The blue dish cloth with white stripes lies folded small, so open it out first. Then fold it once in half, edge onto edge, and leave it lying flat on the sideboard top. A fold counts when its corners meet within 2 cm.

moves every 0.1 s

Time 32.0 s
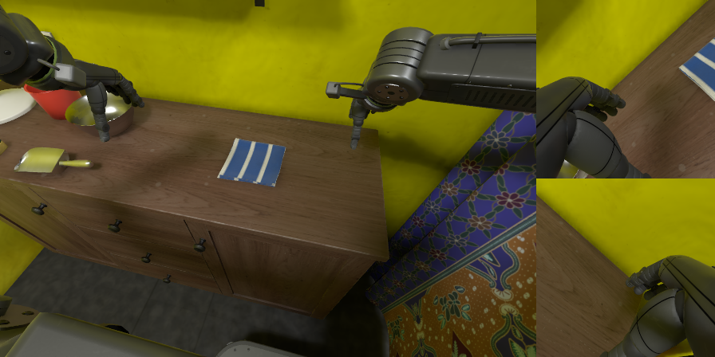C550 R542581353500600500521500598081t513490603i518589604m503590605r489590602l476588586e596524282 L434565340500600500478500402080t513510603i518411604m503410605r489410602l476412586e376532264 E513550

R501499499 L500499498
E495490
E483468
E471445
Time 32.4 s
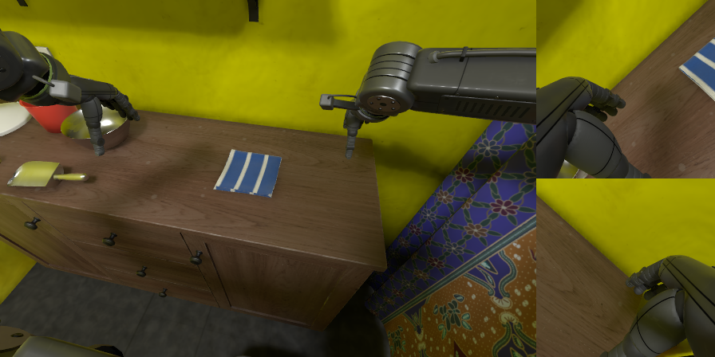C546 R538582354500600500518500598081t513490603i518589604m503590605r489590602l476588586e594525284 L430566337500600500482500402080t513510603i518411604m503410605r489410602l476412586e375533259 E511546

E466436
E474449
hold
hold
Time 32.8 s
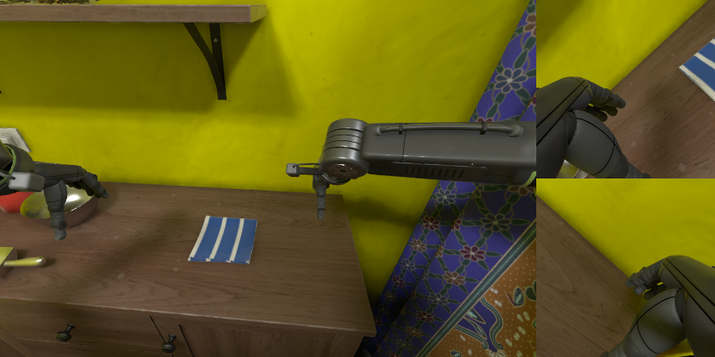C535 R525586355500600500508500600081t513490603i518589604m503590605r489590602l476588586e588529292 L419570327500600500492500400080t513510603i518411604m503410605r489410602l476412586e372537243 E505535

hold
hold
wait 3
L500501500
L498504503500499498500
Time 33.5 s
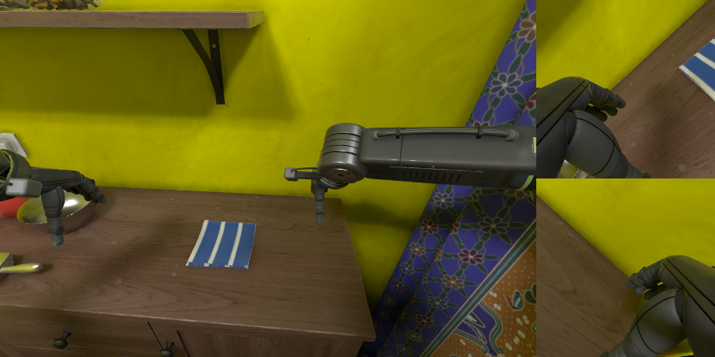C534 R525586355500600500507500600081t513490603i518589604m503590605r489590602l476588586e587530292 L419571326500600500493500400080t513510603i518411604m503410605r489410602l476412586e372537243 E505534

L495511507501497495500e497518505
L494520513500495491500e494534509
L496531520500495488500e494547516
R500500499 L504541528499496486500e498558525
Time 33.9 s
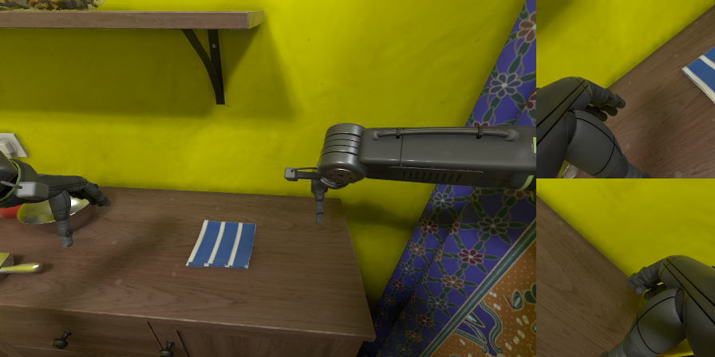C534 R525586355500600500507500600081t513490603i518589604m503590605r489590602l476588586e587530292 L417576330508600500497500400080t513510603i518411604m503410605r489410602l476412586e371545245 E505534

L517550535498498486500e503562539
L535555540498502488500e512563550
L556555544498506492500e522556563
L574552544498511497500e532545573
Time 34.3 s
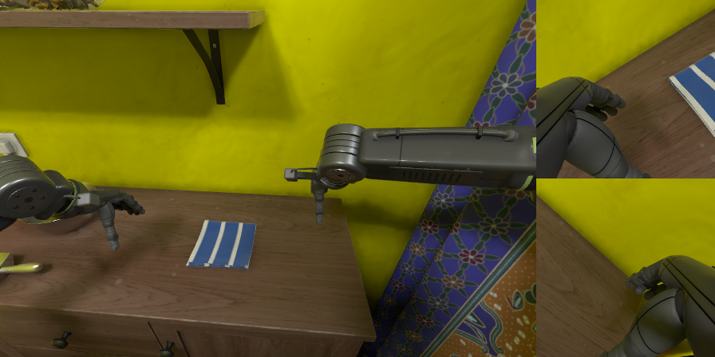C534 R525586355500600500507500600081t513490603i518589604m503590605r489590602l476588586e588530292 L427594343523597497495498400080t513510603i518411604m503410605r489410602l476412586e373563257 E505534

L586545542500514503500e540531577
L591536537502516508500e546515577
L588527530504517512500e548502571
L578519524506516514500e547493562
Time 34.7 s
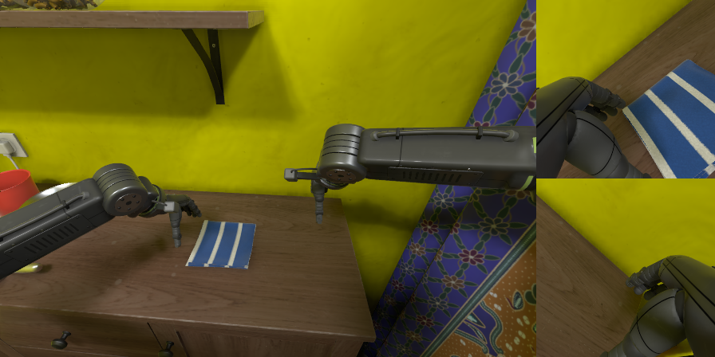C534 R525586355500600500507500600081t513490603i518589604m503590605r489590602l476588586e587530292 L453606355515599494479497402080t513510603i518411604m503410605r489410602l476412586e385571280 E505534

L564512518507514515500e542487550
L548507513507511513500e534487537
L532503508506508510500e525489525
hold
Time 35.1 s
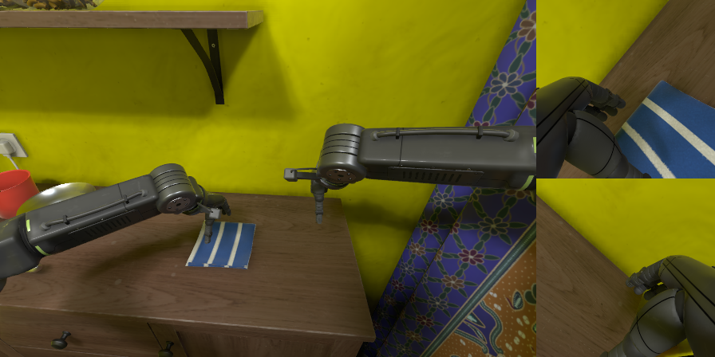C534 R524586355500600500507500600081t513490603i518589604m503590605r489590602l476588586e587530292 L467609359501600499468499405080t513510603i518411604m503410605r489410602l476412586e396567294 E505534

L508500501
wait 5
L501499498
hold
hold
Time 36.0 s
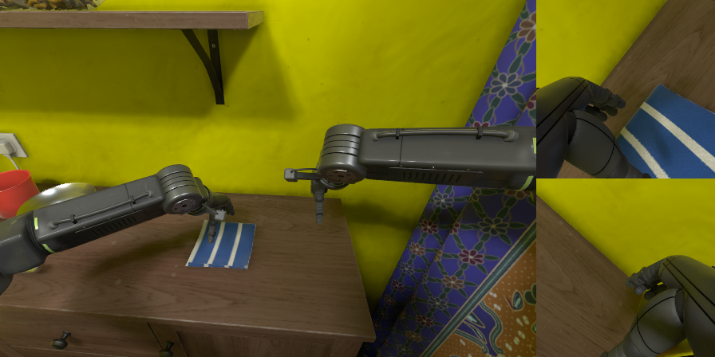C534 R524586355500600500507500600081t513490603i518589604m503590605r489590602l476588586e587530292 L468609360500600500467500406080t513510603i518411604m503410605r489410602l476412586e398567295 E505534

hold
R501501500500495500500
R502503501500490500500
R503506502500484500500
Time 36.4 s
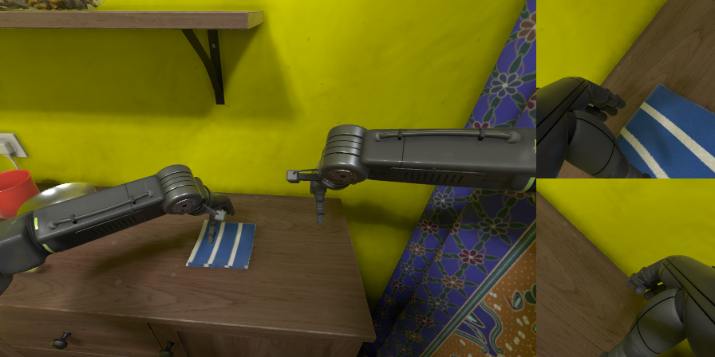C534 R525587355500600500501500600081t513490603i518589604m503590605r489590602l476588586e588530292 L469609360500600500467500406080t513510603i518411604m503410605r489410602l476412586e398567295 E505534

R505508503500480500500
R505509504501478501500
R505509505501476501500
R505509505501476501500
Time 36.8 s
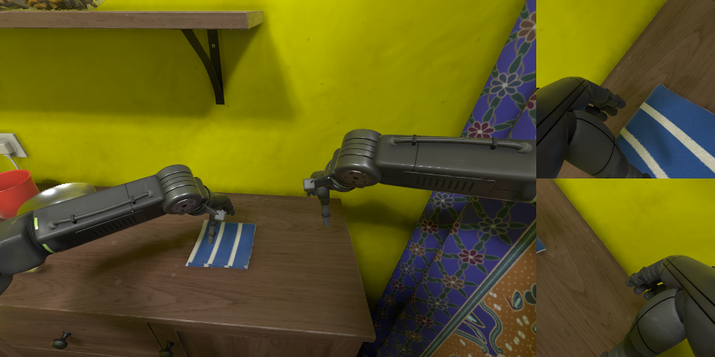C534 R526590357500600500478500598081t513490603i518589604m503590605r489590602l476588586e592534290 L469609360500600500467500406080t513510603i518411604m503410605r489410602l476412586e398567295 E505534

R505509505500476500500 L500499499
R504510505500476500500
R504509505500476500500e506512499
R504510505501476500500
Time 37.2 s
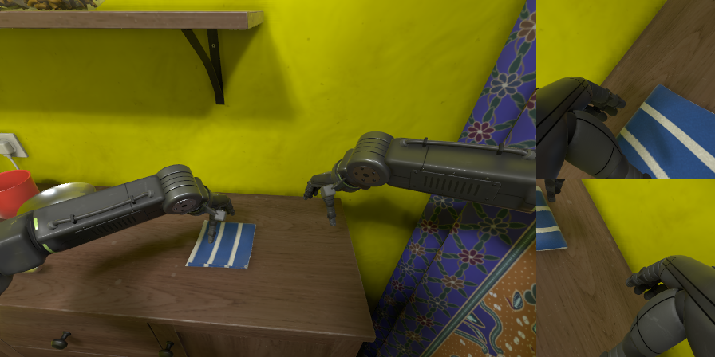C534 R527593358500600500454500589081t513490603i518589604m503590605r489590602l476588586e595538290 L468609360500600500467500406080t513510603i518411604m503410605r489410602l476412586e398567295 E505534

R504509505501475500500
R504509504501475501500
R505509504500475501500
R505510504500476500500
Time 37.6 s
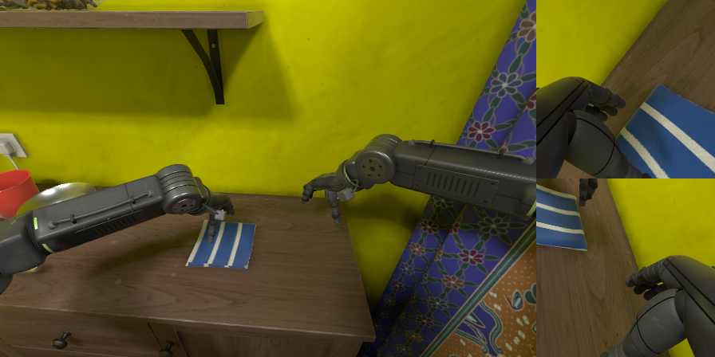C534 R528596360500600500432500574081t513490603i518589604m503590605r489590602l476588586e596543290 L468609360500600500467500406080t513510603i518411604m503410605r489410602l476412586e398567295 E505534

R505510505500476500500
R504510505501476500500
R504509505501475500500
R504510504500475500500
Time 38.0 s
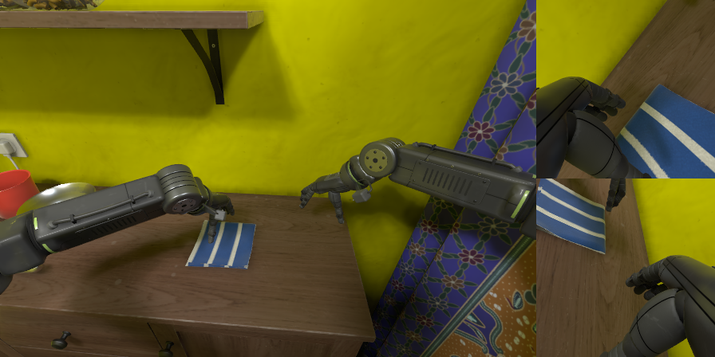C534 R530599362500600500416500554081t513490603i518589604m503590605r489590602l476588586e595550292 L468609360500600500467500406080t513510603i518411604m503410605r489410602l476412586e398567295 E505534

R504510504500475500500
R504509504500476500500e485515510
R504509504500478500500e484513511
R503507503501482500500e485509510
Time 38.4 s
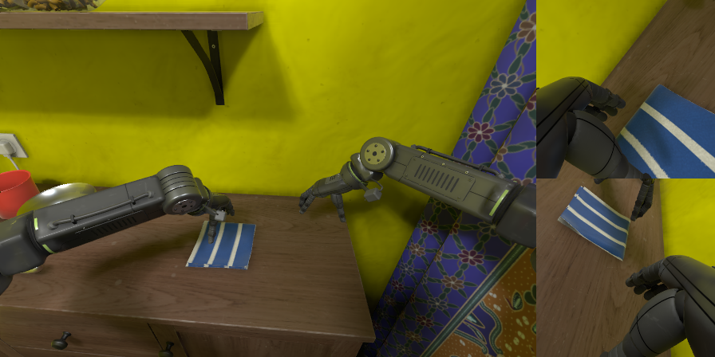C534 R531603364500600500405500531081t513490603i518589604m503590605r489590602l476588586e592555294 L468609360500600500467500406080t513510603i518411604m503410605r489410602l476412586e398567295 E505534

R502505502501486501500
R501503501500491501500
R501502500500495500500
hold
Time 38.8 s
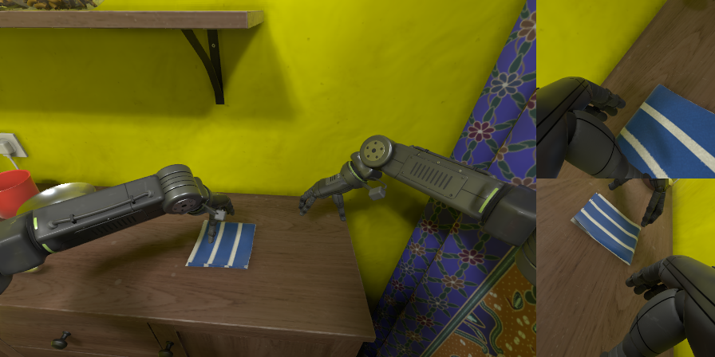C534 R531604364499600500402500522081t513490603i518589604m503590605r489590602l476588586e589557296 L468609360500600500467500406080t513510603i518411604m503410605r489410602l476412586e398567295 E505534

hold
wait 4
R501498498
hold
hold
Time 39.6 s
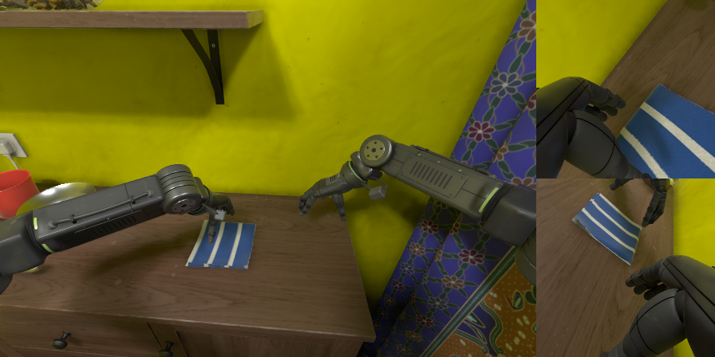C534 R531603364500600500402500521081t513490603i518589604m503590605r489590602l476588586e589557296 L468609360500600500467500406080t513510603i518411604m503410605r489410602l476412586e398567295 E505534

hold
hold
L500509499
L499519500
L499528501501501500500
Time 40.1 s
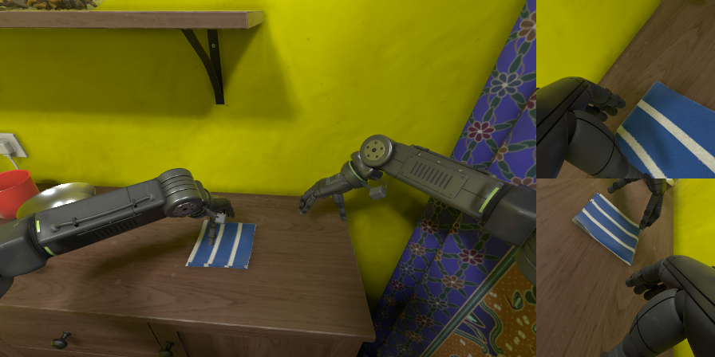C534 R531603364500600500402500521081t513490603i518589604m503590605r489590602l476588586e589557296 L468612360500600500467500406080t513510603i518411604m503410605r489410602l476412586e398568295 E505534

L499531502
L499530502
L499526501501501499500
L499522501501501499500
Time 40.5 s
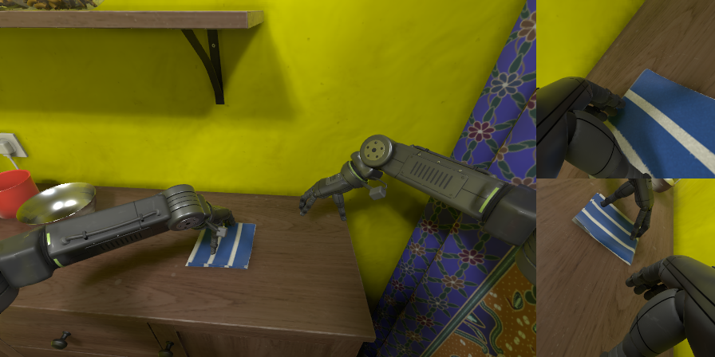C534 R531603364500600500402500521081t513490603i518589604m503590605r489590602l476588586e589557296 L468620361500600501466501406080t513510603i518411604m503410605r489410602l476412586e398572294 E505534

L499518500
L500511500501501500500
L500506499
hold
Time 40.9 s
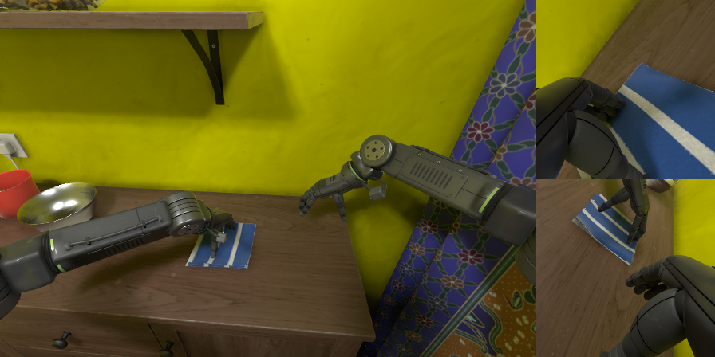C534 R531603364500600500402500521081t513490603i518589604m503590605r489590602l476588586e589557296 L468624361501600502465502406080t513511603i518411604m503411605r489410602l476412586e398574294 E505534

hold
hold
Rt500503501i500498501m500499500r500497500l500498501 L503502497500505500500
Rt500512503i500494502m500496501r500494500l500496502 L506500494500511500500
Rt500504501i500496501m500495500r500496500l500497502 L510500491500517500500
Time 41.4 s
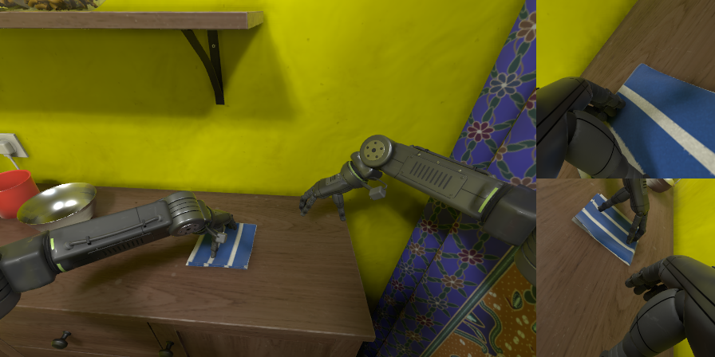C534 R531603364500600500402500521081t513491604i518588605m503589605r490588602l476587586e589557296 L468624361500600502463502407080t512511603i518411604m503410605r489410602l476412586e398574294 E505534

Rt500505500i500496500r500495500 L513500488500522500500e499495501
Rm500496499r500496500 L515500486500525500500m501500501e500494502
Rt500503500i500498499m500496500r500495500l500497501 L516500486500526500500t502499501
Rt500503500i500497499m500495500r500496500l500496502 L517500486500526499500
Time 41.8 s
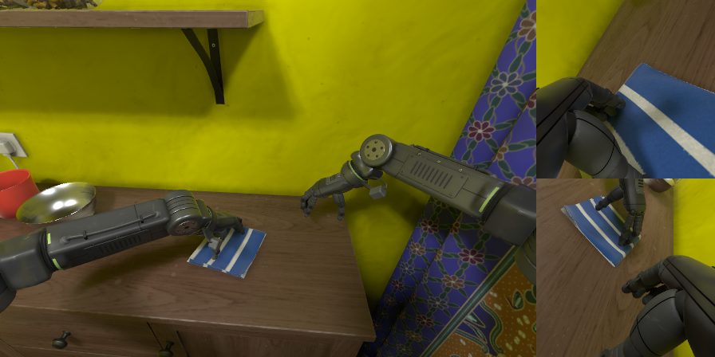C534 R531603364500600500402500521071t513498605i517580607m503583605r490582602l476584588e589557296 L472623358500600502443502418080t512511603i518411604m503410605r489410602l476412586e398572294 E505534

Rt500505500i500496498m500495500r500495500l500495502 L517500486500527499500
Rm500495500r500495500l500495502 L517501486499527500500
Rt500504500i500496499m500495500r500495500l501497501 L516501486499527500500t502500500m501501500
Rt500504500m500495500r500495500l500495502 L516501485500527500500
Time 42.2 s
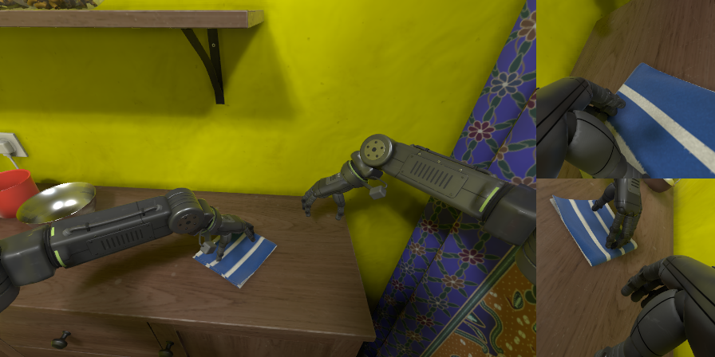C534 R532603364500600500402500521060t513503605i517574605m503577605r490575602l477578590e589556296 L478623354501600501421502439080t513510603i518411604m503410606r489410602l476412586e399571295 E505534

Rt500504500i500495500m500495500r500495500l500493501 L516501485500527500500
Rt500504500i500496500m500495500r500495500 L517500485500527500500
Rt500504500i500496500m500495500r500495500l500495500 L517500486499526500500
Rt500504500i500495500m500495500r500495500l500497500 L517500486499526500500
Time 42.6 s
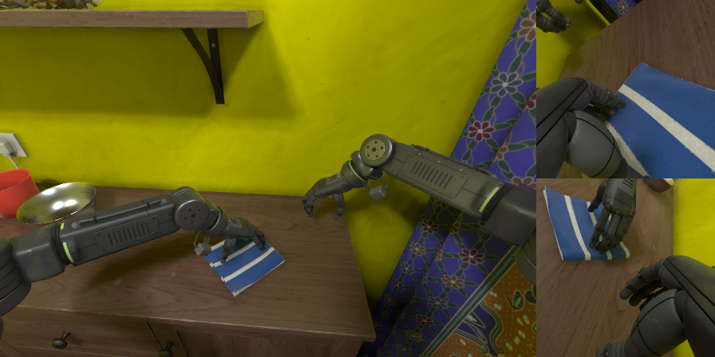C534 R532603364500600500402500521051t513507605i517570605m504571605r490570602l477571592e589557296 L482623350501600501408502460080t513511603i518411604m503410605r489410602l476412586e402572297 E505534

Rt500504500i500495500m500495500r500495500l500495500 L517500486499527500500
Rt500504500i500495500m500495500r500496500 L517501485500527500500m501500500e517504510
Rt500504500m500496500 L517501485500527500500t500499501e518504510
Rt500504500 L517501485500527500500e520504511
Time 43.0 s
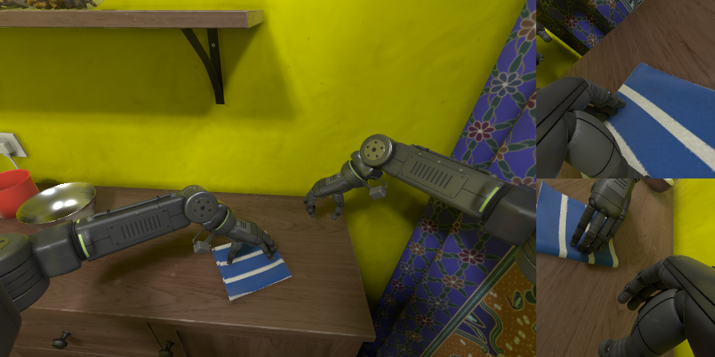C534 R531603364500600500402500521039t513512605i517564605m504565605r490564602l477566592e589557296 L487623346502600501401502490080t514511603i518411604m504410605r489410602l476412586e406574299 E505534

Rt500506499i500496499m500498499 L517500485500527500500t499498500e521504511
Rt501514497i500492498m500496499 L517500486499527500500
Rt500501500i500501500m500499500 L516500486499526500500
Rm500501501 L514500487499523500500
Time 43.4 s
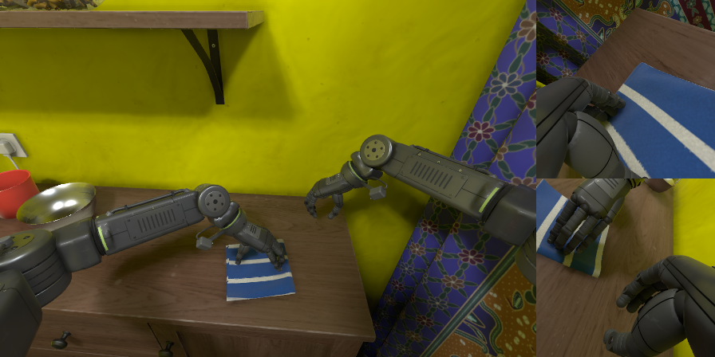C534 R531603364500600500402500521025t513522603i517558604m504561604r490564602l477566592e589557296 L492623342502600500402502518080t513510603i518411604m504410605r489410602l476412586e412575303 E505534

L511498490500519500500t500497501i500501501m500502500r500502500l500501501
L503487495t500496501
L493476502500505500500t500492502i500502501m500503500r500503500l500502501
Rt500499500 L475473512500498501500t500495501i500504500m500505500r500505500l500503501
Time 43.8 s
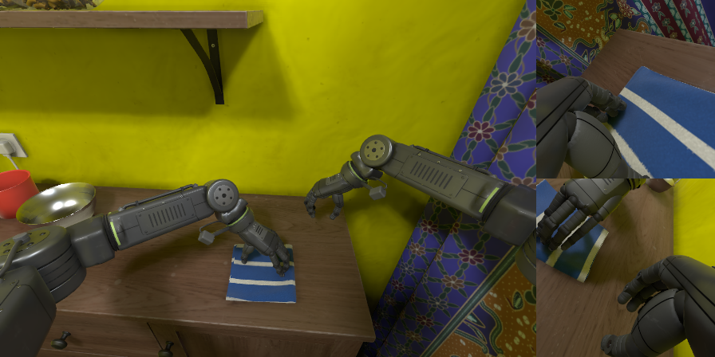C534 R531603364500600500402500521034t513516605i517563605m504563605r490564602l477566592e589557296 L494621340502600499406502533080t513507604i518414605m504412605r490412602l476414587e415574304 E505534

L458478521500494501500t500494501i500507500m500508500r500507500l500504502e481486494
L447486527500491501500t500494500m500505500r500505500l500506503e477490490
R497500498 L441491531500489501500t500493500i500506500m500507500r500506500l500508504e477491489
R487502495500498500500 L439493532500489501500t500494500i500505500m499510500r500510500l501510503e479487490
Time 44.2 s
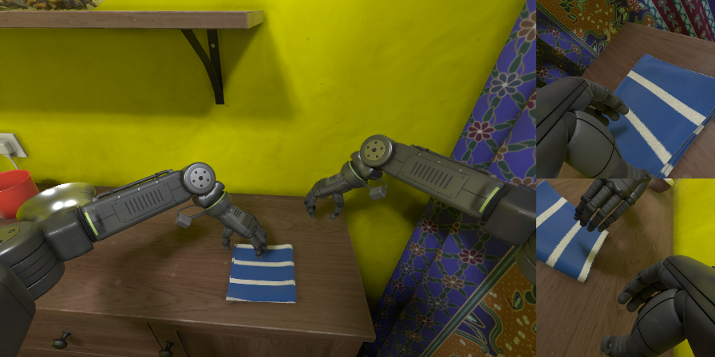C534 R531603364500600500402500521035t513516604i517563605m504563605r490564602l477566592e589557296 L480615347501600499403501525065t513499605i518421605m504420605r490419602l476420590e408571302 E505534

R474505491500497501500 L439494533500489501500t500494500i500507500m499512500r500512500l501510502e482484491
R460509487500495501500 L441495531501489501500t500495500i500511500m500511500r500511500
R449512483500494501500 L445496529501490501500t500493500i500512500m500505500r500505500l500505500
R442513481501493502500e476507512 L453496524501491501500t500491500i500505500m500505500r500505500l500505500e494493497
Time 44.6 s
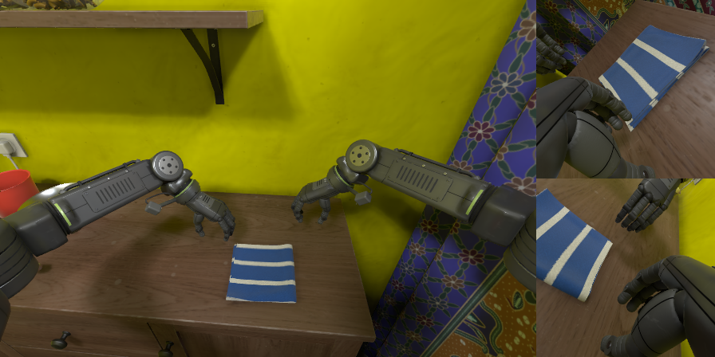C534 R521606361499600500401499517035t513516604i517563605m504563605r490564602l477566592e585558298 L462614357501600500401501514047t513492605i517433605m503433605r490432602l477430592e403567299 E505534

R438514480501493502500e472507512 L463497519500493501500t500496500i500504500m500504500r500504500e498490500
R437515481501493502500e467509513 L477497511t500496500r500504500
R438517483500494502500e462510514 L488498505m500501500
R441520488e460511512 Lt501487498i500507499m500503499
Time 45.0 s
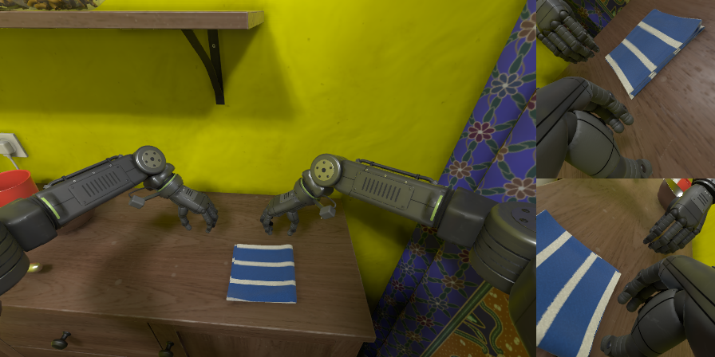C534 R502611356498600500401498510035t513516604i517563605m504563605r490564602l477566592e577560301 L453614362500600499400500508037t513486605i517436605m503436605r490436602l477434592e402564299 E505534

R447523493500497501500 Lt500498500i500501500m500501500
R456521498 Li500499500
R466518499
R478511500 Lm500499500
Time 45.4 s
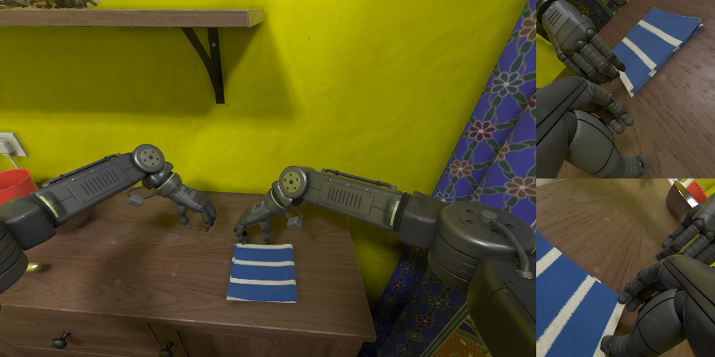C534 R489616354497600500400497507035t513516604i517563605m504563605r490564602l477566592e565563304 L452613362500600500400500508032t513483604i517438605m503437605r490436602l477434592e402564299 E505534

R489506499
hold
hold
hold
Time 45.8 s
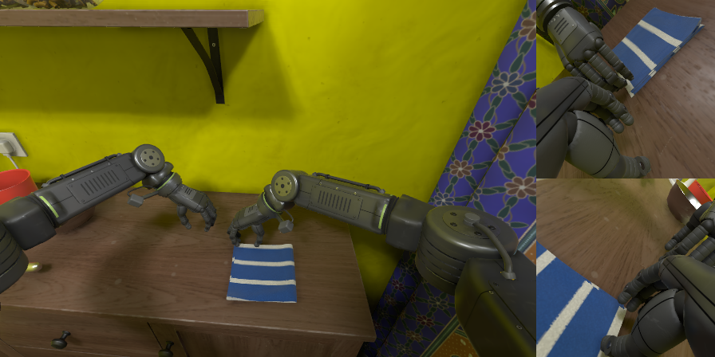C534 R484619354497600500400497507035t513516604i517563605m504563605r490564602l477566592e562564304 L452613362500600500400500508034t513484605i517437605m503437605r490436602l477434592e402564299 E505534

R497503498500498501500
R493507497500496501500
R493510497
R495510497501497500500
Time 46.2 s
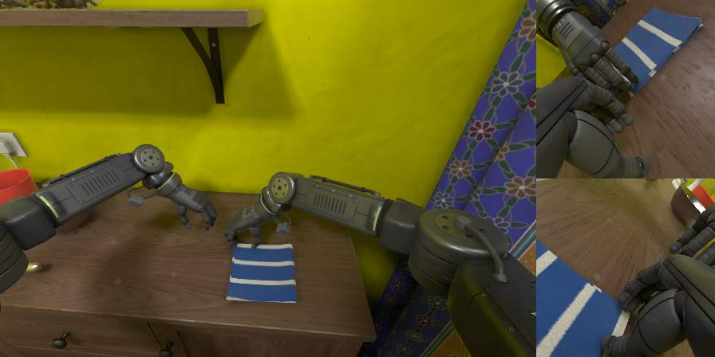C534 R483620354496600500400496504035t513516604i517563605m504563605r490564602l477566592e560566304 L452613362500600500400500508034t513484605i517437605m503437605r490436602l477434592e402564299 E505534

R498507498 L501499499
Rt500502500i500498500m500498500r500498500l500498500
Rt500505500r500494500l500494500
R502500498500500501500t501507499i500497499m500498499r500494500
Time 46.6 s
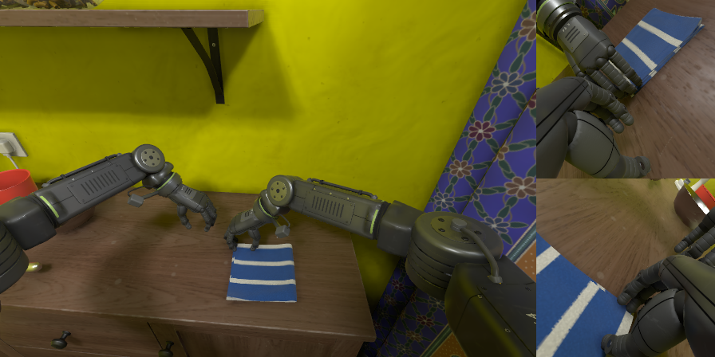C534 R482622354497600500400497503031t513518605i517562605m504562605r490560602l476562592e560567304 L452613362500600500400500508034t513484605i517437605m503437605r490436602l477434592e402564299 E505534

R503500498t500507499i500497499m500498499r500495500l500495500
R504499499500500502500i500497500r500497500l500497500
R505499499500500503500r500498500
R505499499500500504500m500498500r500498500l501498500
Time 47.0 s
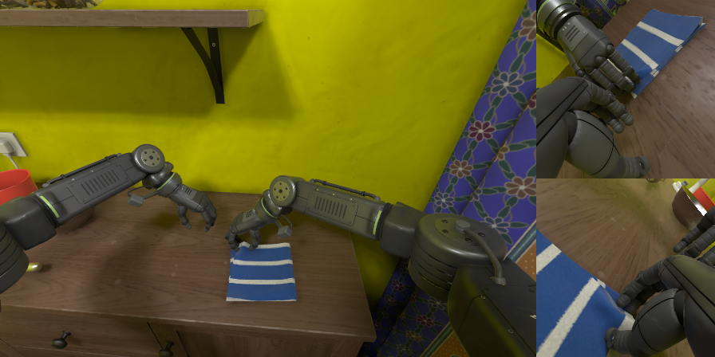C534 R483622354494600500400494503024t513523604i517559605m504560605r490556602l476558592e561568304 L452613362500600500400500508034t513484605i518437605m503437605r490436602l477434592e402564299 E505534

Rt500502500i500498500r500498500
Rt500502500l500498500
Rt500502500i500498500m500498500r500498500l500498500
Rt500502500i500498500l500498500
Rm500498500r500498500l500498500
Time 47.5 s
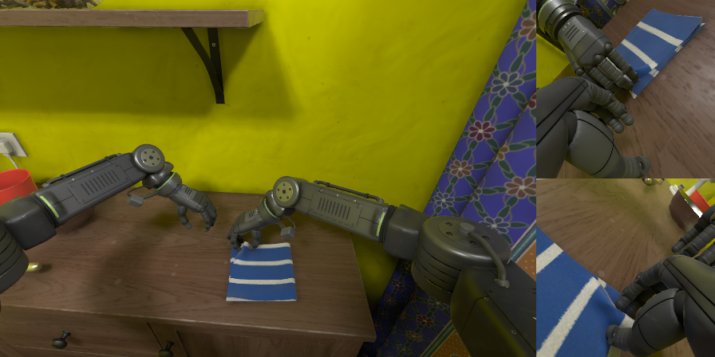C534 R483622354492600500400492503018t513526604i517556605m504557605r490553602l477555592e562569304 L452613362500600500400500508034t513484605i518437605m503437605r490436602l477434592e402564299 E505534

Rt500501500r500498500l500498500
hold
R501499499500500501500t500499500l500499500
R502499498500500504500l500501500
R503499498500500507500t500498501m500499501r500503500l500503500
R504498498501500510500t500502500i500499500m500500501r499500500l500499500
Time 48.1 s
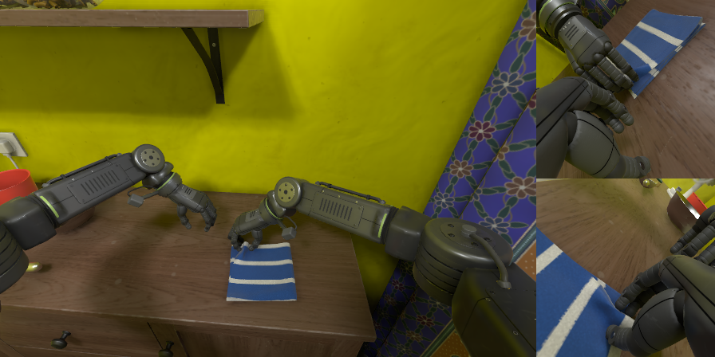C534 R484622354489599500401489503018t513525604i517555605m504556605r490552602l477555592e563570304 L452613362500600500400500508034t513484605i517437605m503437605r490436602l477434592e402564299 E505534

R505498499501500510500t501509498i500495499m500498500r500499500l500499500
Rt501516495i500491498m500496499r500497500l500497500
R503498499500500502500t501515495i500492498m500495498
R501498499500500499500i500494498r500498500l500498500
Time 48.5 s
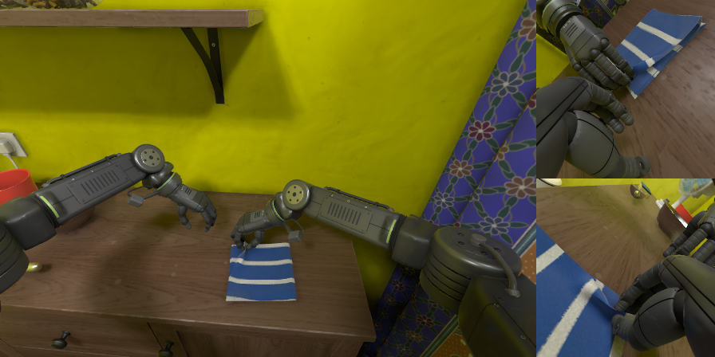C534 R484622354481598501402481503001t514537601i517549604m504553604r490551602l477553592e566573302 L452613362500600500400500508034t513484605i517437605m503437605r490436602l477434592e402564299 E505534

R500497499500500496500t501506498i500495499m500497499r500498500l500498500
R500496499500500496500t501506498r500498500l500498500
R500496499500500495500
R501495499500500495500t501507497i500494498m500498500r500498500l500498500e494489503
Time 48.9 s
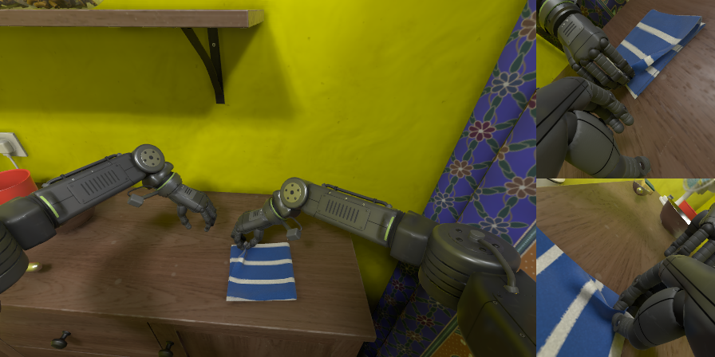C534 R484621354485599500401485503000t514538601i518549604m504550603r490549602l476550592e565571303 L452613362500600500400500508034t513484605i517437605m503437605r490436602l477434592e402564299 E505534

R501494498t501508497i500493498
R500487494500503498500r500498500
R501478489500505500500m500498500l500499500
R505468483500508502500t500509497l500499500
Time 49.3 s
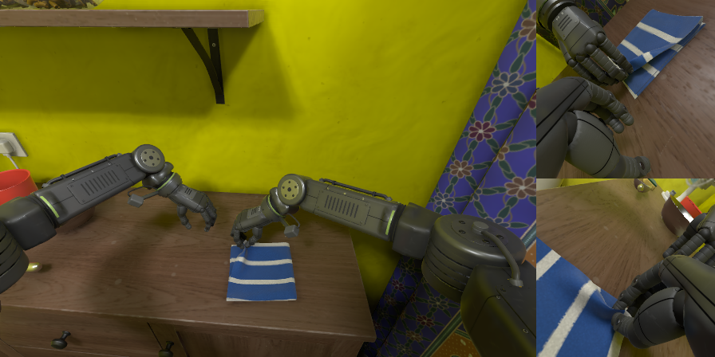C534 R484618353489599501401489505000t514538602i518549605m504549604r490547602l476549592e566567303 L452613362500600500400500508034t513484605i518437605m503437605r490436602l477434592e402564299 E505534

R511463477500509503500i499492497r500499500l500498500
R519464471500510502500m500498499r500499500e542471489
R526470467500511501500t500509496i499491497m500497499r500498500e546469486
R532480463500513501500e547468481
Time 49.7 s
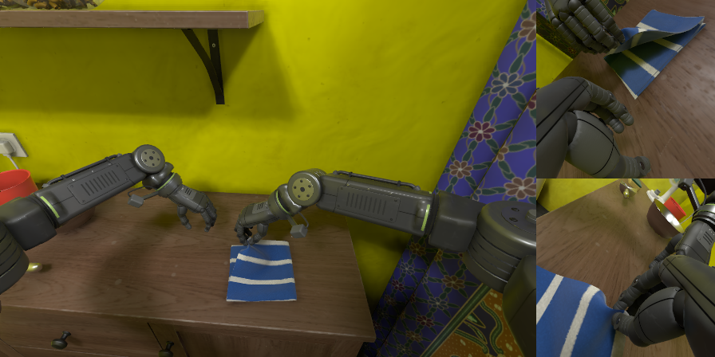C534 R489608346487599503402486515000t514538602i518549605m504549604r490545602l476547592e578559301 L452613362500600500400500508034t513484605i517437605m503437605r490436602l477434592e402564299 E505534

R535491461499514501500 L503500498
R534502461499514501500t501510496l501499500 L512500494501498500500
R532509464499513500500 L523502489501497500500
R526512470499511500500 L536504482500495500500
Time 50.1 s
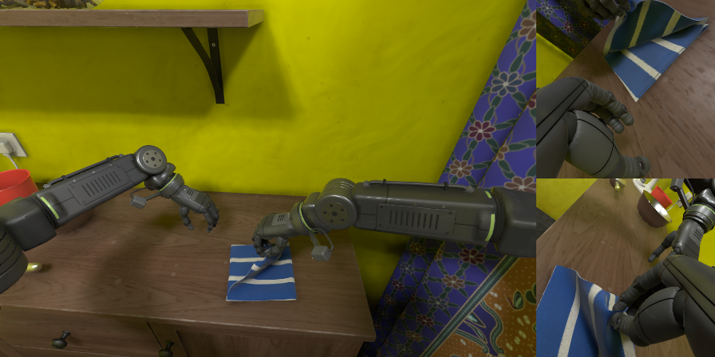C534 R499606335487599505406486530000t514538602i518549605m503548604r490544602l477546592e592550294 L455613362500600500400500506034t513484605i517437605m503437605r490436602l477434592e402564298 E505534

R520512476499509500500i500490497m500497499 L546506478500494500500
R512509484 L550508478500495500500e507501505
Rr500499500 L549510481500496499500
Rt500511495l500499500 L542511487500497499500
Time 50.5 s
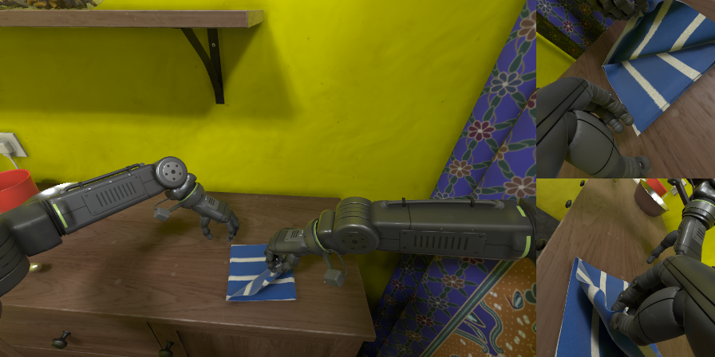C534 R504609329487599505408486537000t514538602i519549605m503547604r490544602l477546592e597549291 L469616356499600500400499501034t513484605i517437605m503437605r490436602l477434592e403565299 E505534

L532511491
L521507495
L511504497
Rm500498499
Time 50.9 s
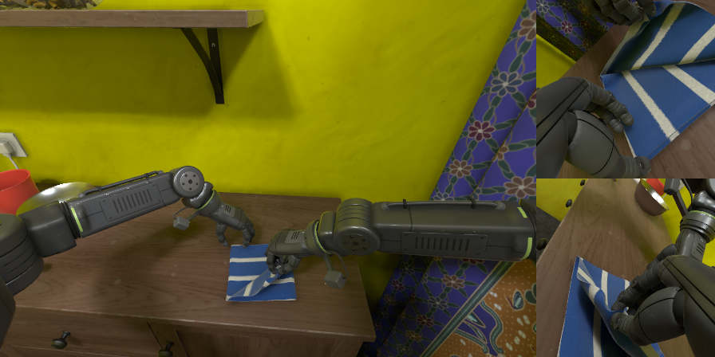C534 R504610329487599505408486537000t514538602i519549605m503547604r490543602l477545592e597549290 L477619354500600500400500499034t513484605i517437605m503437605r490436602l477434592e406566301 E505534

hold
hold
hold
L503504498500498501500
L506508496500496502500
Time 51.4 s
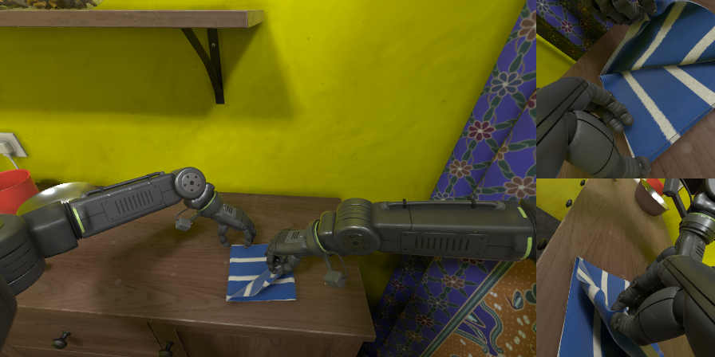C534 R504610329487599505408486537000t514538602i519549605m503547604r490543602l477545592e597549291 L478619354500600500400500499034t513484605i517437605m503437605r490436602l477434592e406566301 E505534

L506510496
L505510497
hold
L501504499500499500500t500499500i500502500m500502500r500502500l500502500
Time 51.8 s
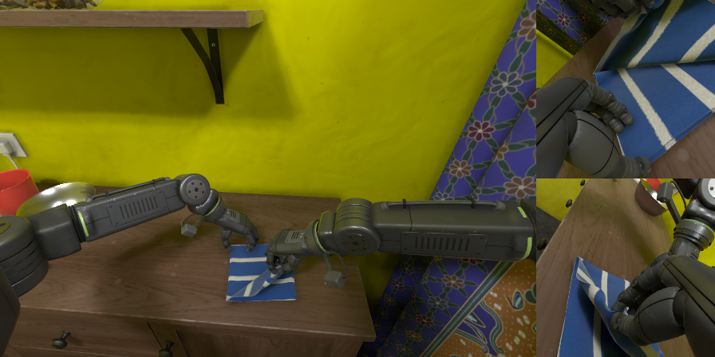C534 R504610329487599505408486537000t514538602i519549605m503547604r490543602l477545592e597549291 L479622353498600500400498496034t513484605i517437605m503437605r490436602l477434592e407567301 E505534

L501501499t500495499m500501500r500506500l500506500
L502500499t500498500m500502500r500502500l500502500
L503500499t500498500m500500501r500504500l500505500
L503500499500500501500t500495500i500503500m500501500r500503500
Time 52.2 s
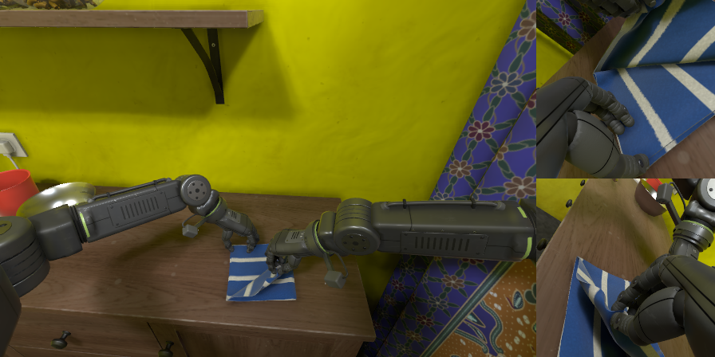C534 R504610329487599505408486537000t514538602i519549605m503547604r490543602l477545592e597549291 L480623353498600500400498495030t513481604i517439605m503439605r490441602l477439592e407568302 E505534

Lt500494499m500501500l500504500
Li500503500m500501500r500503500l500503500
Lt500496499i500503499m500502500r500503500l500503500
Lt500498500
Lt500500501i500501500
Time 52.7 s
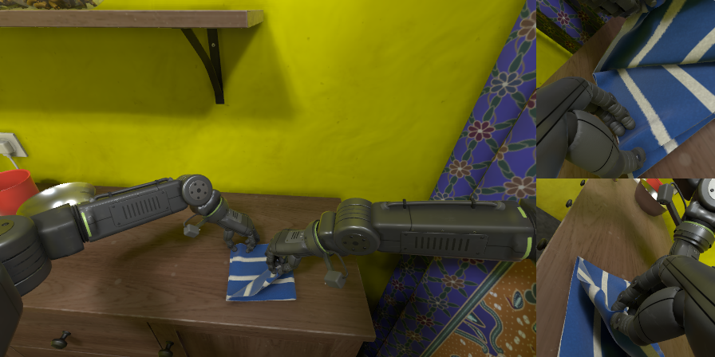C534 R504610329487599505408486537000t514538602i519549605m503547604r490543602l477545592e597549291 L480623353498600500400498495021t513475603i517443605m503441605r490445602l477443592e407567302 E505534

Lt500502500r500501500l500501500
Lt500502500r500501500l500501500
Lr500502500l500502500
hold
Lt500499500i500501500m500501500
L501500499t500495499i500503499m500502500
L502499499500500501500t501493499m500503500
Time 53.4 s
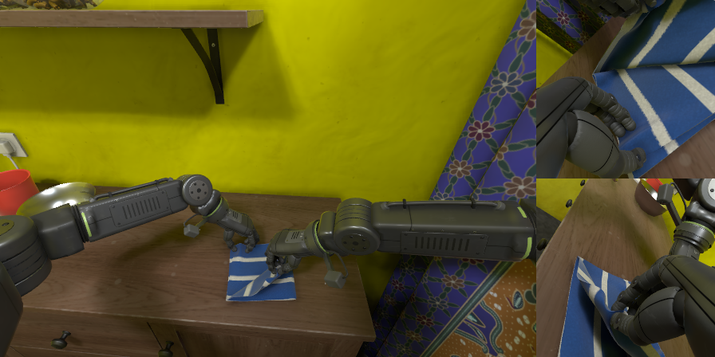C534 R504610329487599505408486537000t514538602i519549605m503547604r490543602l477545592e597549291 L480623353498600500400498495020t513476604i517444605m503442605r490448602l477446592e407567302 E505534

L503499499500500502500t501489497i500506499m500504500
L503499499500500503500t501487496i500507499m500504499
L503499499500500503500t501489496m500504499r500501500l500501500
L503499500500500503500i500505499m500504499r500502500l500502500
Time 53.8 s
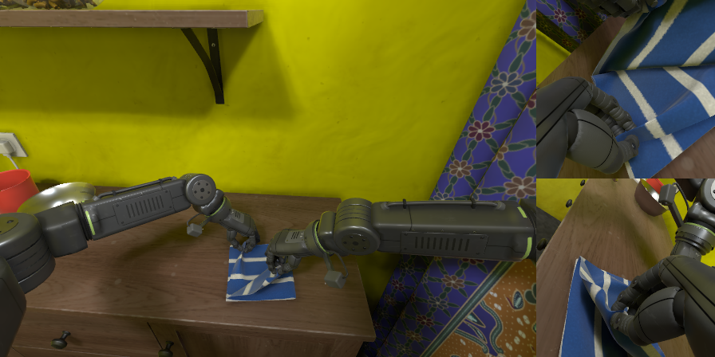C534 R504610329487599505408486537000t514538602i519549605m503547604r490543602l477545592e597549291 L481623353495600499400495495001t514463600i517450604m503447604r490448602l477447592e408567303 E505534

Lt500495499m500503500r500503500l500503500
L501498499501500500500i500505499
L500497499501500498500t500495499m500502500r500502500l500502500
Lt501494498i500507498m500503500r500502500l500502500
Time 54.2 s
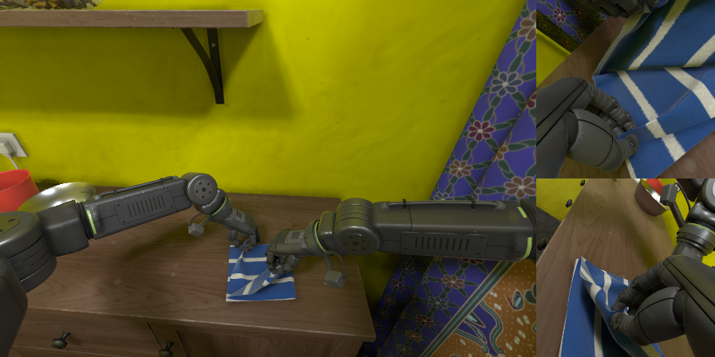C534 R504610329487599505408486537000t514538602i519549605m503547604r490543602l477545592e597549291 L481622353495600500400495495000t514462601i518450605m503450604r490451602l477449592e409566303 E505534

L499497499500500497500r500502500l500502500
L499497499500500497500t501493498i499508498r500502500l500502500
L500496499500500496500t500493497m500502499r500502500l500502500
L500495499t500492497m500503499r500502500
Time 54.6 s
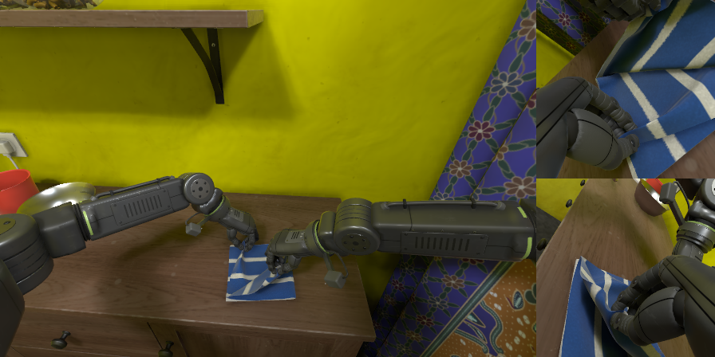C534 R504610329487599505408486537000t514538602i519549605m503547604r490543602l477545592e597549291 L481621353498600500400498495000t514462601i517451605m503451604r490453602l477452592e408567302 E505534

L500492498500500497500i500509497r500502500l500502500
L500489497i500509497
L500486496t501491496m500503499
L500484496r500501500e498491500
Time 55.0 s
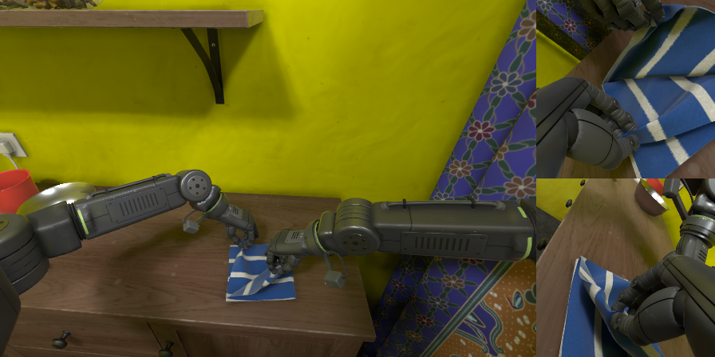C534 R504610329487599505408486537000t514538602i519549605m503547604r490543602l477545592e597549291 L482618353500600500400500495000t514462602i518451605m503452604r490455602l477454592e407567302 E505534

L500487496
Li499509497
hold
Ll500501500
L500499499t501490496
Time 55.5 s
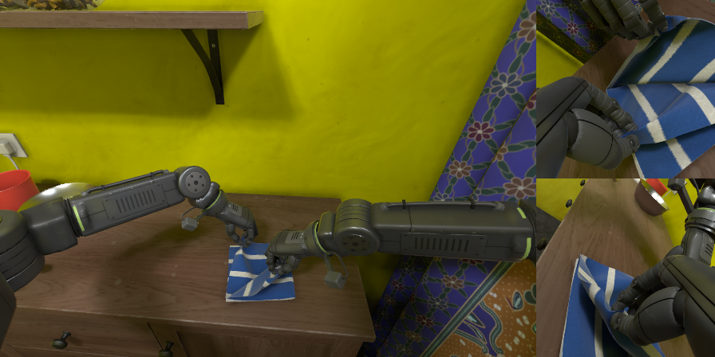C534 R504610329487599505408486537000t514538602i519549605m503547604r490543602l477545592e597549291 L481616352500600500400500495000t513462602i518451605m503452604r490456602l476454592e406565301 E505534

hold
R501499499 L499498499m501503499
R502492506501504502500 L493491502501496498500i499510496r500501500
R504482515502508504500 L485481505501491494500
R505472525504513506500 L476471508502486491500
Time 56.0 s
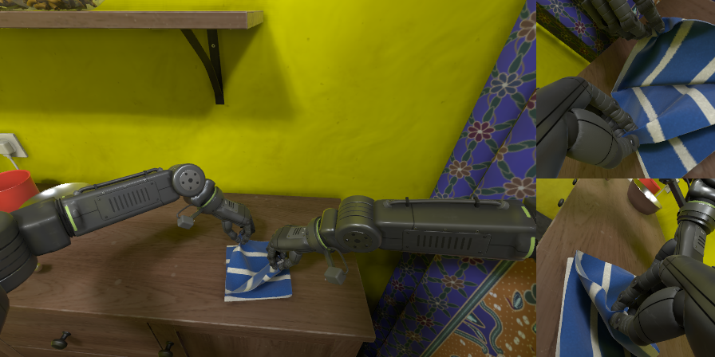C534 R504608331486599506410485540000t514538602i519549605m503547604r490543602l477545592e597549290 L480614353502600500400502492000t513462602i517451605m504452604r490456602l476455592e404564300 E505534

R506465531504516507500 L470464510502482489500
R507465537505516507500 L468462513503481488500
R507466542505515507500 L468463518503479488500
R507471546505512507500e495494503 L472467525504479489500
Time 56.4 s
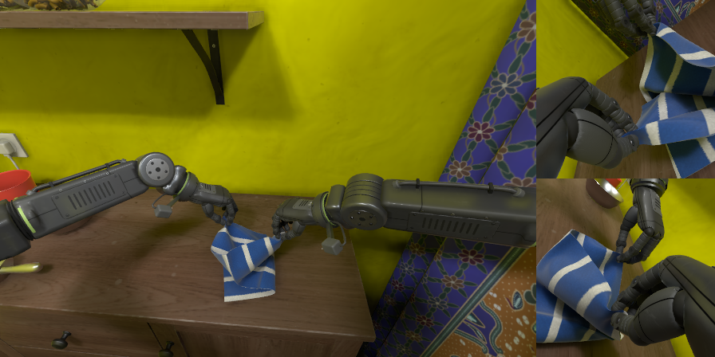C534 R506597344480597514420475554000t514538602i519549605m503547604r490543602l477545592e598547289 L470602358515599506406516471000t513462602i517451605m504452604r490457602l476455592e395562294 E505534

R507474549506511507500 L475470531505478490500e489491491
R507477551506509506500 L478473536506478491500
R507478551506509506500 L479475538507477492500
R507479551506509506500 L481475539507478493500
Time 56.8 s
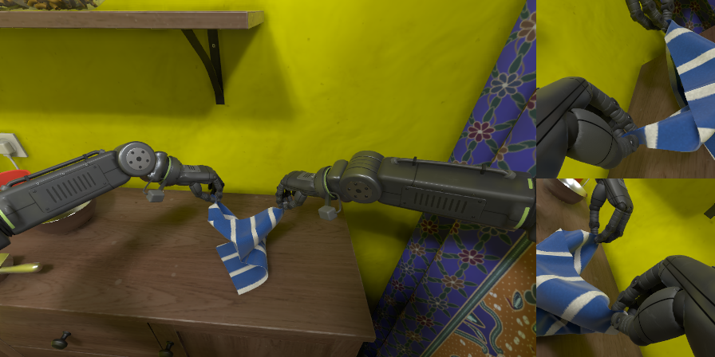C534 R508590360475594521427467560000t514538602i519549605m503547604r490543602l477545592e595546291 L463594369522596516417527451000t513462602i517451605m504452604r490457602l476455592e392560291 E505534

R507479551506509506500 L481475539507477493500
R507479551506509506500 L481475539507478493500
R506479551506508506500e478505514 L481475539507477493500
R506479551506508505500 L481475539507477492500
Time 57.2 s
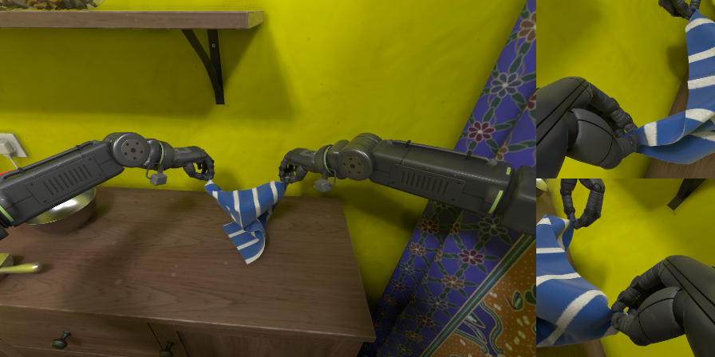C534 R509584374472592528434460564000t514538602i519549605m503547604r490543602l477545592e590547295 L458587381524594526431535437000t513462602i517451605m504452604r490457602l476455592e393558291 E505534

R506478551507509505500 L482476538507477492500
R506475548506508505500 L482475539508477493500e510489508
R506471544506508505500 L482473538507478493500e511488509
R505462533505506504500 L485464532506481494500e512485510
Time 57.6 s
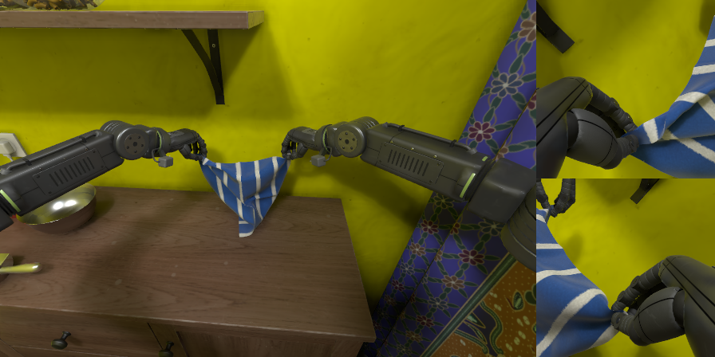C534 R511577390469588535442453567000t514538602i519549605m503547604r490543602l477545592e583549299 L452580393523589538451545425000t513462602i517451605m504452604r490457602l476455592e395555293 E505534

R503454521 L489454524505486495500e512481509
R502448510 L493445514504491497500
R501445503501501501500 L497440507
R500449499 L499441502
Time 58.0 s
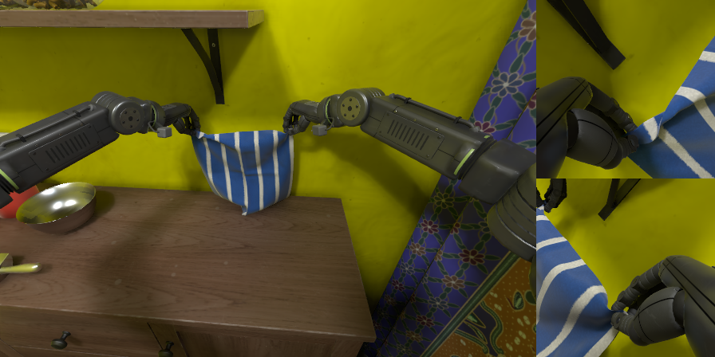C534 R511560395469587539445450567000t514538602i519549605m503547604r490543602l477545592e577544300 L448562400522587545463550422000t513462602i517451605m504452604r490457602l476455592e398549295 E505534

R500454498 L501446499
R500463498 L501456498
R501470498 L501465498
R501480498 L501476498
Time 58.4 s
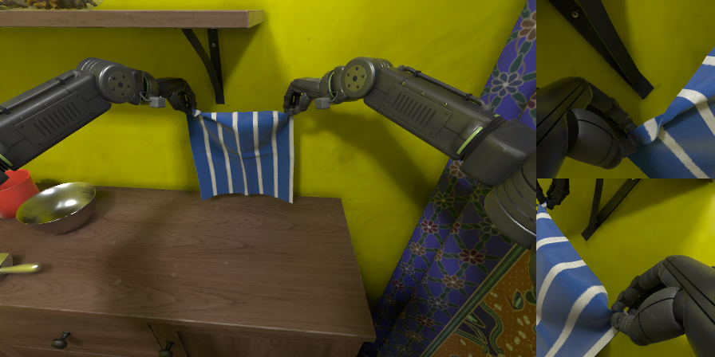C534 R511549395468587539446450567000t514538602i519549605m503547604r490543602l477545592e575539300 L448550400522587545463550422000t513462602i517451605m504452604r490457602l476455592e400543296 E505534

R501488498
hold
hold
L501499499
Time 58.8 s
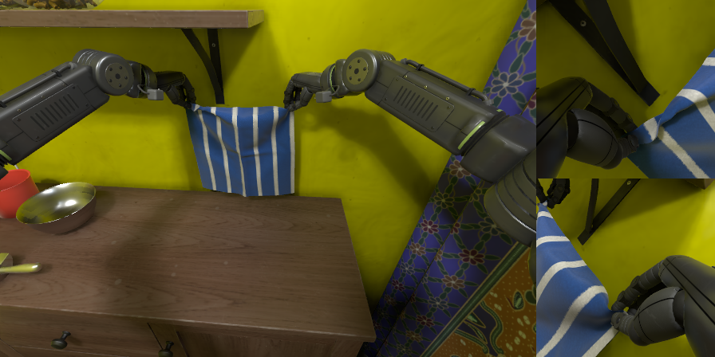C534 R511547395469587539446450567000t514538602i519549605m503547604r490543602l477545592e574538300 L449547400522586545463550422000t513462602i517451605m504452604r490457602l476455592e401542297 E505534

hold
hold
hold
R501500498
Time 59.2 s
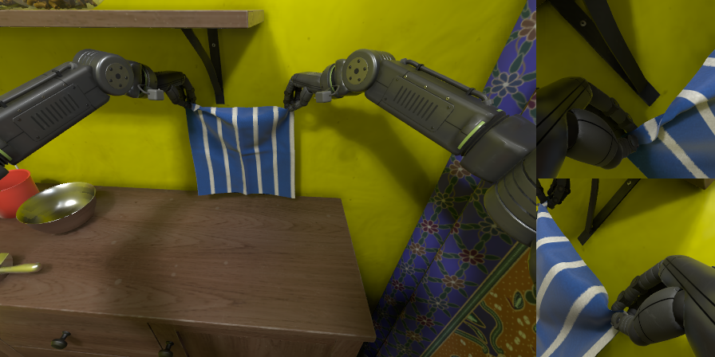C534 R511547395469587539446450567000t514538602i519549605m503547604r490543602l477545592e574538300 L449547400522586545463550422000t513462602i517451605m504452604r490457602l476455592e401542297 E505534

hold
hold
hold
hold
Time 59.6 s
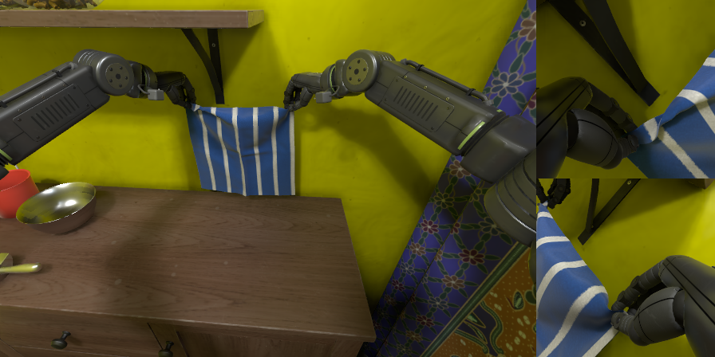C534 R511547395469587539446450567000t514538602i519549605m503547604r490543602l477545592e574538300 L449547400522586545463550422000t513462602i517451605m504452604r490457602l476455592e401542297 E505534

hold
hold
hold
hold
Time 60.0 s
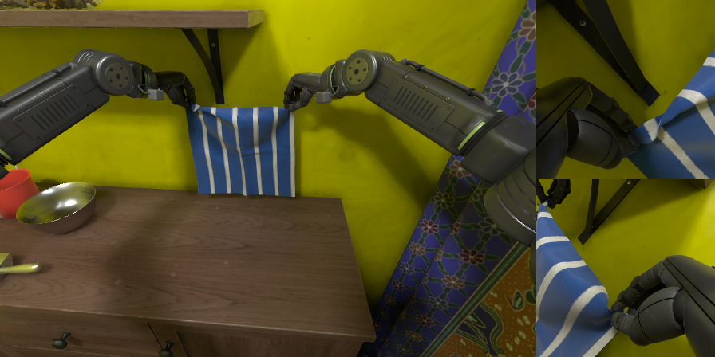C534 R511547395469587539446450567000t514538602i519549605m503547604r490543602l477545592e574538300 L449547400522586545463550422000t513462602i517451605m504452604r490457602l476455592e401542297 E505534

hold
hold
hold
hold
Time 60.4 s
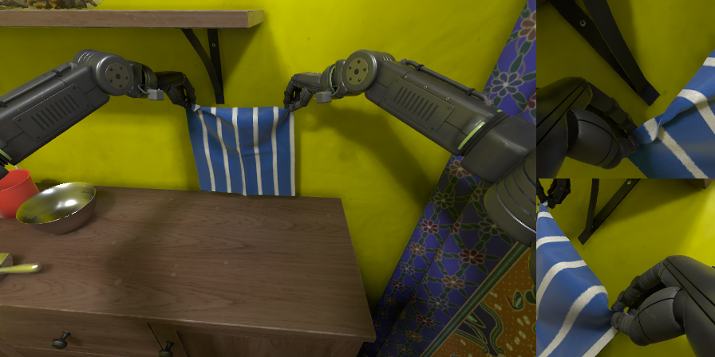C534 R511547395469587539446450567000t514538602i519549605m503547604r490543602l477545592e574538300 L449547400522586545463550422000t513462602i517451605m504452604r490457602l476455592e401542297 E505534

hold
hold
hold
hold
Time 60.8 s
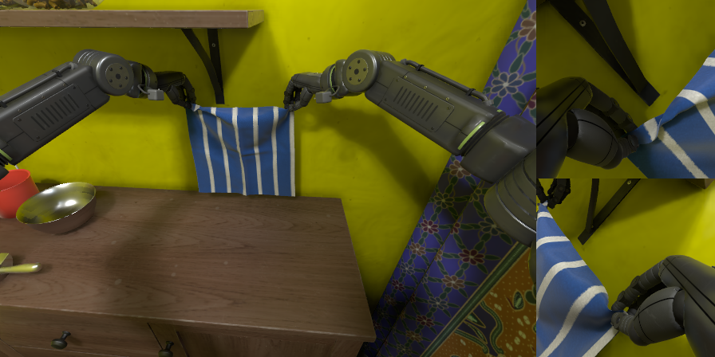C534 R511547395469587539446450567000t514538602i519549605m503547604r490543602l477545592e574538300 L449547400522586545463550422000t513462602i517451605m504452604r490457602l476455592e401542297 E505534

hold
hold
hold
hold
hold
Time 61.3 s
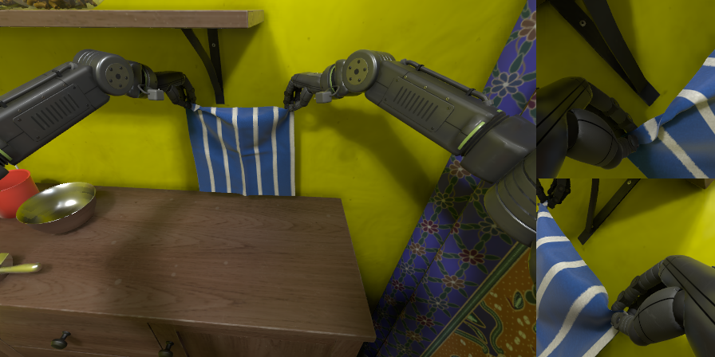C534 R511547395469587539446450567000t514538602i519549605m503547604r490543602l477545592e574538300 L449547400522586545463550422000t513462602i517451605m504452604r490457602l476455592e401542297 E505534

hold
hold
hold
R501508488501503500500e513495495 L499509489500497500500
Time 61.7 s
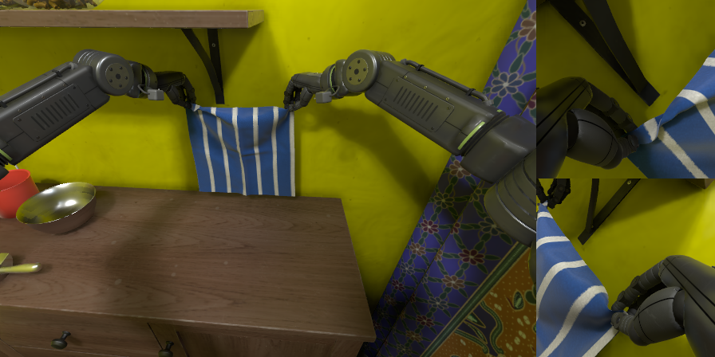C534 R511547395469587539446450568000t514538602i519549605m503547604r490543602l477545592e574538300 L449547400522586545463550422000t513462602i517451605m504452604r490457602l476455592e401542297 E505534

R500519478501505500500e525490488 L498519478501495500500
R500531465502508501500e536484481 L497531466502492500500
R499540456501509502500e537487479 L497539457502491499500
R498546451500508501500 L497544453501491499500
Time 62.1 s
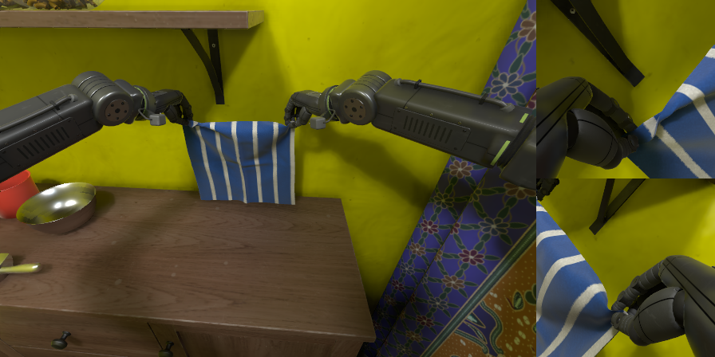C534 R511556386472586543452448571000t514538602i519549605m503547604r490543602l477545592e583534295 L447557391518586549470552420000t513462602i517451605m504452604r490457602l476455592e393545291 E505534

R497549449499507501500 L497547452499492500500
R496549450497505500500 L497548452497495501500
R497548452495503498500 L497548453495497502500
R497547453494501497500 L496548453493499502500e481511474
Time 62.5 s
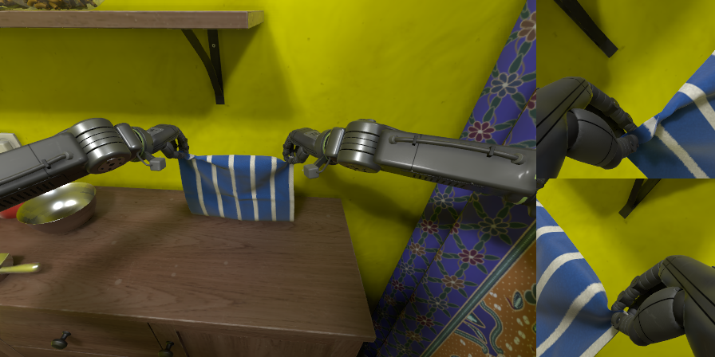C534 R510571371475587542455451575000t514538602i519549605m503547604r490543602l477545592e593539292 L446571377514587547474549417000t513462602i517451605m504452604r490457602l476455592e384551281 E505534

R497547453493500496500 L496548453492500502500
R497548453493500496500e511520496 L496548453491500502500
R497548453493500496500e510517496 L497548453491500502500
R497548453493500496500i498490496 L497549453491500503500
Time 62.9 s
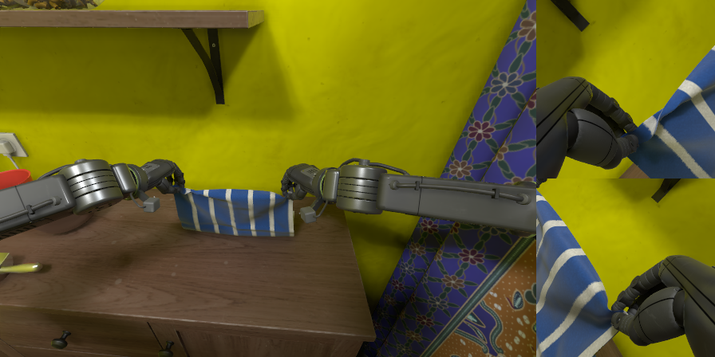C534 R510586357479591536453458578000t514538602i519549605m503547604r490543602l477545592e597546290 L445586362512591540474542413000t513462602i517451605m504452604r490457602l476455592e379554273 E505534

R497548453492500496500 L497549453491500503500
R496548453492500496500 L497549454491501503500
R496548454491500495500 L496548454490501503500
R496548454488500493500 L497548455487500504500
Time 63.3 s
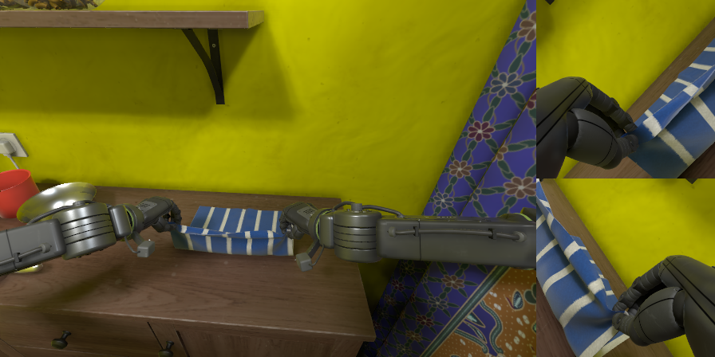C534 R509602343483594528452467581000t513539602i517549605m503547604r490543602l477545592e599552290 L444602348510595531472533410000t513462602i517451605m504452604r490457602l476455592e376557266 E505534

R496547455484500491500e491509507 L497547455483500505500e497504492
R496545457482499489500e486503510 L498544457480500506500e499503496
R496542460481499489500 L498541460479500507500e500504500
R496535466483500490500 L498535467481500506500
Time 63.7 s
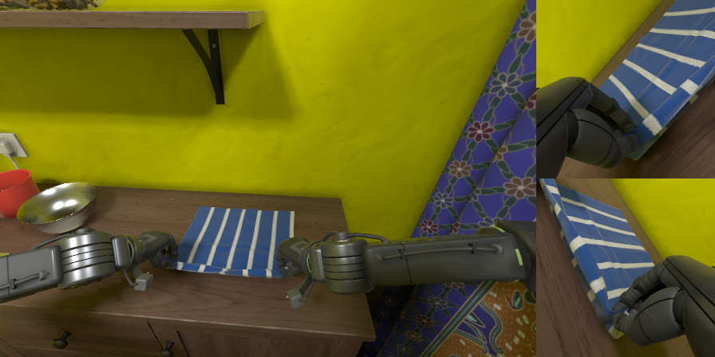C534 R508616330494599511449488585000t513539602i517549605m503547604r490543602l477545592e596555292 L443616335504599512471512405000t513462602i517451605m504452604r490457602l476455592e375559263 E505534

R497527473486500492500 L499528473484500505500
R499517482491500494500t501503498i500495498m500502500r500504500l499504501 L500517483t501497499i500504498m500499500r499495500l500496501
Rt500489502i500505500m500510502r500513501l499508501 L501508490494500502500t500511502i500495500m499492501r499488501l500488501
Rt500480503i500512500m500513502r500516500l500516500 Lt500520503i500488500m500487501r500484500l500485500
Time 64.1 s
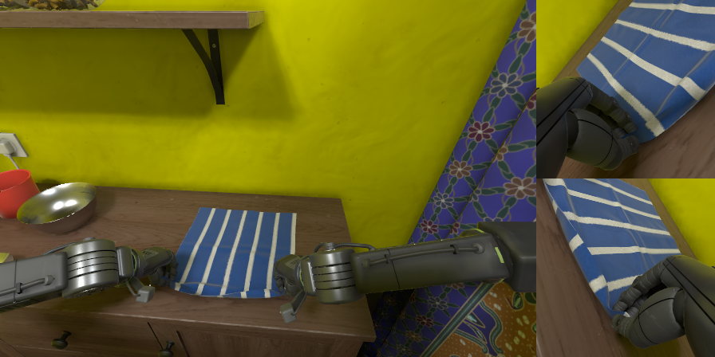C534 R507621324500600501449499586005t513534603i517551605m503552605r489551603l476550593e592556295 L442622329501600501471501404004t513466603i517449605m503448605r489449603l476447593e375560264 E505534

R500500498499500500500t500478502i500513500m500513501r500511500l500512500 Lt500522502i500487500m500488500r501489500l500489499
Rt499486501m500507500r500508499 Lt500514501i500491500m500493500r501492499l501494499
Ri500503500l500505499 Lt500506500l501495499
Rt500499500r500503500 Lt500501500r500497500
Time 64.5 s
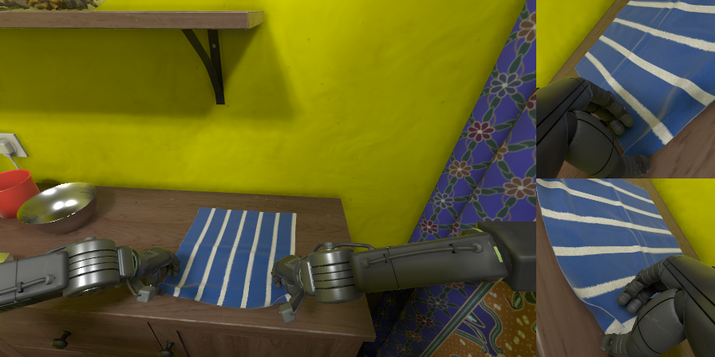C534 R507622324500600500449500586032t512517605i517562605m503561605r489561602l476561592e592556295 L442622329500600500471500404032t513483604i517438605m503438605r490439602l477438592e375560265 E505534

Ll500498500
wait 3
R501500499
hold
hold
R501498499 L500498499
R501497499 L500497499
R501495499 L500495499
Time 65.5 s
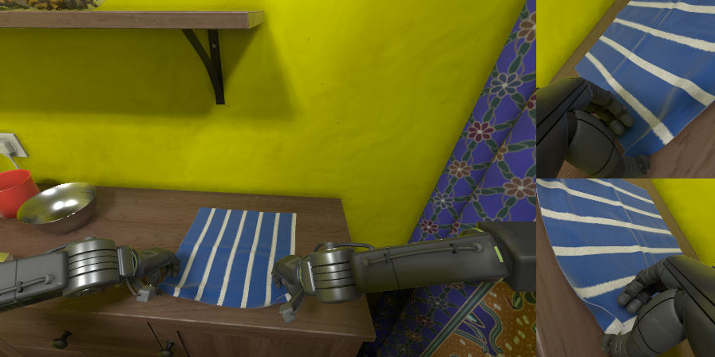C534 R507621324500600500449500586032t513517604i517561605m503562605r489562602l476563591e592556295 L442622329500600500471500404032t513483604i517438605m503438605r490438602l477436592e375560264 E505534

R500492499 L501492499
R500489499 L501489499
R500486499 L501486499
R501485499 L500485499
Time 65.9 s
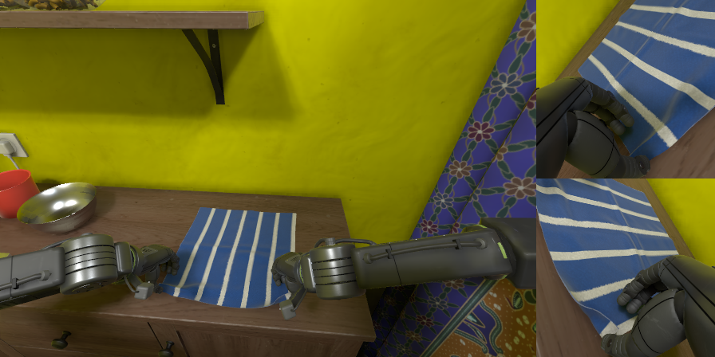C534 R507619324500600500449500586032t513517604i517561605m503562605r489562602l476563591e592554294 L442619329500600500471500404032t513483604i517438605m503438605r490438602l477436592e375559264 E505534

R501486499 L500486499
R501490499 L500490499
hold
L501497499
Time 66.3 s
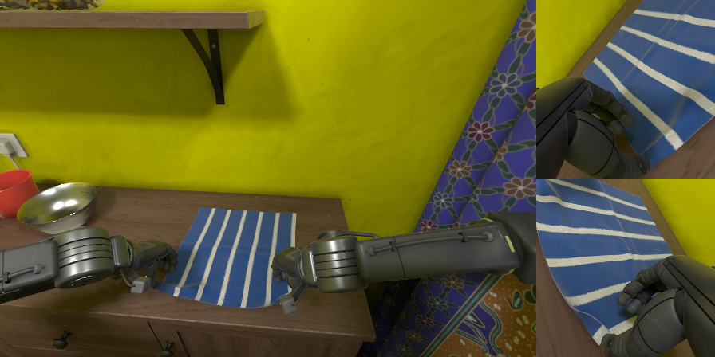C534 R507615324500600500449500586032t513517604i517561605m503562605r489562602l476563591e593552294 L442616329500600500471500404032t513483604i517438605m503438605r490438602l477436592e374559263 E505534

hold
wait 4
R501500500
hold
hold
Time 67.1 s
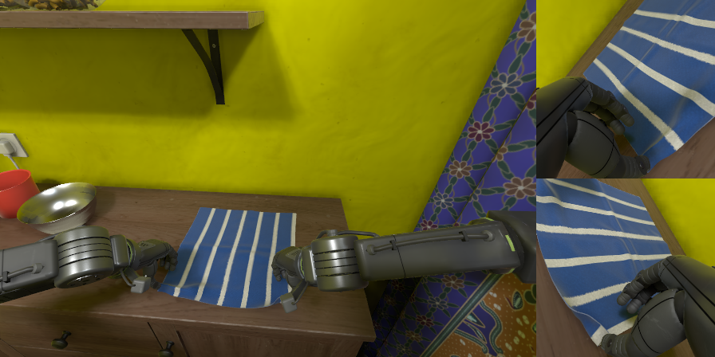C534 R507615324500600500449500586032t513517604i517561605m503562605r489562602l476563591e593552294 L442615329500600500471500404032t513483604i517438605m503438605r490438602l477436592e374558263 E505534

hold
R500505497500504500500t500501500r500499500l501499500 L500506498t500498500i500502500m500501500r500501500l500501500
R499511494501507500500t500506500i500497500m500499500r500498500l501498500 L500513498501500500500t500496500i500501500r500502500l500502500
R498515492501509501500t500502500i500498500m500498500r500498500 L499517497t500498500m500502500
R498515492501509501500t500504500i500497500r500498500l500498500e492511506 L499518497502501500500t500497500i500501500m500501500r500502500l500502500
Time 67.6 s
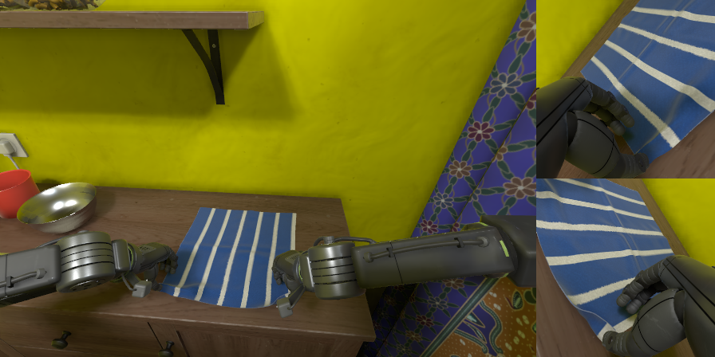C534 R507617324500600500452500588028t513520604i517560605m503561605r489561602l477562591e591555295 L442618329500600500471500404029t513481604i517439605m503439605r490439602l477438592e374559263 E505534

R499513493501508501500t500499500i500499500m500498500e494509503 L499515497t500493499i500504500m500502500
R500510494501507500500 L499512497t499500500i500499500m500501500
R500506496t500499500 Lt500495499i500502500m500502500
Lt500503500i500500501m500501500
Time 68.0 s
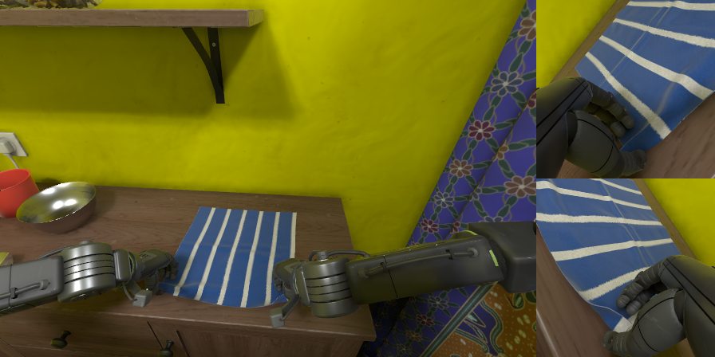C534 R507621322499600501460499592026t513520604i517559605m503559605r490559602l477561591e590557296 L442622328500600501470502405024t513477604i517441605m503441605r490441602l477439592e374560263 E505534

L501501499i500501500
Rt500503500i500497500m500497500r500497500l500497500 Lt500500501i500502500m500502500r500503500l500503500
R501500499t500505500i500495500m500495500r500495500l500495500 Lt500497501i500506500m500505500r500505500l500505500
Ri500495500r500495500l500495500 Li500505500r500505500l500505500
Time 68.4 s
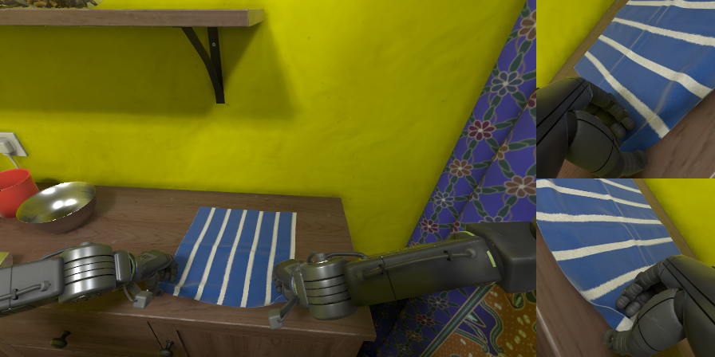C534 R506621322500600502461498592022t513522604i517556605m503556605r490557602l477558591e589557296 L442622328500600502470502405021t513477605i517443605m503444605r490443602l477442592e374560263 E505534

Rt500504500i500494500m500495500r500495500l500495500 Lt500496500i500505500m500505500r500505500l500505500
Rt500504500i500495500m500495500r500495500l500495500 Lt500495500i500506500m500505500r500505500l500505500
Rt500504500i500494500m500495500r500495500l500495500 Lt500495500m500505500r500505500l500505500
Rt500504500i500494500m500495500r500495500l500495500 Lt500495500i500506500m500505500r500505500l500505500
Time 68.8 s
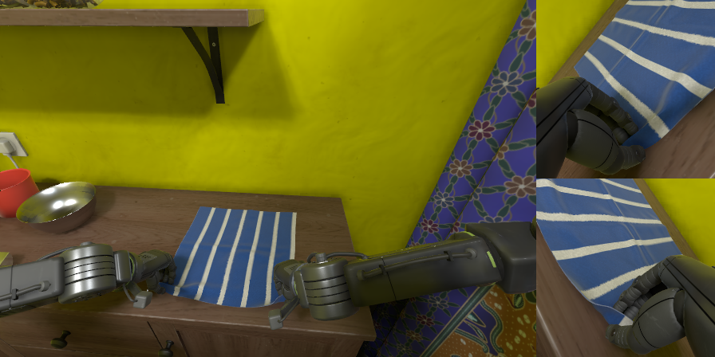C534 R507621322500600502461498592010t513527605i517550606m503550605r490551602l477552592e589557296 L442622328500600502470502405009t513472605i517450606m503450605r490449602l477448592e374560263 E505534

Rt500504500i500494500m500495500r500495500l500495500 Lt500495500i500506500m500505500r500505500l500505500
Rt500505500i500494500m500495500r500495500l500495500 Lt500495500i500506500m500505500r500505500l500505500
Rt500505500i500494499m500495500r500495500l500495500 Lt500494500i500507499m500505500r500505500l500505500
Rt500505500i500494498m500495500r500494500l500495500 Lt500494500i500507498m500505500r500505500l501505500
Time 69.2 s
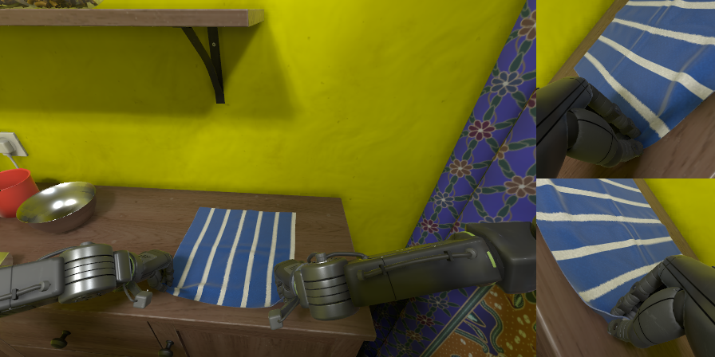C534 R507621322500600502461498592000t513531605i517544606m503545605r489545602l476546592e589557296 L442622328500600502470502405000t513468605i518455606m503455606r490455602l476454592e374560263 E505534

Rt500506500m500494500r500494500l500495500 Lt500493499m500506499r500505500l501506500
Rt500507499m500494499r500495500l501495500 Lt500495499i500504499m500505499r500505500
Rt500508499i500497499m500497499 Lt500488497i499507498m500503498
Rt500511496i500495498m501497498 Lt501482494i499510496m501505497
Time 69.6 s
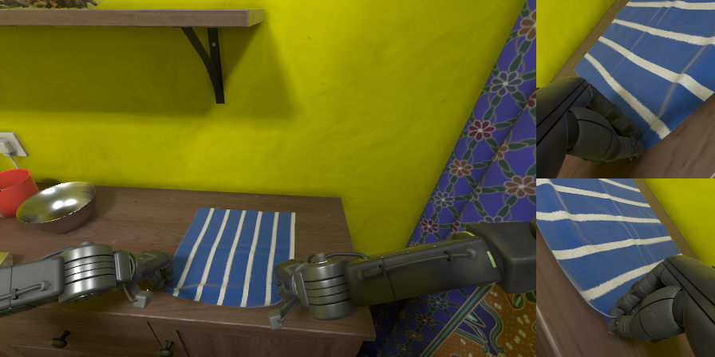C534 R507621322500600502461498592000t513533606i518543606m503540606r489539603l477540592e589557296 L442622328500600502470502405000t513468606i518456606m503457607r490461603l477460592e374560263 E505534

Rt501516494i499491497m501496498 Lt501478492i498512495m501506496
Rt501519492i499489496m501495497
Lt501480492m500506497
R500498499 L500499499
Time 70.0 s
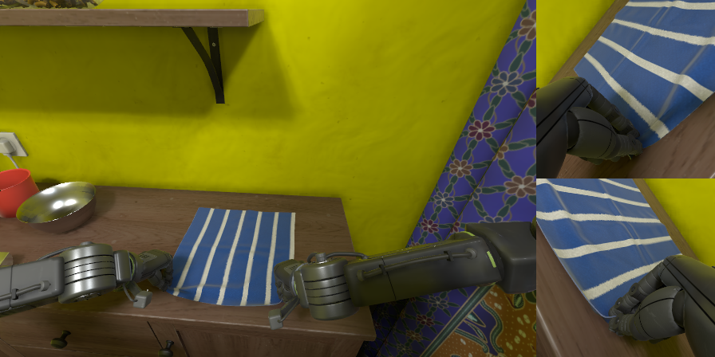C534 R507621322500600502461498592000t513535605i519543606m503540605r489538603l477539592e589557296 L442622328500600502470502405000t512466606i516455606m503457606r490462603l477460592e374560263 E505534

Rt501519493i497489496m501495498 L500498499
hold
R501498499 L501498499
R501497499m500494497 L501497499
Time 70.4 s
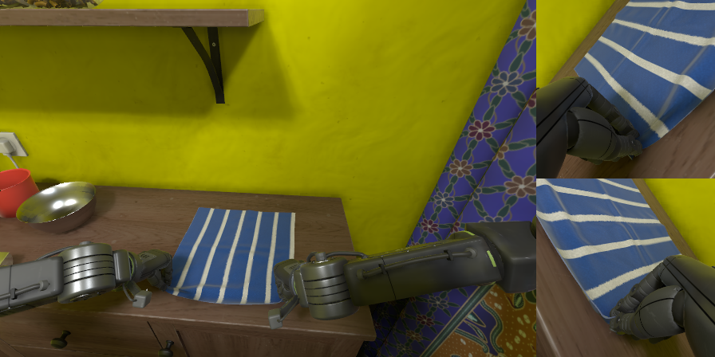C534 R506621322500600502461498592000t513535605i518543606m504540606r489538603l477539592e589557296 L442622328500600502470502405000t512466606i515455606m503457606r490462603l477460592e374560263 E505534

R501496499 L501495499
R501493499 L501493500e500494502
R501489501 L501489501e500494501
R501486503 L501486503
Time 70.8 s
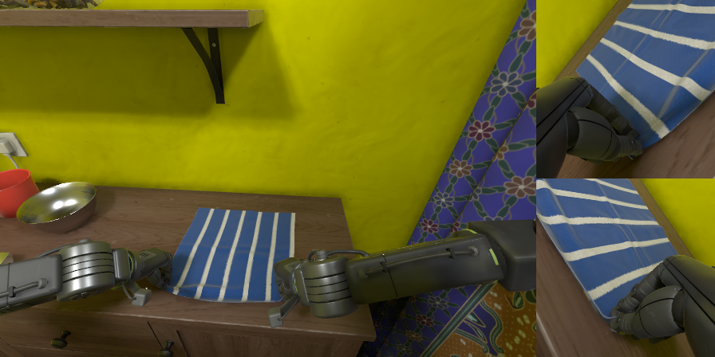C534 R507619322500600502461498592000t512535605i517543606m502540606r489538603l477539592e590556296 L442621328500600502470502405000t512466606i515455606m503457606r490462603l477460592e374559263 E505534

R501488503 L501488502
hold
hold
hold
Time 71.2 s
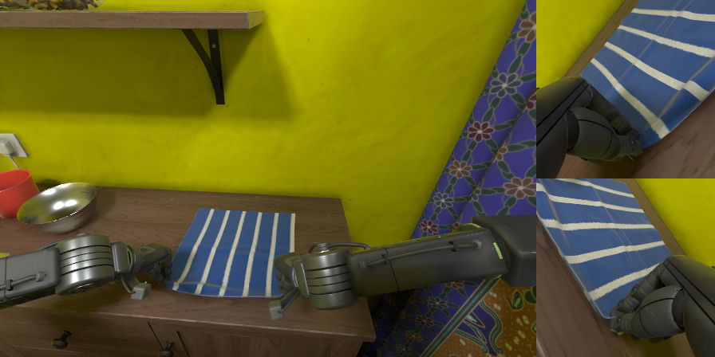C534 R507617323500600502461498592000t512535605i517543606m502540606r489538603l477539592e590554296 L442618329500600502470502405000t512466606i515455606m503457606r490462603l477460592e374559263 E505534

hold
hold
R502490509500501500500 L502488508500499500500
R503480520500502500500 L503478518500498500500
R504471533500503500500 L504468529500497500500
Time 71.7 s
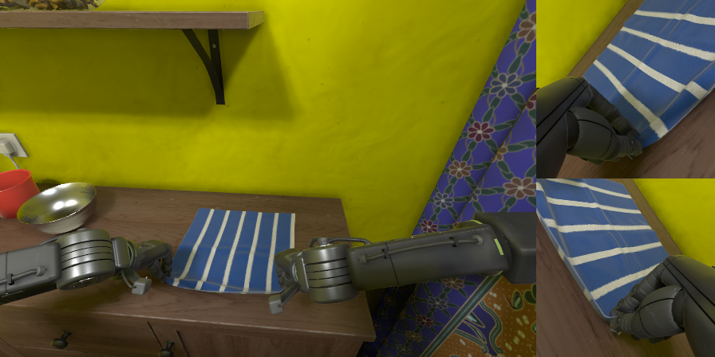C534 R507615325500600502462498592000t512535605i517543606m502540606r489538603l477539592e590553296 L442616331500600501471502404000t512466606i515455606m503457606r490462603l477460592e375559264 E505534

R505467541500504500500 L505464536500497500500
R505466547500505500500 L506464542500496500500
R506468550500505500500e491483503 L506466546500496500500
R506475553500505501500e487486505 L507473551500495500500
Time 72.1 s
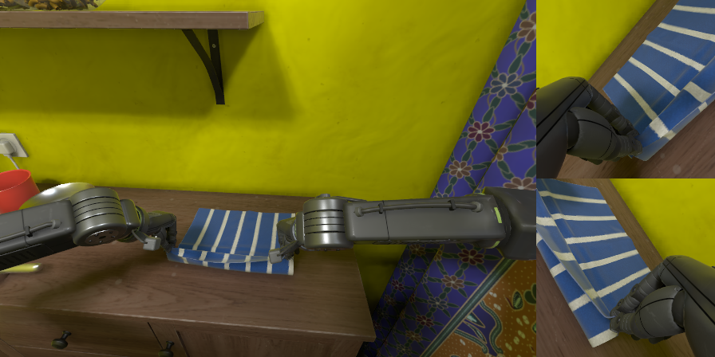C534 R508605338500600501466499594000t512535605i517543606m502540606r489538603l477539592e588547296 L443606343500600501474501403000t512466606i515455606m503457606r490462603l477460592e378556272 E505534

R507483556500505501500e485493507 L507481554500495500500e525490539
R507493558500506500500 L508492556500495500500
R507502558500506500500 L508502556500495500500
R507512557501506500500 L507512554501495500500
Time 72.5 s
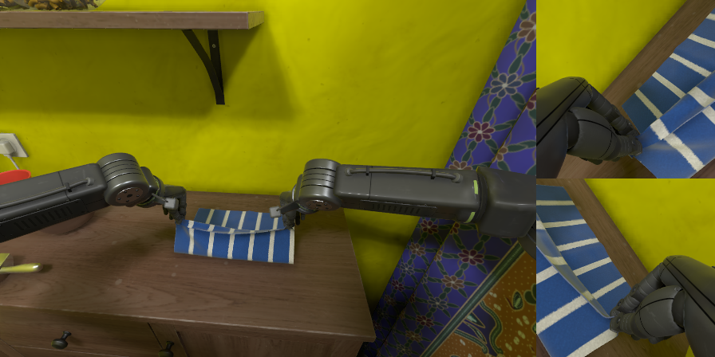C534 R510602356500600500472500596000t512535605i517543606m502539606r489538603l477539592e583546298 L445602360501600500479500402000t512466606i515455606m503457606r490462603l477460592e386554284 E505534

R507521555501506500500 L507521552501495501500
R506528552501506500500 L506529549501495501500
R506534548501505500500e468524512 L506534545
R505536542501504500500 L505536539501497500500
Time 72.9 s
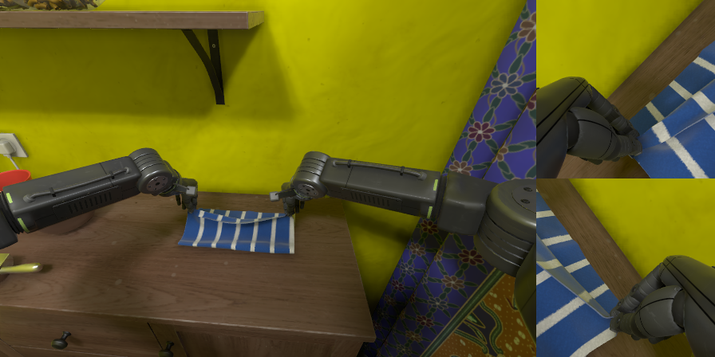C534 R511609373500600499477500597000t512535605i517543606m502539606r489538603l477539592e575553302 L447609376500600500484500401000t512466606i515455606m503457606r490462603l477460592e396557294 E505534

R505535535501504500500 L504535532501497500500
R504530527 L503531525
R503525520t502518493l500501500 L503525518501498501500i501513495
R502517512t502511496i500495498m501501499r499505500l498505501 L502516511t502488495i502507497m501501498r499495500l498496501
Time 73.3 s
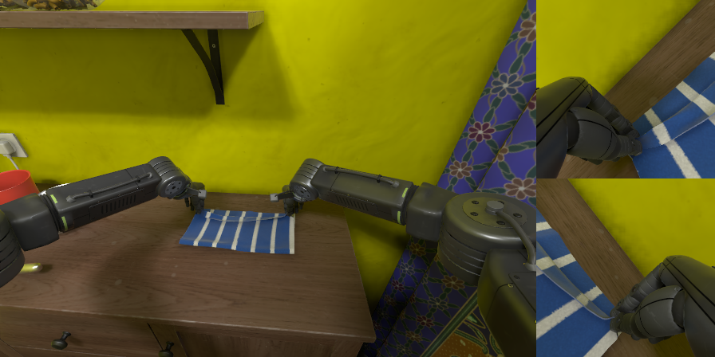C534 R512619383500600500480500598000t512535605i517543606m502539606r489538603l477540592e567559304 L448619385501600500487500401000t512466606i516455606m503457606r490462603l477460592e403562300 E505534

Rt501496499i501506500m500513501r499513501l498512501 Lt501502498i502495499m501491499r499487501l498490501
Rt501486499i500513500m500515500r499521501l500519500 Lt500512499i501488500m501488500r499479501l499480501
R501501499t500484499i500515499m501513500r500514500 Lt499515499i500486499m500488499r500487500l501485500
R501500498500501500500i500512499m501510499r501507499 Lm500491500
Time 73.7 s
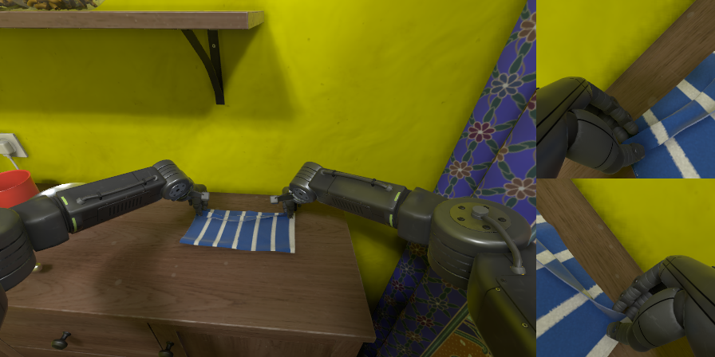C534 R512621385500600500481500598010t513529605i518551606m503551606r488554603l476554592e565561304 L448621387500600500487500401010t513471604i518448606m504448605r489446603l475446593e405563301 E505534

Rt500494500i500505500r501503499l501504500 Lt500506500r501497499l501496499
Rl500502500 Lt500501500i500499500
Rm500501500
hold
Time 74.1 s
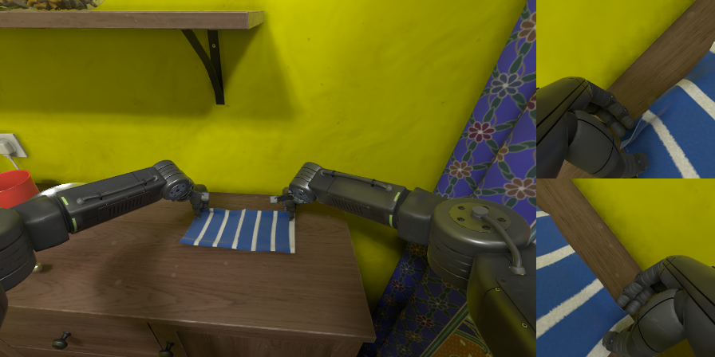C534 R512621385500600500481500598027t513519604i518559606m504559605r489559602l477561592e565561304 L448621387500600500487500401026t513480604i518441605m504441605r490442602l476440592e405563301 E505534

hold
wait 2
R501497499 L501497499e502496501
R501495499 L501495499
R501491499 L501490499
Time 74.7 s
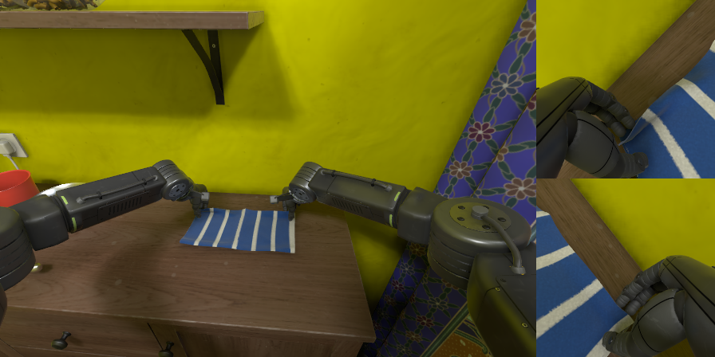C534 R512621385500600500481500598027t513519604i518559606m504559605r489559602l477561592e565561304 L448621387500600500487500401026t513480604i518442605m504441605r490441602l476439592e405562301 E505534

R500487498 L501487498
R500483496 L500484496
R500482492 L500482493
R500484488 L499484489
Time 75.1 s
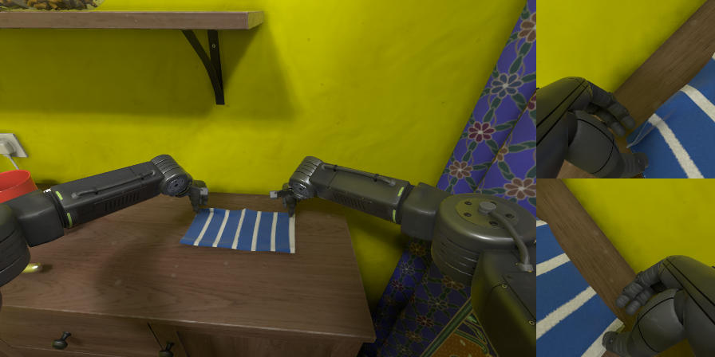C534 R512617384500600500481500598027t513519604i518559606m504559605r489559602l477561592e566559304 L448618387500600500487500401026t513480604i518442605m504441605r490441602l476439592e404560300 E505534

R500488486 L500487486
R500492488 L500492488
hold
hold
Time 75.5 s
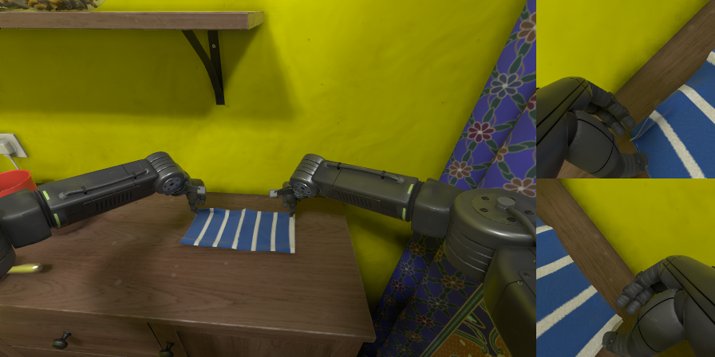C534 R512614381500600500482500598027t513519604i518559606m504559605r489559602l477561592e569557304 L448614383500600500487500401026t513480604i518442605m504441605r490441602l476439592e401559299 E505534

hold
hold
R500485497501499500500t500499500i500502500m500502500r500502500l500502500 L500508500504500499500t500497500i500502500m500502500r500503500l500503500
R498472494502498500500t500498500i500503500m500503500r500503500l500503500e505485498 L499516500508500499500t500495500i500504500m500504500r500505500l500505500
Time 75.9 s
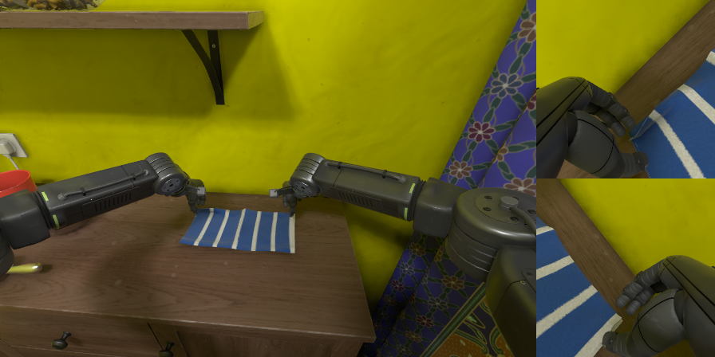C534 R512612380500600500481500598028t513519604i518559606m503560605r489560602l477562592e569556303 L448615383500600502487502401024t513479604i518442605m504442605r490443602l476441592e401559298 E505534

R493465484507494502500t500492500i500508500m500508500r500508500l500508500e516479495 L499522500510500498500t500495500m500505500r500505500
R489466474511490503500t500498500i500502500m500502500r500502500l500502500 L499523500509500498500t500496500i500504500m500505500r500504500l501504500
R486472466514487504500t500494500i500506500m500505500r500506500l500505500 L500520499506500499500t500499500i500501500m499500500
R485478464515486505500t500498500i500501500m500501500r500502500l500501500 L501516499t500496499i500502500m500500499
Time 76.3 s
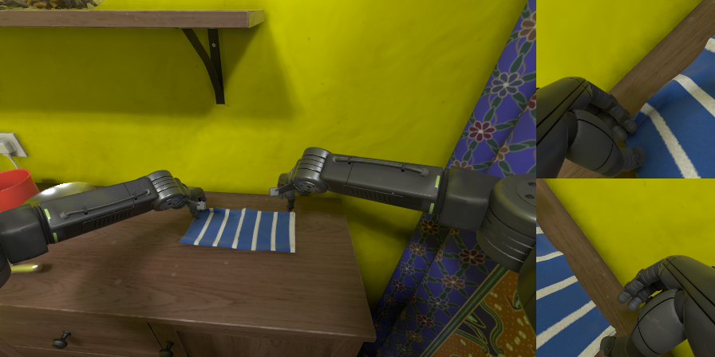C534 R509602374497599511472488595039t513514604i518565606m503565605r489566602l476567592e576550302 L447621384502599510488511401015t513474604i518446605m503446605r490447602l477446592e399563297 E505534

R487484467513488505500t500493500i500507500m500507500r500507500l500507500 L501510501501500500500t500498499i500501500m500499500r500499500l500500499
R489488473511490504500t500489500i500511500m500511500r500511500l501508499 L501505502499500500500t500502500i500498500m500498500r500496500l500497500e507498506
R493493482t500484500i500516500m500516500r500515500l501511497 L501501503498500500500t500506501i500496500m500496501r500495500l500495500e508496507
Rt500482499i500517499m500517500r500517500l501511496 L501501504497500501500t500506501e509497507
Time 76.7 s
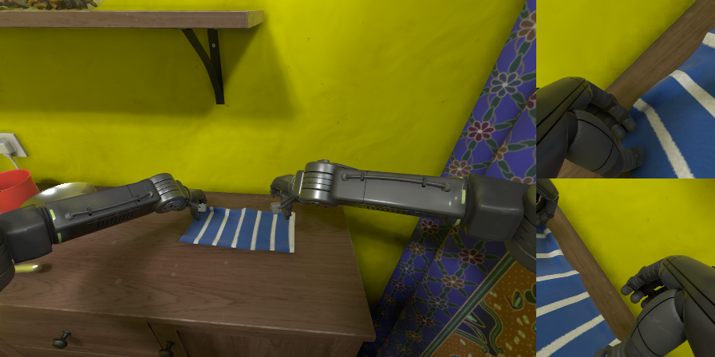C534 R505598367491597522463476590066t512501605i518579606m503579605r489579603l477577590e583549299 L447623385502600510488510401018t512474604i518444605m503444605r490444602l477442592e400564298 E505534

R499499496501498501500t500486498i500513498m500514500l500510496 L501501504t500510501i500495500m500495500r500495500l500494500
Rr500507499l499507497 L501501504497500501500i500497500m500498500r500497500l500497500
Rt500497499r500504499l499505497 L500501504t501513500i500493500m500493500r500494500l500494500
L501501504498500500500t501510501i500495501m500495501r500498500l500498500
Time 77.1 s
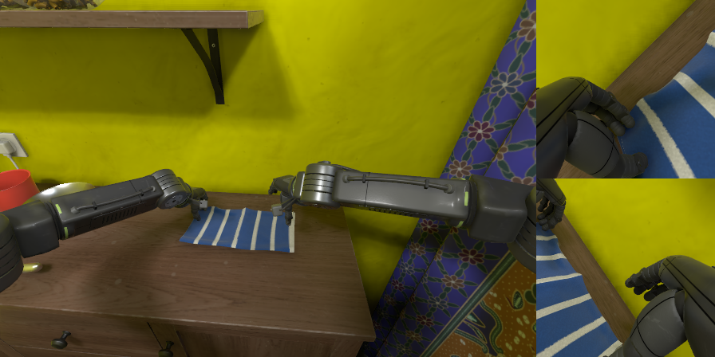C534 R505598366490597522462476589081t512490603i518588605m503589605r489589602l477586587e583550299 L447623386501600507487507401030t512482604i518439605m503439605r490438602l477437592e402563299 E505534

L501501504t501514500i500493500m500492500r500494500l500494500
R500499499 L501501503499500500500i500497500m500497500r500497500l500497500
L501501503t501514500i500494500m500495500r500494500l500494500
L500501503499500500500i500498500m500498500r500497500l500497500
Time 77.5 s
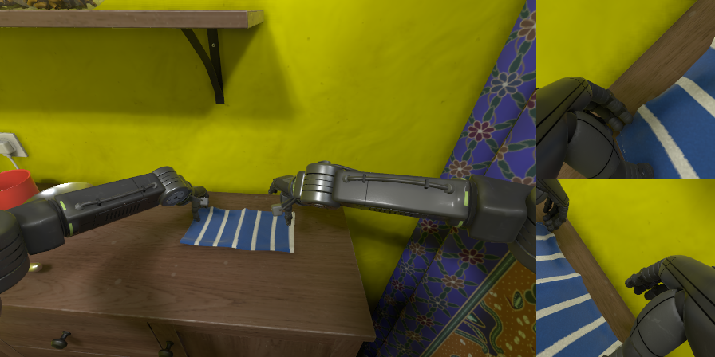C534 R505598366490597522462476589081t512490603i518588605m503590605r489590602l477585587e583550299 L448623388501600506487506401046t513492604i518433605m503433605r490433602l477431592e404563300 E505534

L501501503t501512499i500494500m500495500r500494500l500496500
L501502503i500497500l500496500
L501501504499500501500t501509499i500494500m500494500r500494500l500496500
L501501504t500507500i500495500m500495500r500495500l501497499
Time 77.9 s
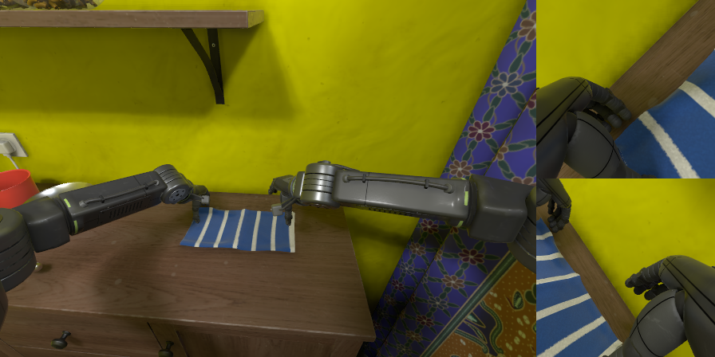C534 R505598366490597522462476589081t512490603i518588605m503590605r489590602l477586587e583550299 L448623389501600504487504401061t513502603i518428605m503428605r490427602l477426592e405563301 E505534

Lt500507500i500494500m500494500r500494500l500495498
L501500503i500495500m500495500l500495498
L500500503t500504500i500495500m500495500r500495500
L500498503t500502500l499494498
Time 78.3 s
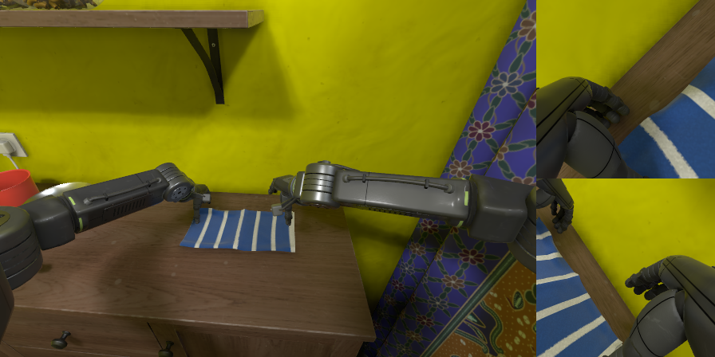C534 R505598366490597522462476589081t512490603i518588605m503590605r489590602l477586587e583550298 L448623390500600504487504401072t513507603i518422605m503422605r490422603l477424591e407563302 E505534

L499487501t500500501
L498473497502501499500t500501500i500496500m500496500r500496500l499494497
L494458487505504499500t499500500i500496500m500496500r500496500
L489450476509508498500t500499500i500496500m500495500r500495500l500496498
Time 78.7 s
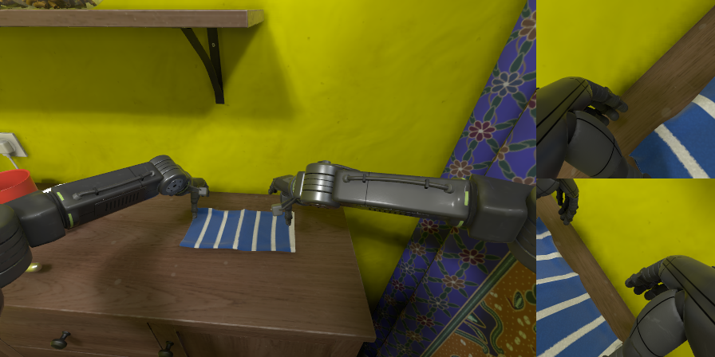C534 R505598366490597522462476589081t512490603i518588605m503590605r489590602l477586587e583549298 L447617390501600505486505401078t513508604i518417605m503418605r490417603l477419589e405561300 E505534

L485449467512510497500t500501500i500496500m500495500r500495500l500494497e455483466
L482453463513512497500t500500501m500497500r500497500l500495498e454485461
L484461466512511497500t500503499i500496499m500495500r500496499l500495497
L487471472510509498500
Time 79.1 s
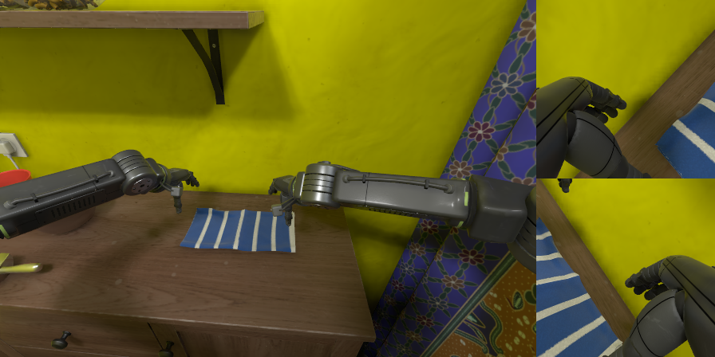C534 R505598366490597522462476589081t512490603i518588605m503590605r489590602l477587586e584550299 L442602380505598519475520405080t513509604i518412605m503412605r489412602l477414586e391557290 E505534

L492481481
L497490489503503499500
hold
Ll500501501
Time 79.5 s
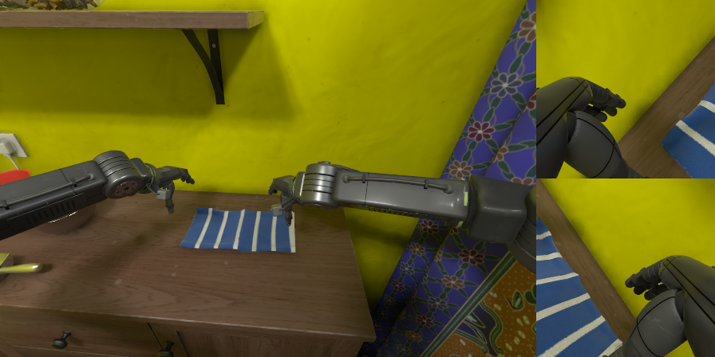C534 R505598366490597522462476589081t512490603i518588605m503590605r489590602l476587586e584550299 L441599377507597523472524407080t513511603i518411604m503410605r489411602l477412586e386556284 E505534

hold
Ll499500500
Ll500499500
hold
hold
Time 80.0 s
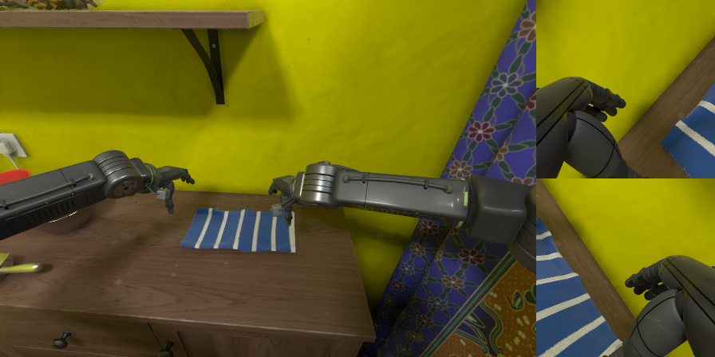C534 R505598366490597522462476589081t512490603i518588605m503590605r489590602l476587586e584550299 L441598376507597523472524407080t513511603i518411604m503410605r489411602l476413586e386556284 E505534

hold
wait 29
L504508500497498501500t500491502i500504501m500505500r500506500l500503502
L508517502494495501500t500488502i500507501m500508500r500509500l500506503
L512527504491492502500t500484501i500512501m500512500r500513500l500508504
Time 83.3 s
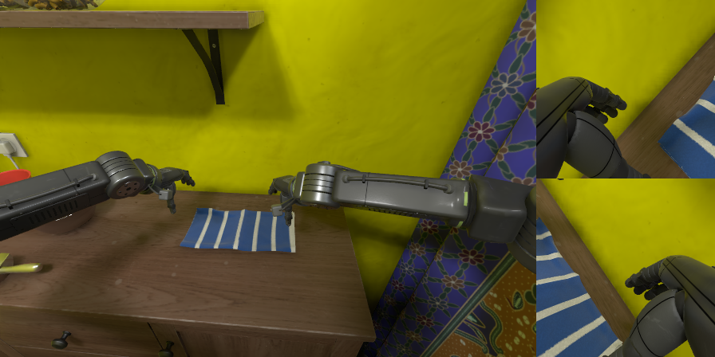C534 R505598366490597522462476589081t512490603i518588605m503590605r489590602l476587586e584550299 L441600377506598521473522406077t513504604i518415605m503414605r489416602l476415587e387556285 E505534

L515534505490490503500t500487500i500512500m500512500r500513500l500507504
L517537505489489503500t500490500i500511500m500512500r500513500l500506503
L516538506489489503500t500489500i500511500m500512500r500513500l501508502
L513537509491492502500t500486500i500511500m500512500r500512500l500512501e526510522
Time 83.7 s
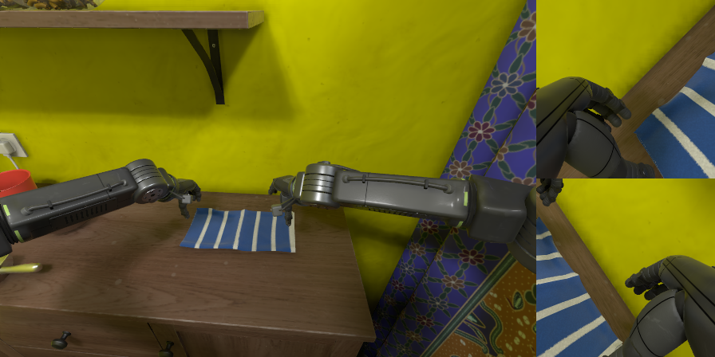C534 R505598366490597522462476589081t512490603i518588605m503590605r489590602l476587586e584550298 L445610378503599511482512402051t513491605i518428606m503428605r489430602l477423591e394559292 E505534

L508534513t500488500i500511500m500512500r500512500l500512500e525510521
L505527516t500500499i500503500m500503500r500503500l500509500
L503520517t500496499i500503499m500502499r500503500l500508500
L502513514t500499500i500503500m500503500r500502500l500502500
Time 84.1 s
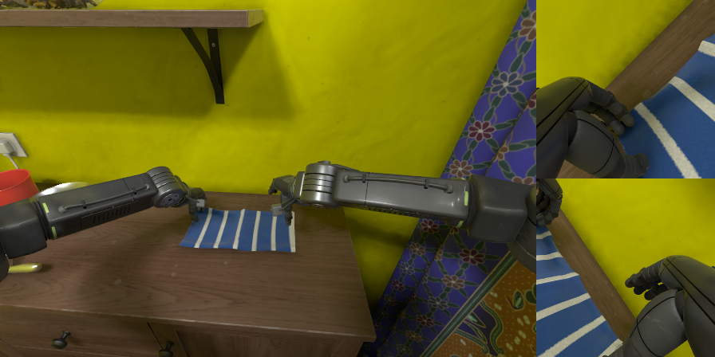C534 R505598366490597522462476589081t512490603i518588605m503590605r489590602l476587586e584549298 L447621383501600505487505401031t513482604i518438605m503438605r489441602l477437592e400561297 E505534

L502508509i500505500m500505500l500504500
L501505505t500498500i500504500
Lt500497500i500502500m500501500r500503500l500506500
L500501499501499500500t500493499i500503500m500501500r500504500l500505500
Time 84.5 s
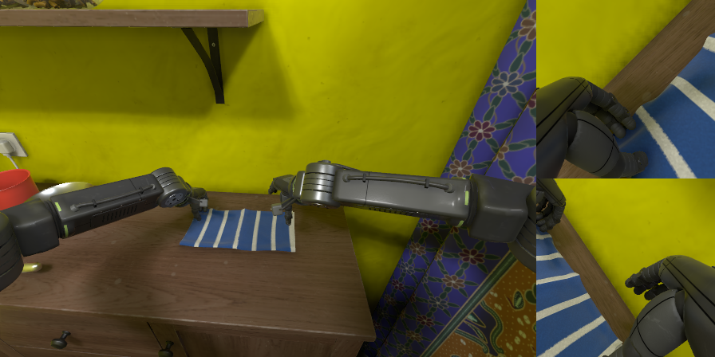C534 R505598366490597522462476589081t512490603i518588605m503590605r489590602l476587586e584549299 L448623386501600505487505401023t513479604i518443605m503443605r490444602l477442592e402563299 E505534

hold
L499500497i500503499m500502499r500503500l500503500
L499500497501500500500t500496499r500502500
Li500502500m500502500r500502500l500502500
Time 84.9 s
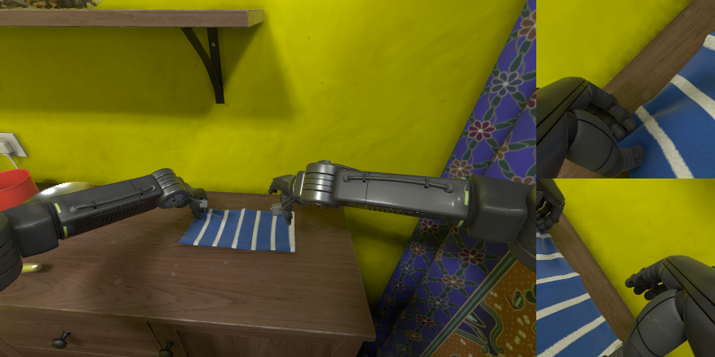C534 R505598366490597522462476589081t512490603i518588605m503590605r489590602l476587586e583549299 L448623385501600506488506401015t513473603i518446605m503444604r490448602l477446592e402563299 E505534

Lt500498500i500501500
L501499498501500500500
Lt500499500i500501500m500501500r500501500l500501500
Lt500498500i500502500m500502500r500502500l500502500
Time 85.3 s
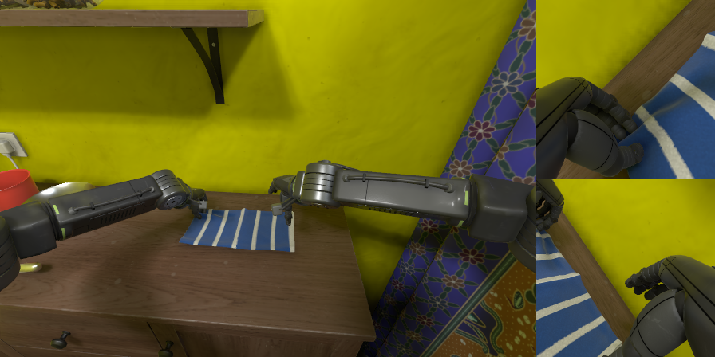C534 R505598366490597522462476589081t512490603i518588605m503590605r489590602l476587586e584549298 L448623385501600506487507401012t513471603i518447605m503445605r490449602l477448592e402563299 E505534

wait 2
Lt500498500i500502500m500502500r500502500l500501500
Ll500501500
Lt500499500i500501500l500502500
Lr500502500
Lt500501500l501502500
hold
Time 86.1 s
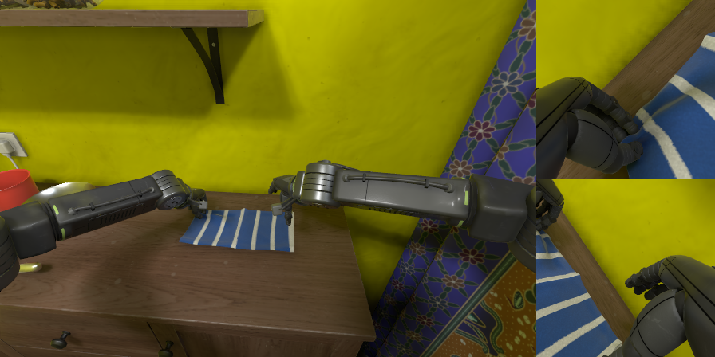C534 R505598366490597522462476589081t512490603i518588605m503590605r489590602l476587586e584549298 L448623385501600507488507401007t513469603i518450605m503448605r490453602l477451592e401563298 E505534

Lt500502501
Li500499500
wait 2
Lt500502500r500499500l500499500
L500500501499500501500t500503500i500499500r500496500l499496500
L501500502t500508500i500495500m500495500r500490500l499492500
Lt500505500i500498500m500498500r500494500l500494500
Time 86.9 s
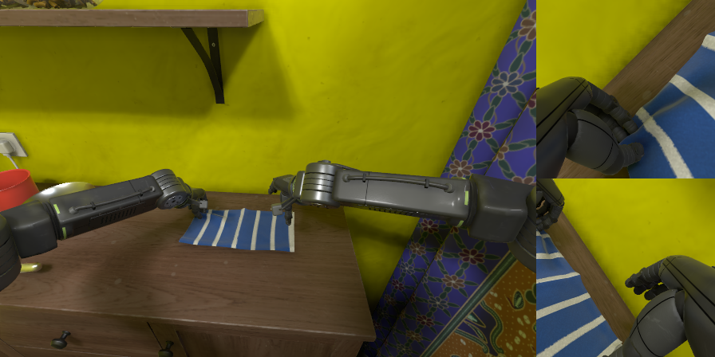C534 R505598366490597522462476589081t512490603i518588605m503590605r489590602l476587586e584549298 L448623385501600506488506401009t513470604i518448605m503448605r490452602l477450592e402563299 E505534

L501500502499500500500t499510501i500494500m500494500r500491500l500491500
L501500502499500500500t499507501i500498500m500498500r500497500l500496500
L501500502t500512501i500494500m500494500r500494500l500493500
L501500502499500500500t500511500r500496500
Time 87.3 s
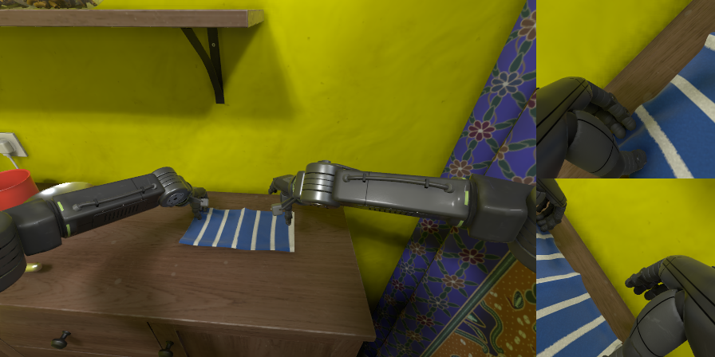C534 R505598366490597522462476589081t512490603i518588605m503590605r489590602l476587586e583549299 L448623386501600505488505401021t512477604i518443605m503443605r489443602l476441592e403563300 E505534

L500499502t500511500
L500497501
L500493500t500505501
L501487499t500497500i500501500m500501500r500503500l500503500
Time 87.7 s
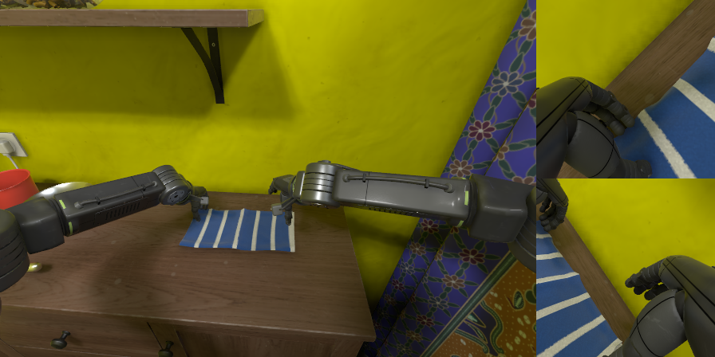C534 R505598366490597522462476589081t512490603i518588605m503590605r489590602l476587586e584549298 L448622387501600504488504401036t512488604i518440605m503439605r489439602l477437592e404563300 E505534

L501481496t501486499i500504500m500502500r500505500l500505500
L500476493t502479496i499508499m500504499
L499474489t500499500i500499500m500499500r500498500l500497500
L499475487t499505501r500496500
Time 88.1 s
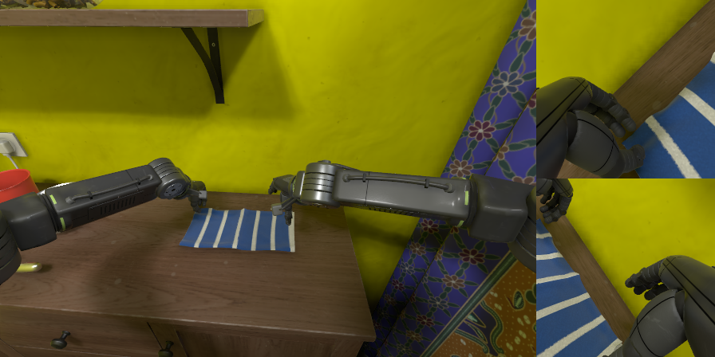C534 R505598366490597522462476589081t512490603i518588605m503590605r489590602l476587586e584549298 L448616385501600504488504401017t514473602i517445604m503442604r489443602l476441592e402560299 E505534

L500482488t499509502
L500489492
hold
hold
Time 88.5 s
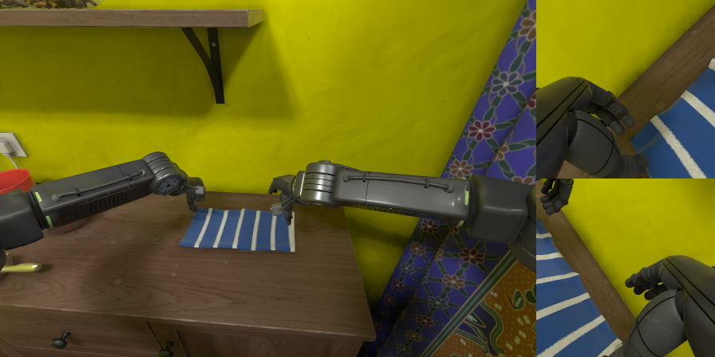C534 R505598366490597522462476589081t512490603i518588605m503590605r489590602l476587586e584549298 L448612383501600504488504401029t512482604i518440605m503439605r489439602l476437592e400558297 E505534

hold
hold
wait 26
L490494495502504500500t500504500i500496500m500497500r500496500l500497500
L478489491504509499500t500503500i500497500r500497500
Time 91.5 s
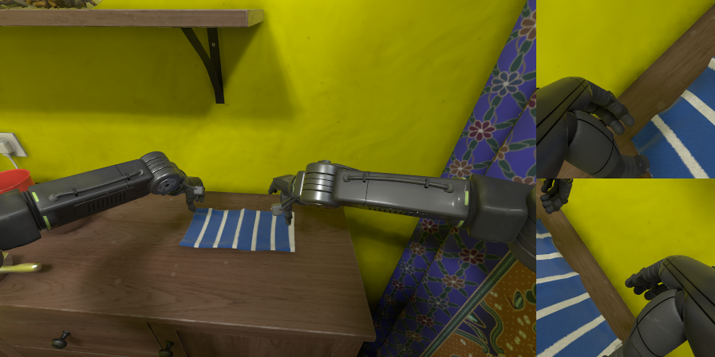C534 R505598366490597522462476589081t512490603i518588605m503590605r489590602l476587586e583549298 L446611382501600505486505401033t512483604i518438605m503438605r489437602l476436592e399558297 E505534

L464482487506514498500t500508500i500492500m500492500r500492500l501492500
L455478483507517498500t500502500i500498500m500498500r500498500l500498500e465494467
L451477482507518498500t500507500i500493500m500494500r500494500l500494500e466493465
L453477483507518498500t500502500i500498500m500499500r500498500l500498500
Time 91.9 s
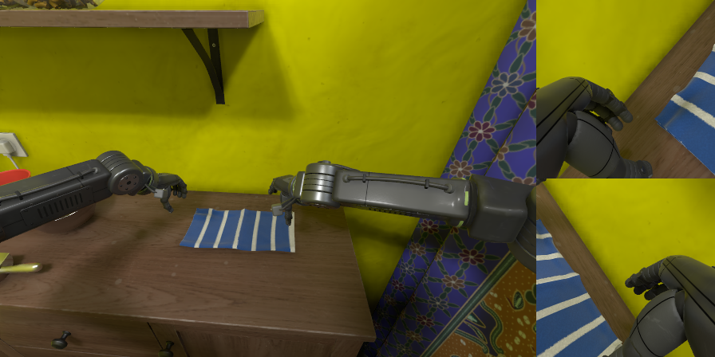C534 R505598366490597522462476589081t512490603i518588605m503590605r489590602l476587586e584550299 L433606378504599511469512406044t512489604i518432605m503432605r489432602l476429592e389557287 E505534

L460480486506516498500t500507500i500493500m500493500r500493500l500493499
L469484489505513498500t500511500i500489500m500489500r500489500l500491498
L480489492t500511500i500489500m500489500r500489500l500491497
hold
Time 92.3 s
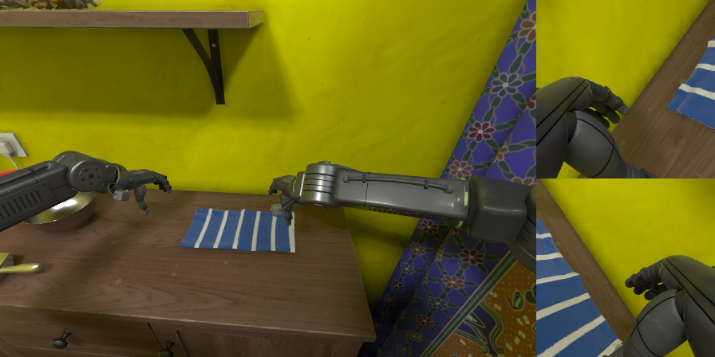C534 R505598366490597522462476589081t512490603i518588605m503590605r489590602l476587586e584550299 L424601375508598515457517411066t512500605i518421605m503421605r489421602l476420590e383557279 E505534

hold
Ll501500500
Ll501501501
hold
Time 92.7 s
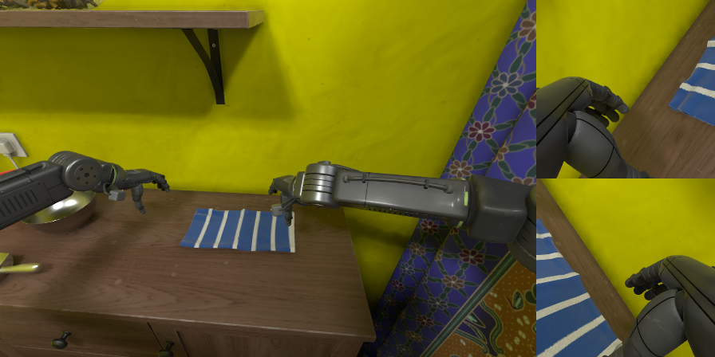C534 R505598366490597522462476589081t512490603i518588605m503590605r489590602l476587586e584550299 L423601375508598515457517412069t512502604i518420605m503420605r489419602l477419589e382557278 E505534

Ll500499500
hold
hold
L501499499
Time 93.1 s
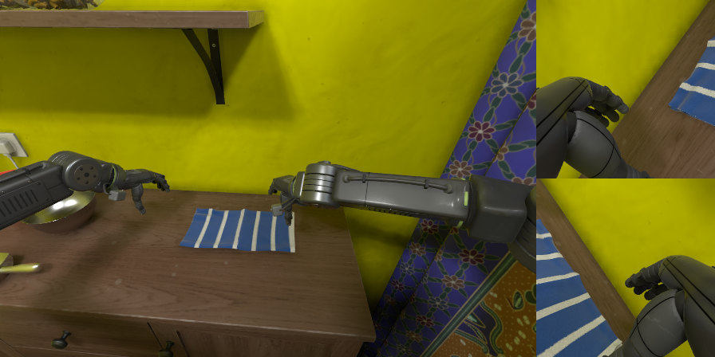C534 R505598366490597522462476589081t512490603i518588605m503590605r489590602l476587586e584550299 L423601375508598515457517412069t512502604i518420605m503420605r489419602l477419589e382557278 E505534

hold
hold
hold
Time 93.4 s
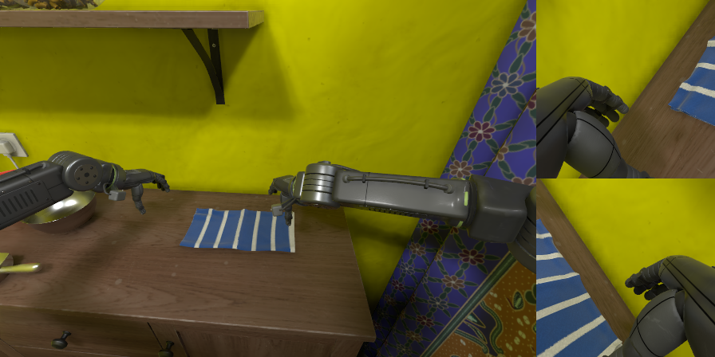C534 R505598366490597522462476589081t512490603i518588605m503590605r489590602l476587586e584550299 L423601375508598515457517412069t512502604i518420605m503420605r489419602l477419589e382557278 E505534

hold
hold
hold
hold
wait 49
done
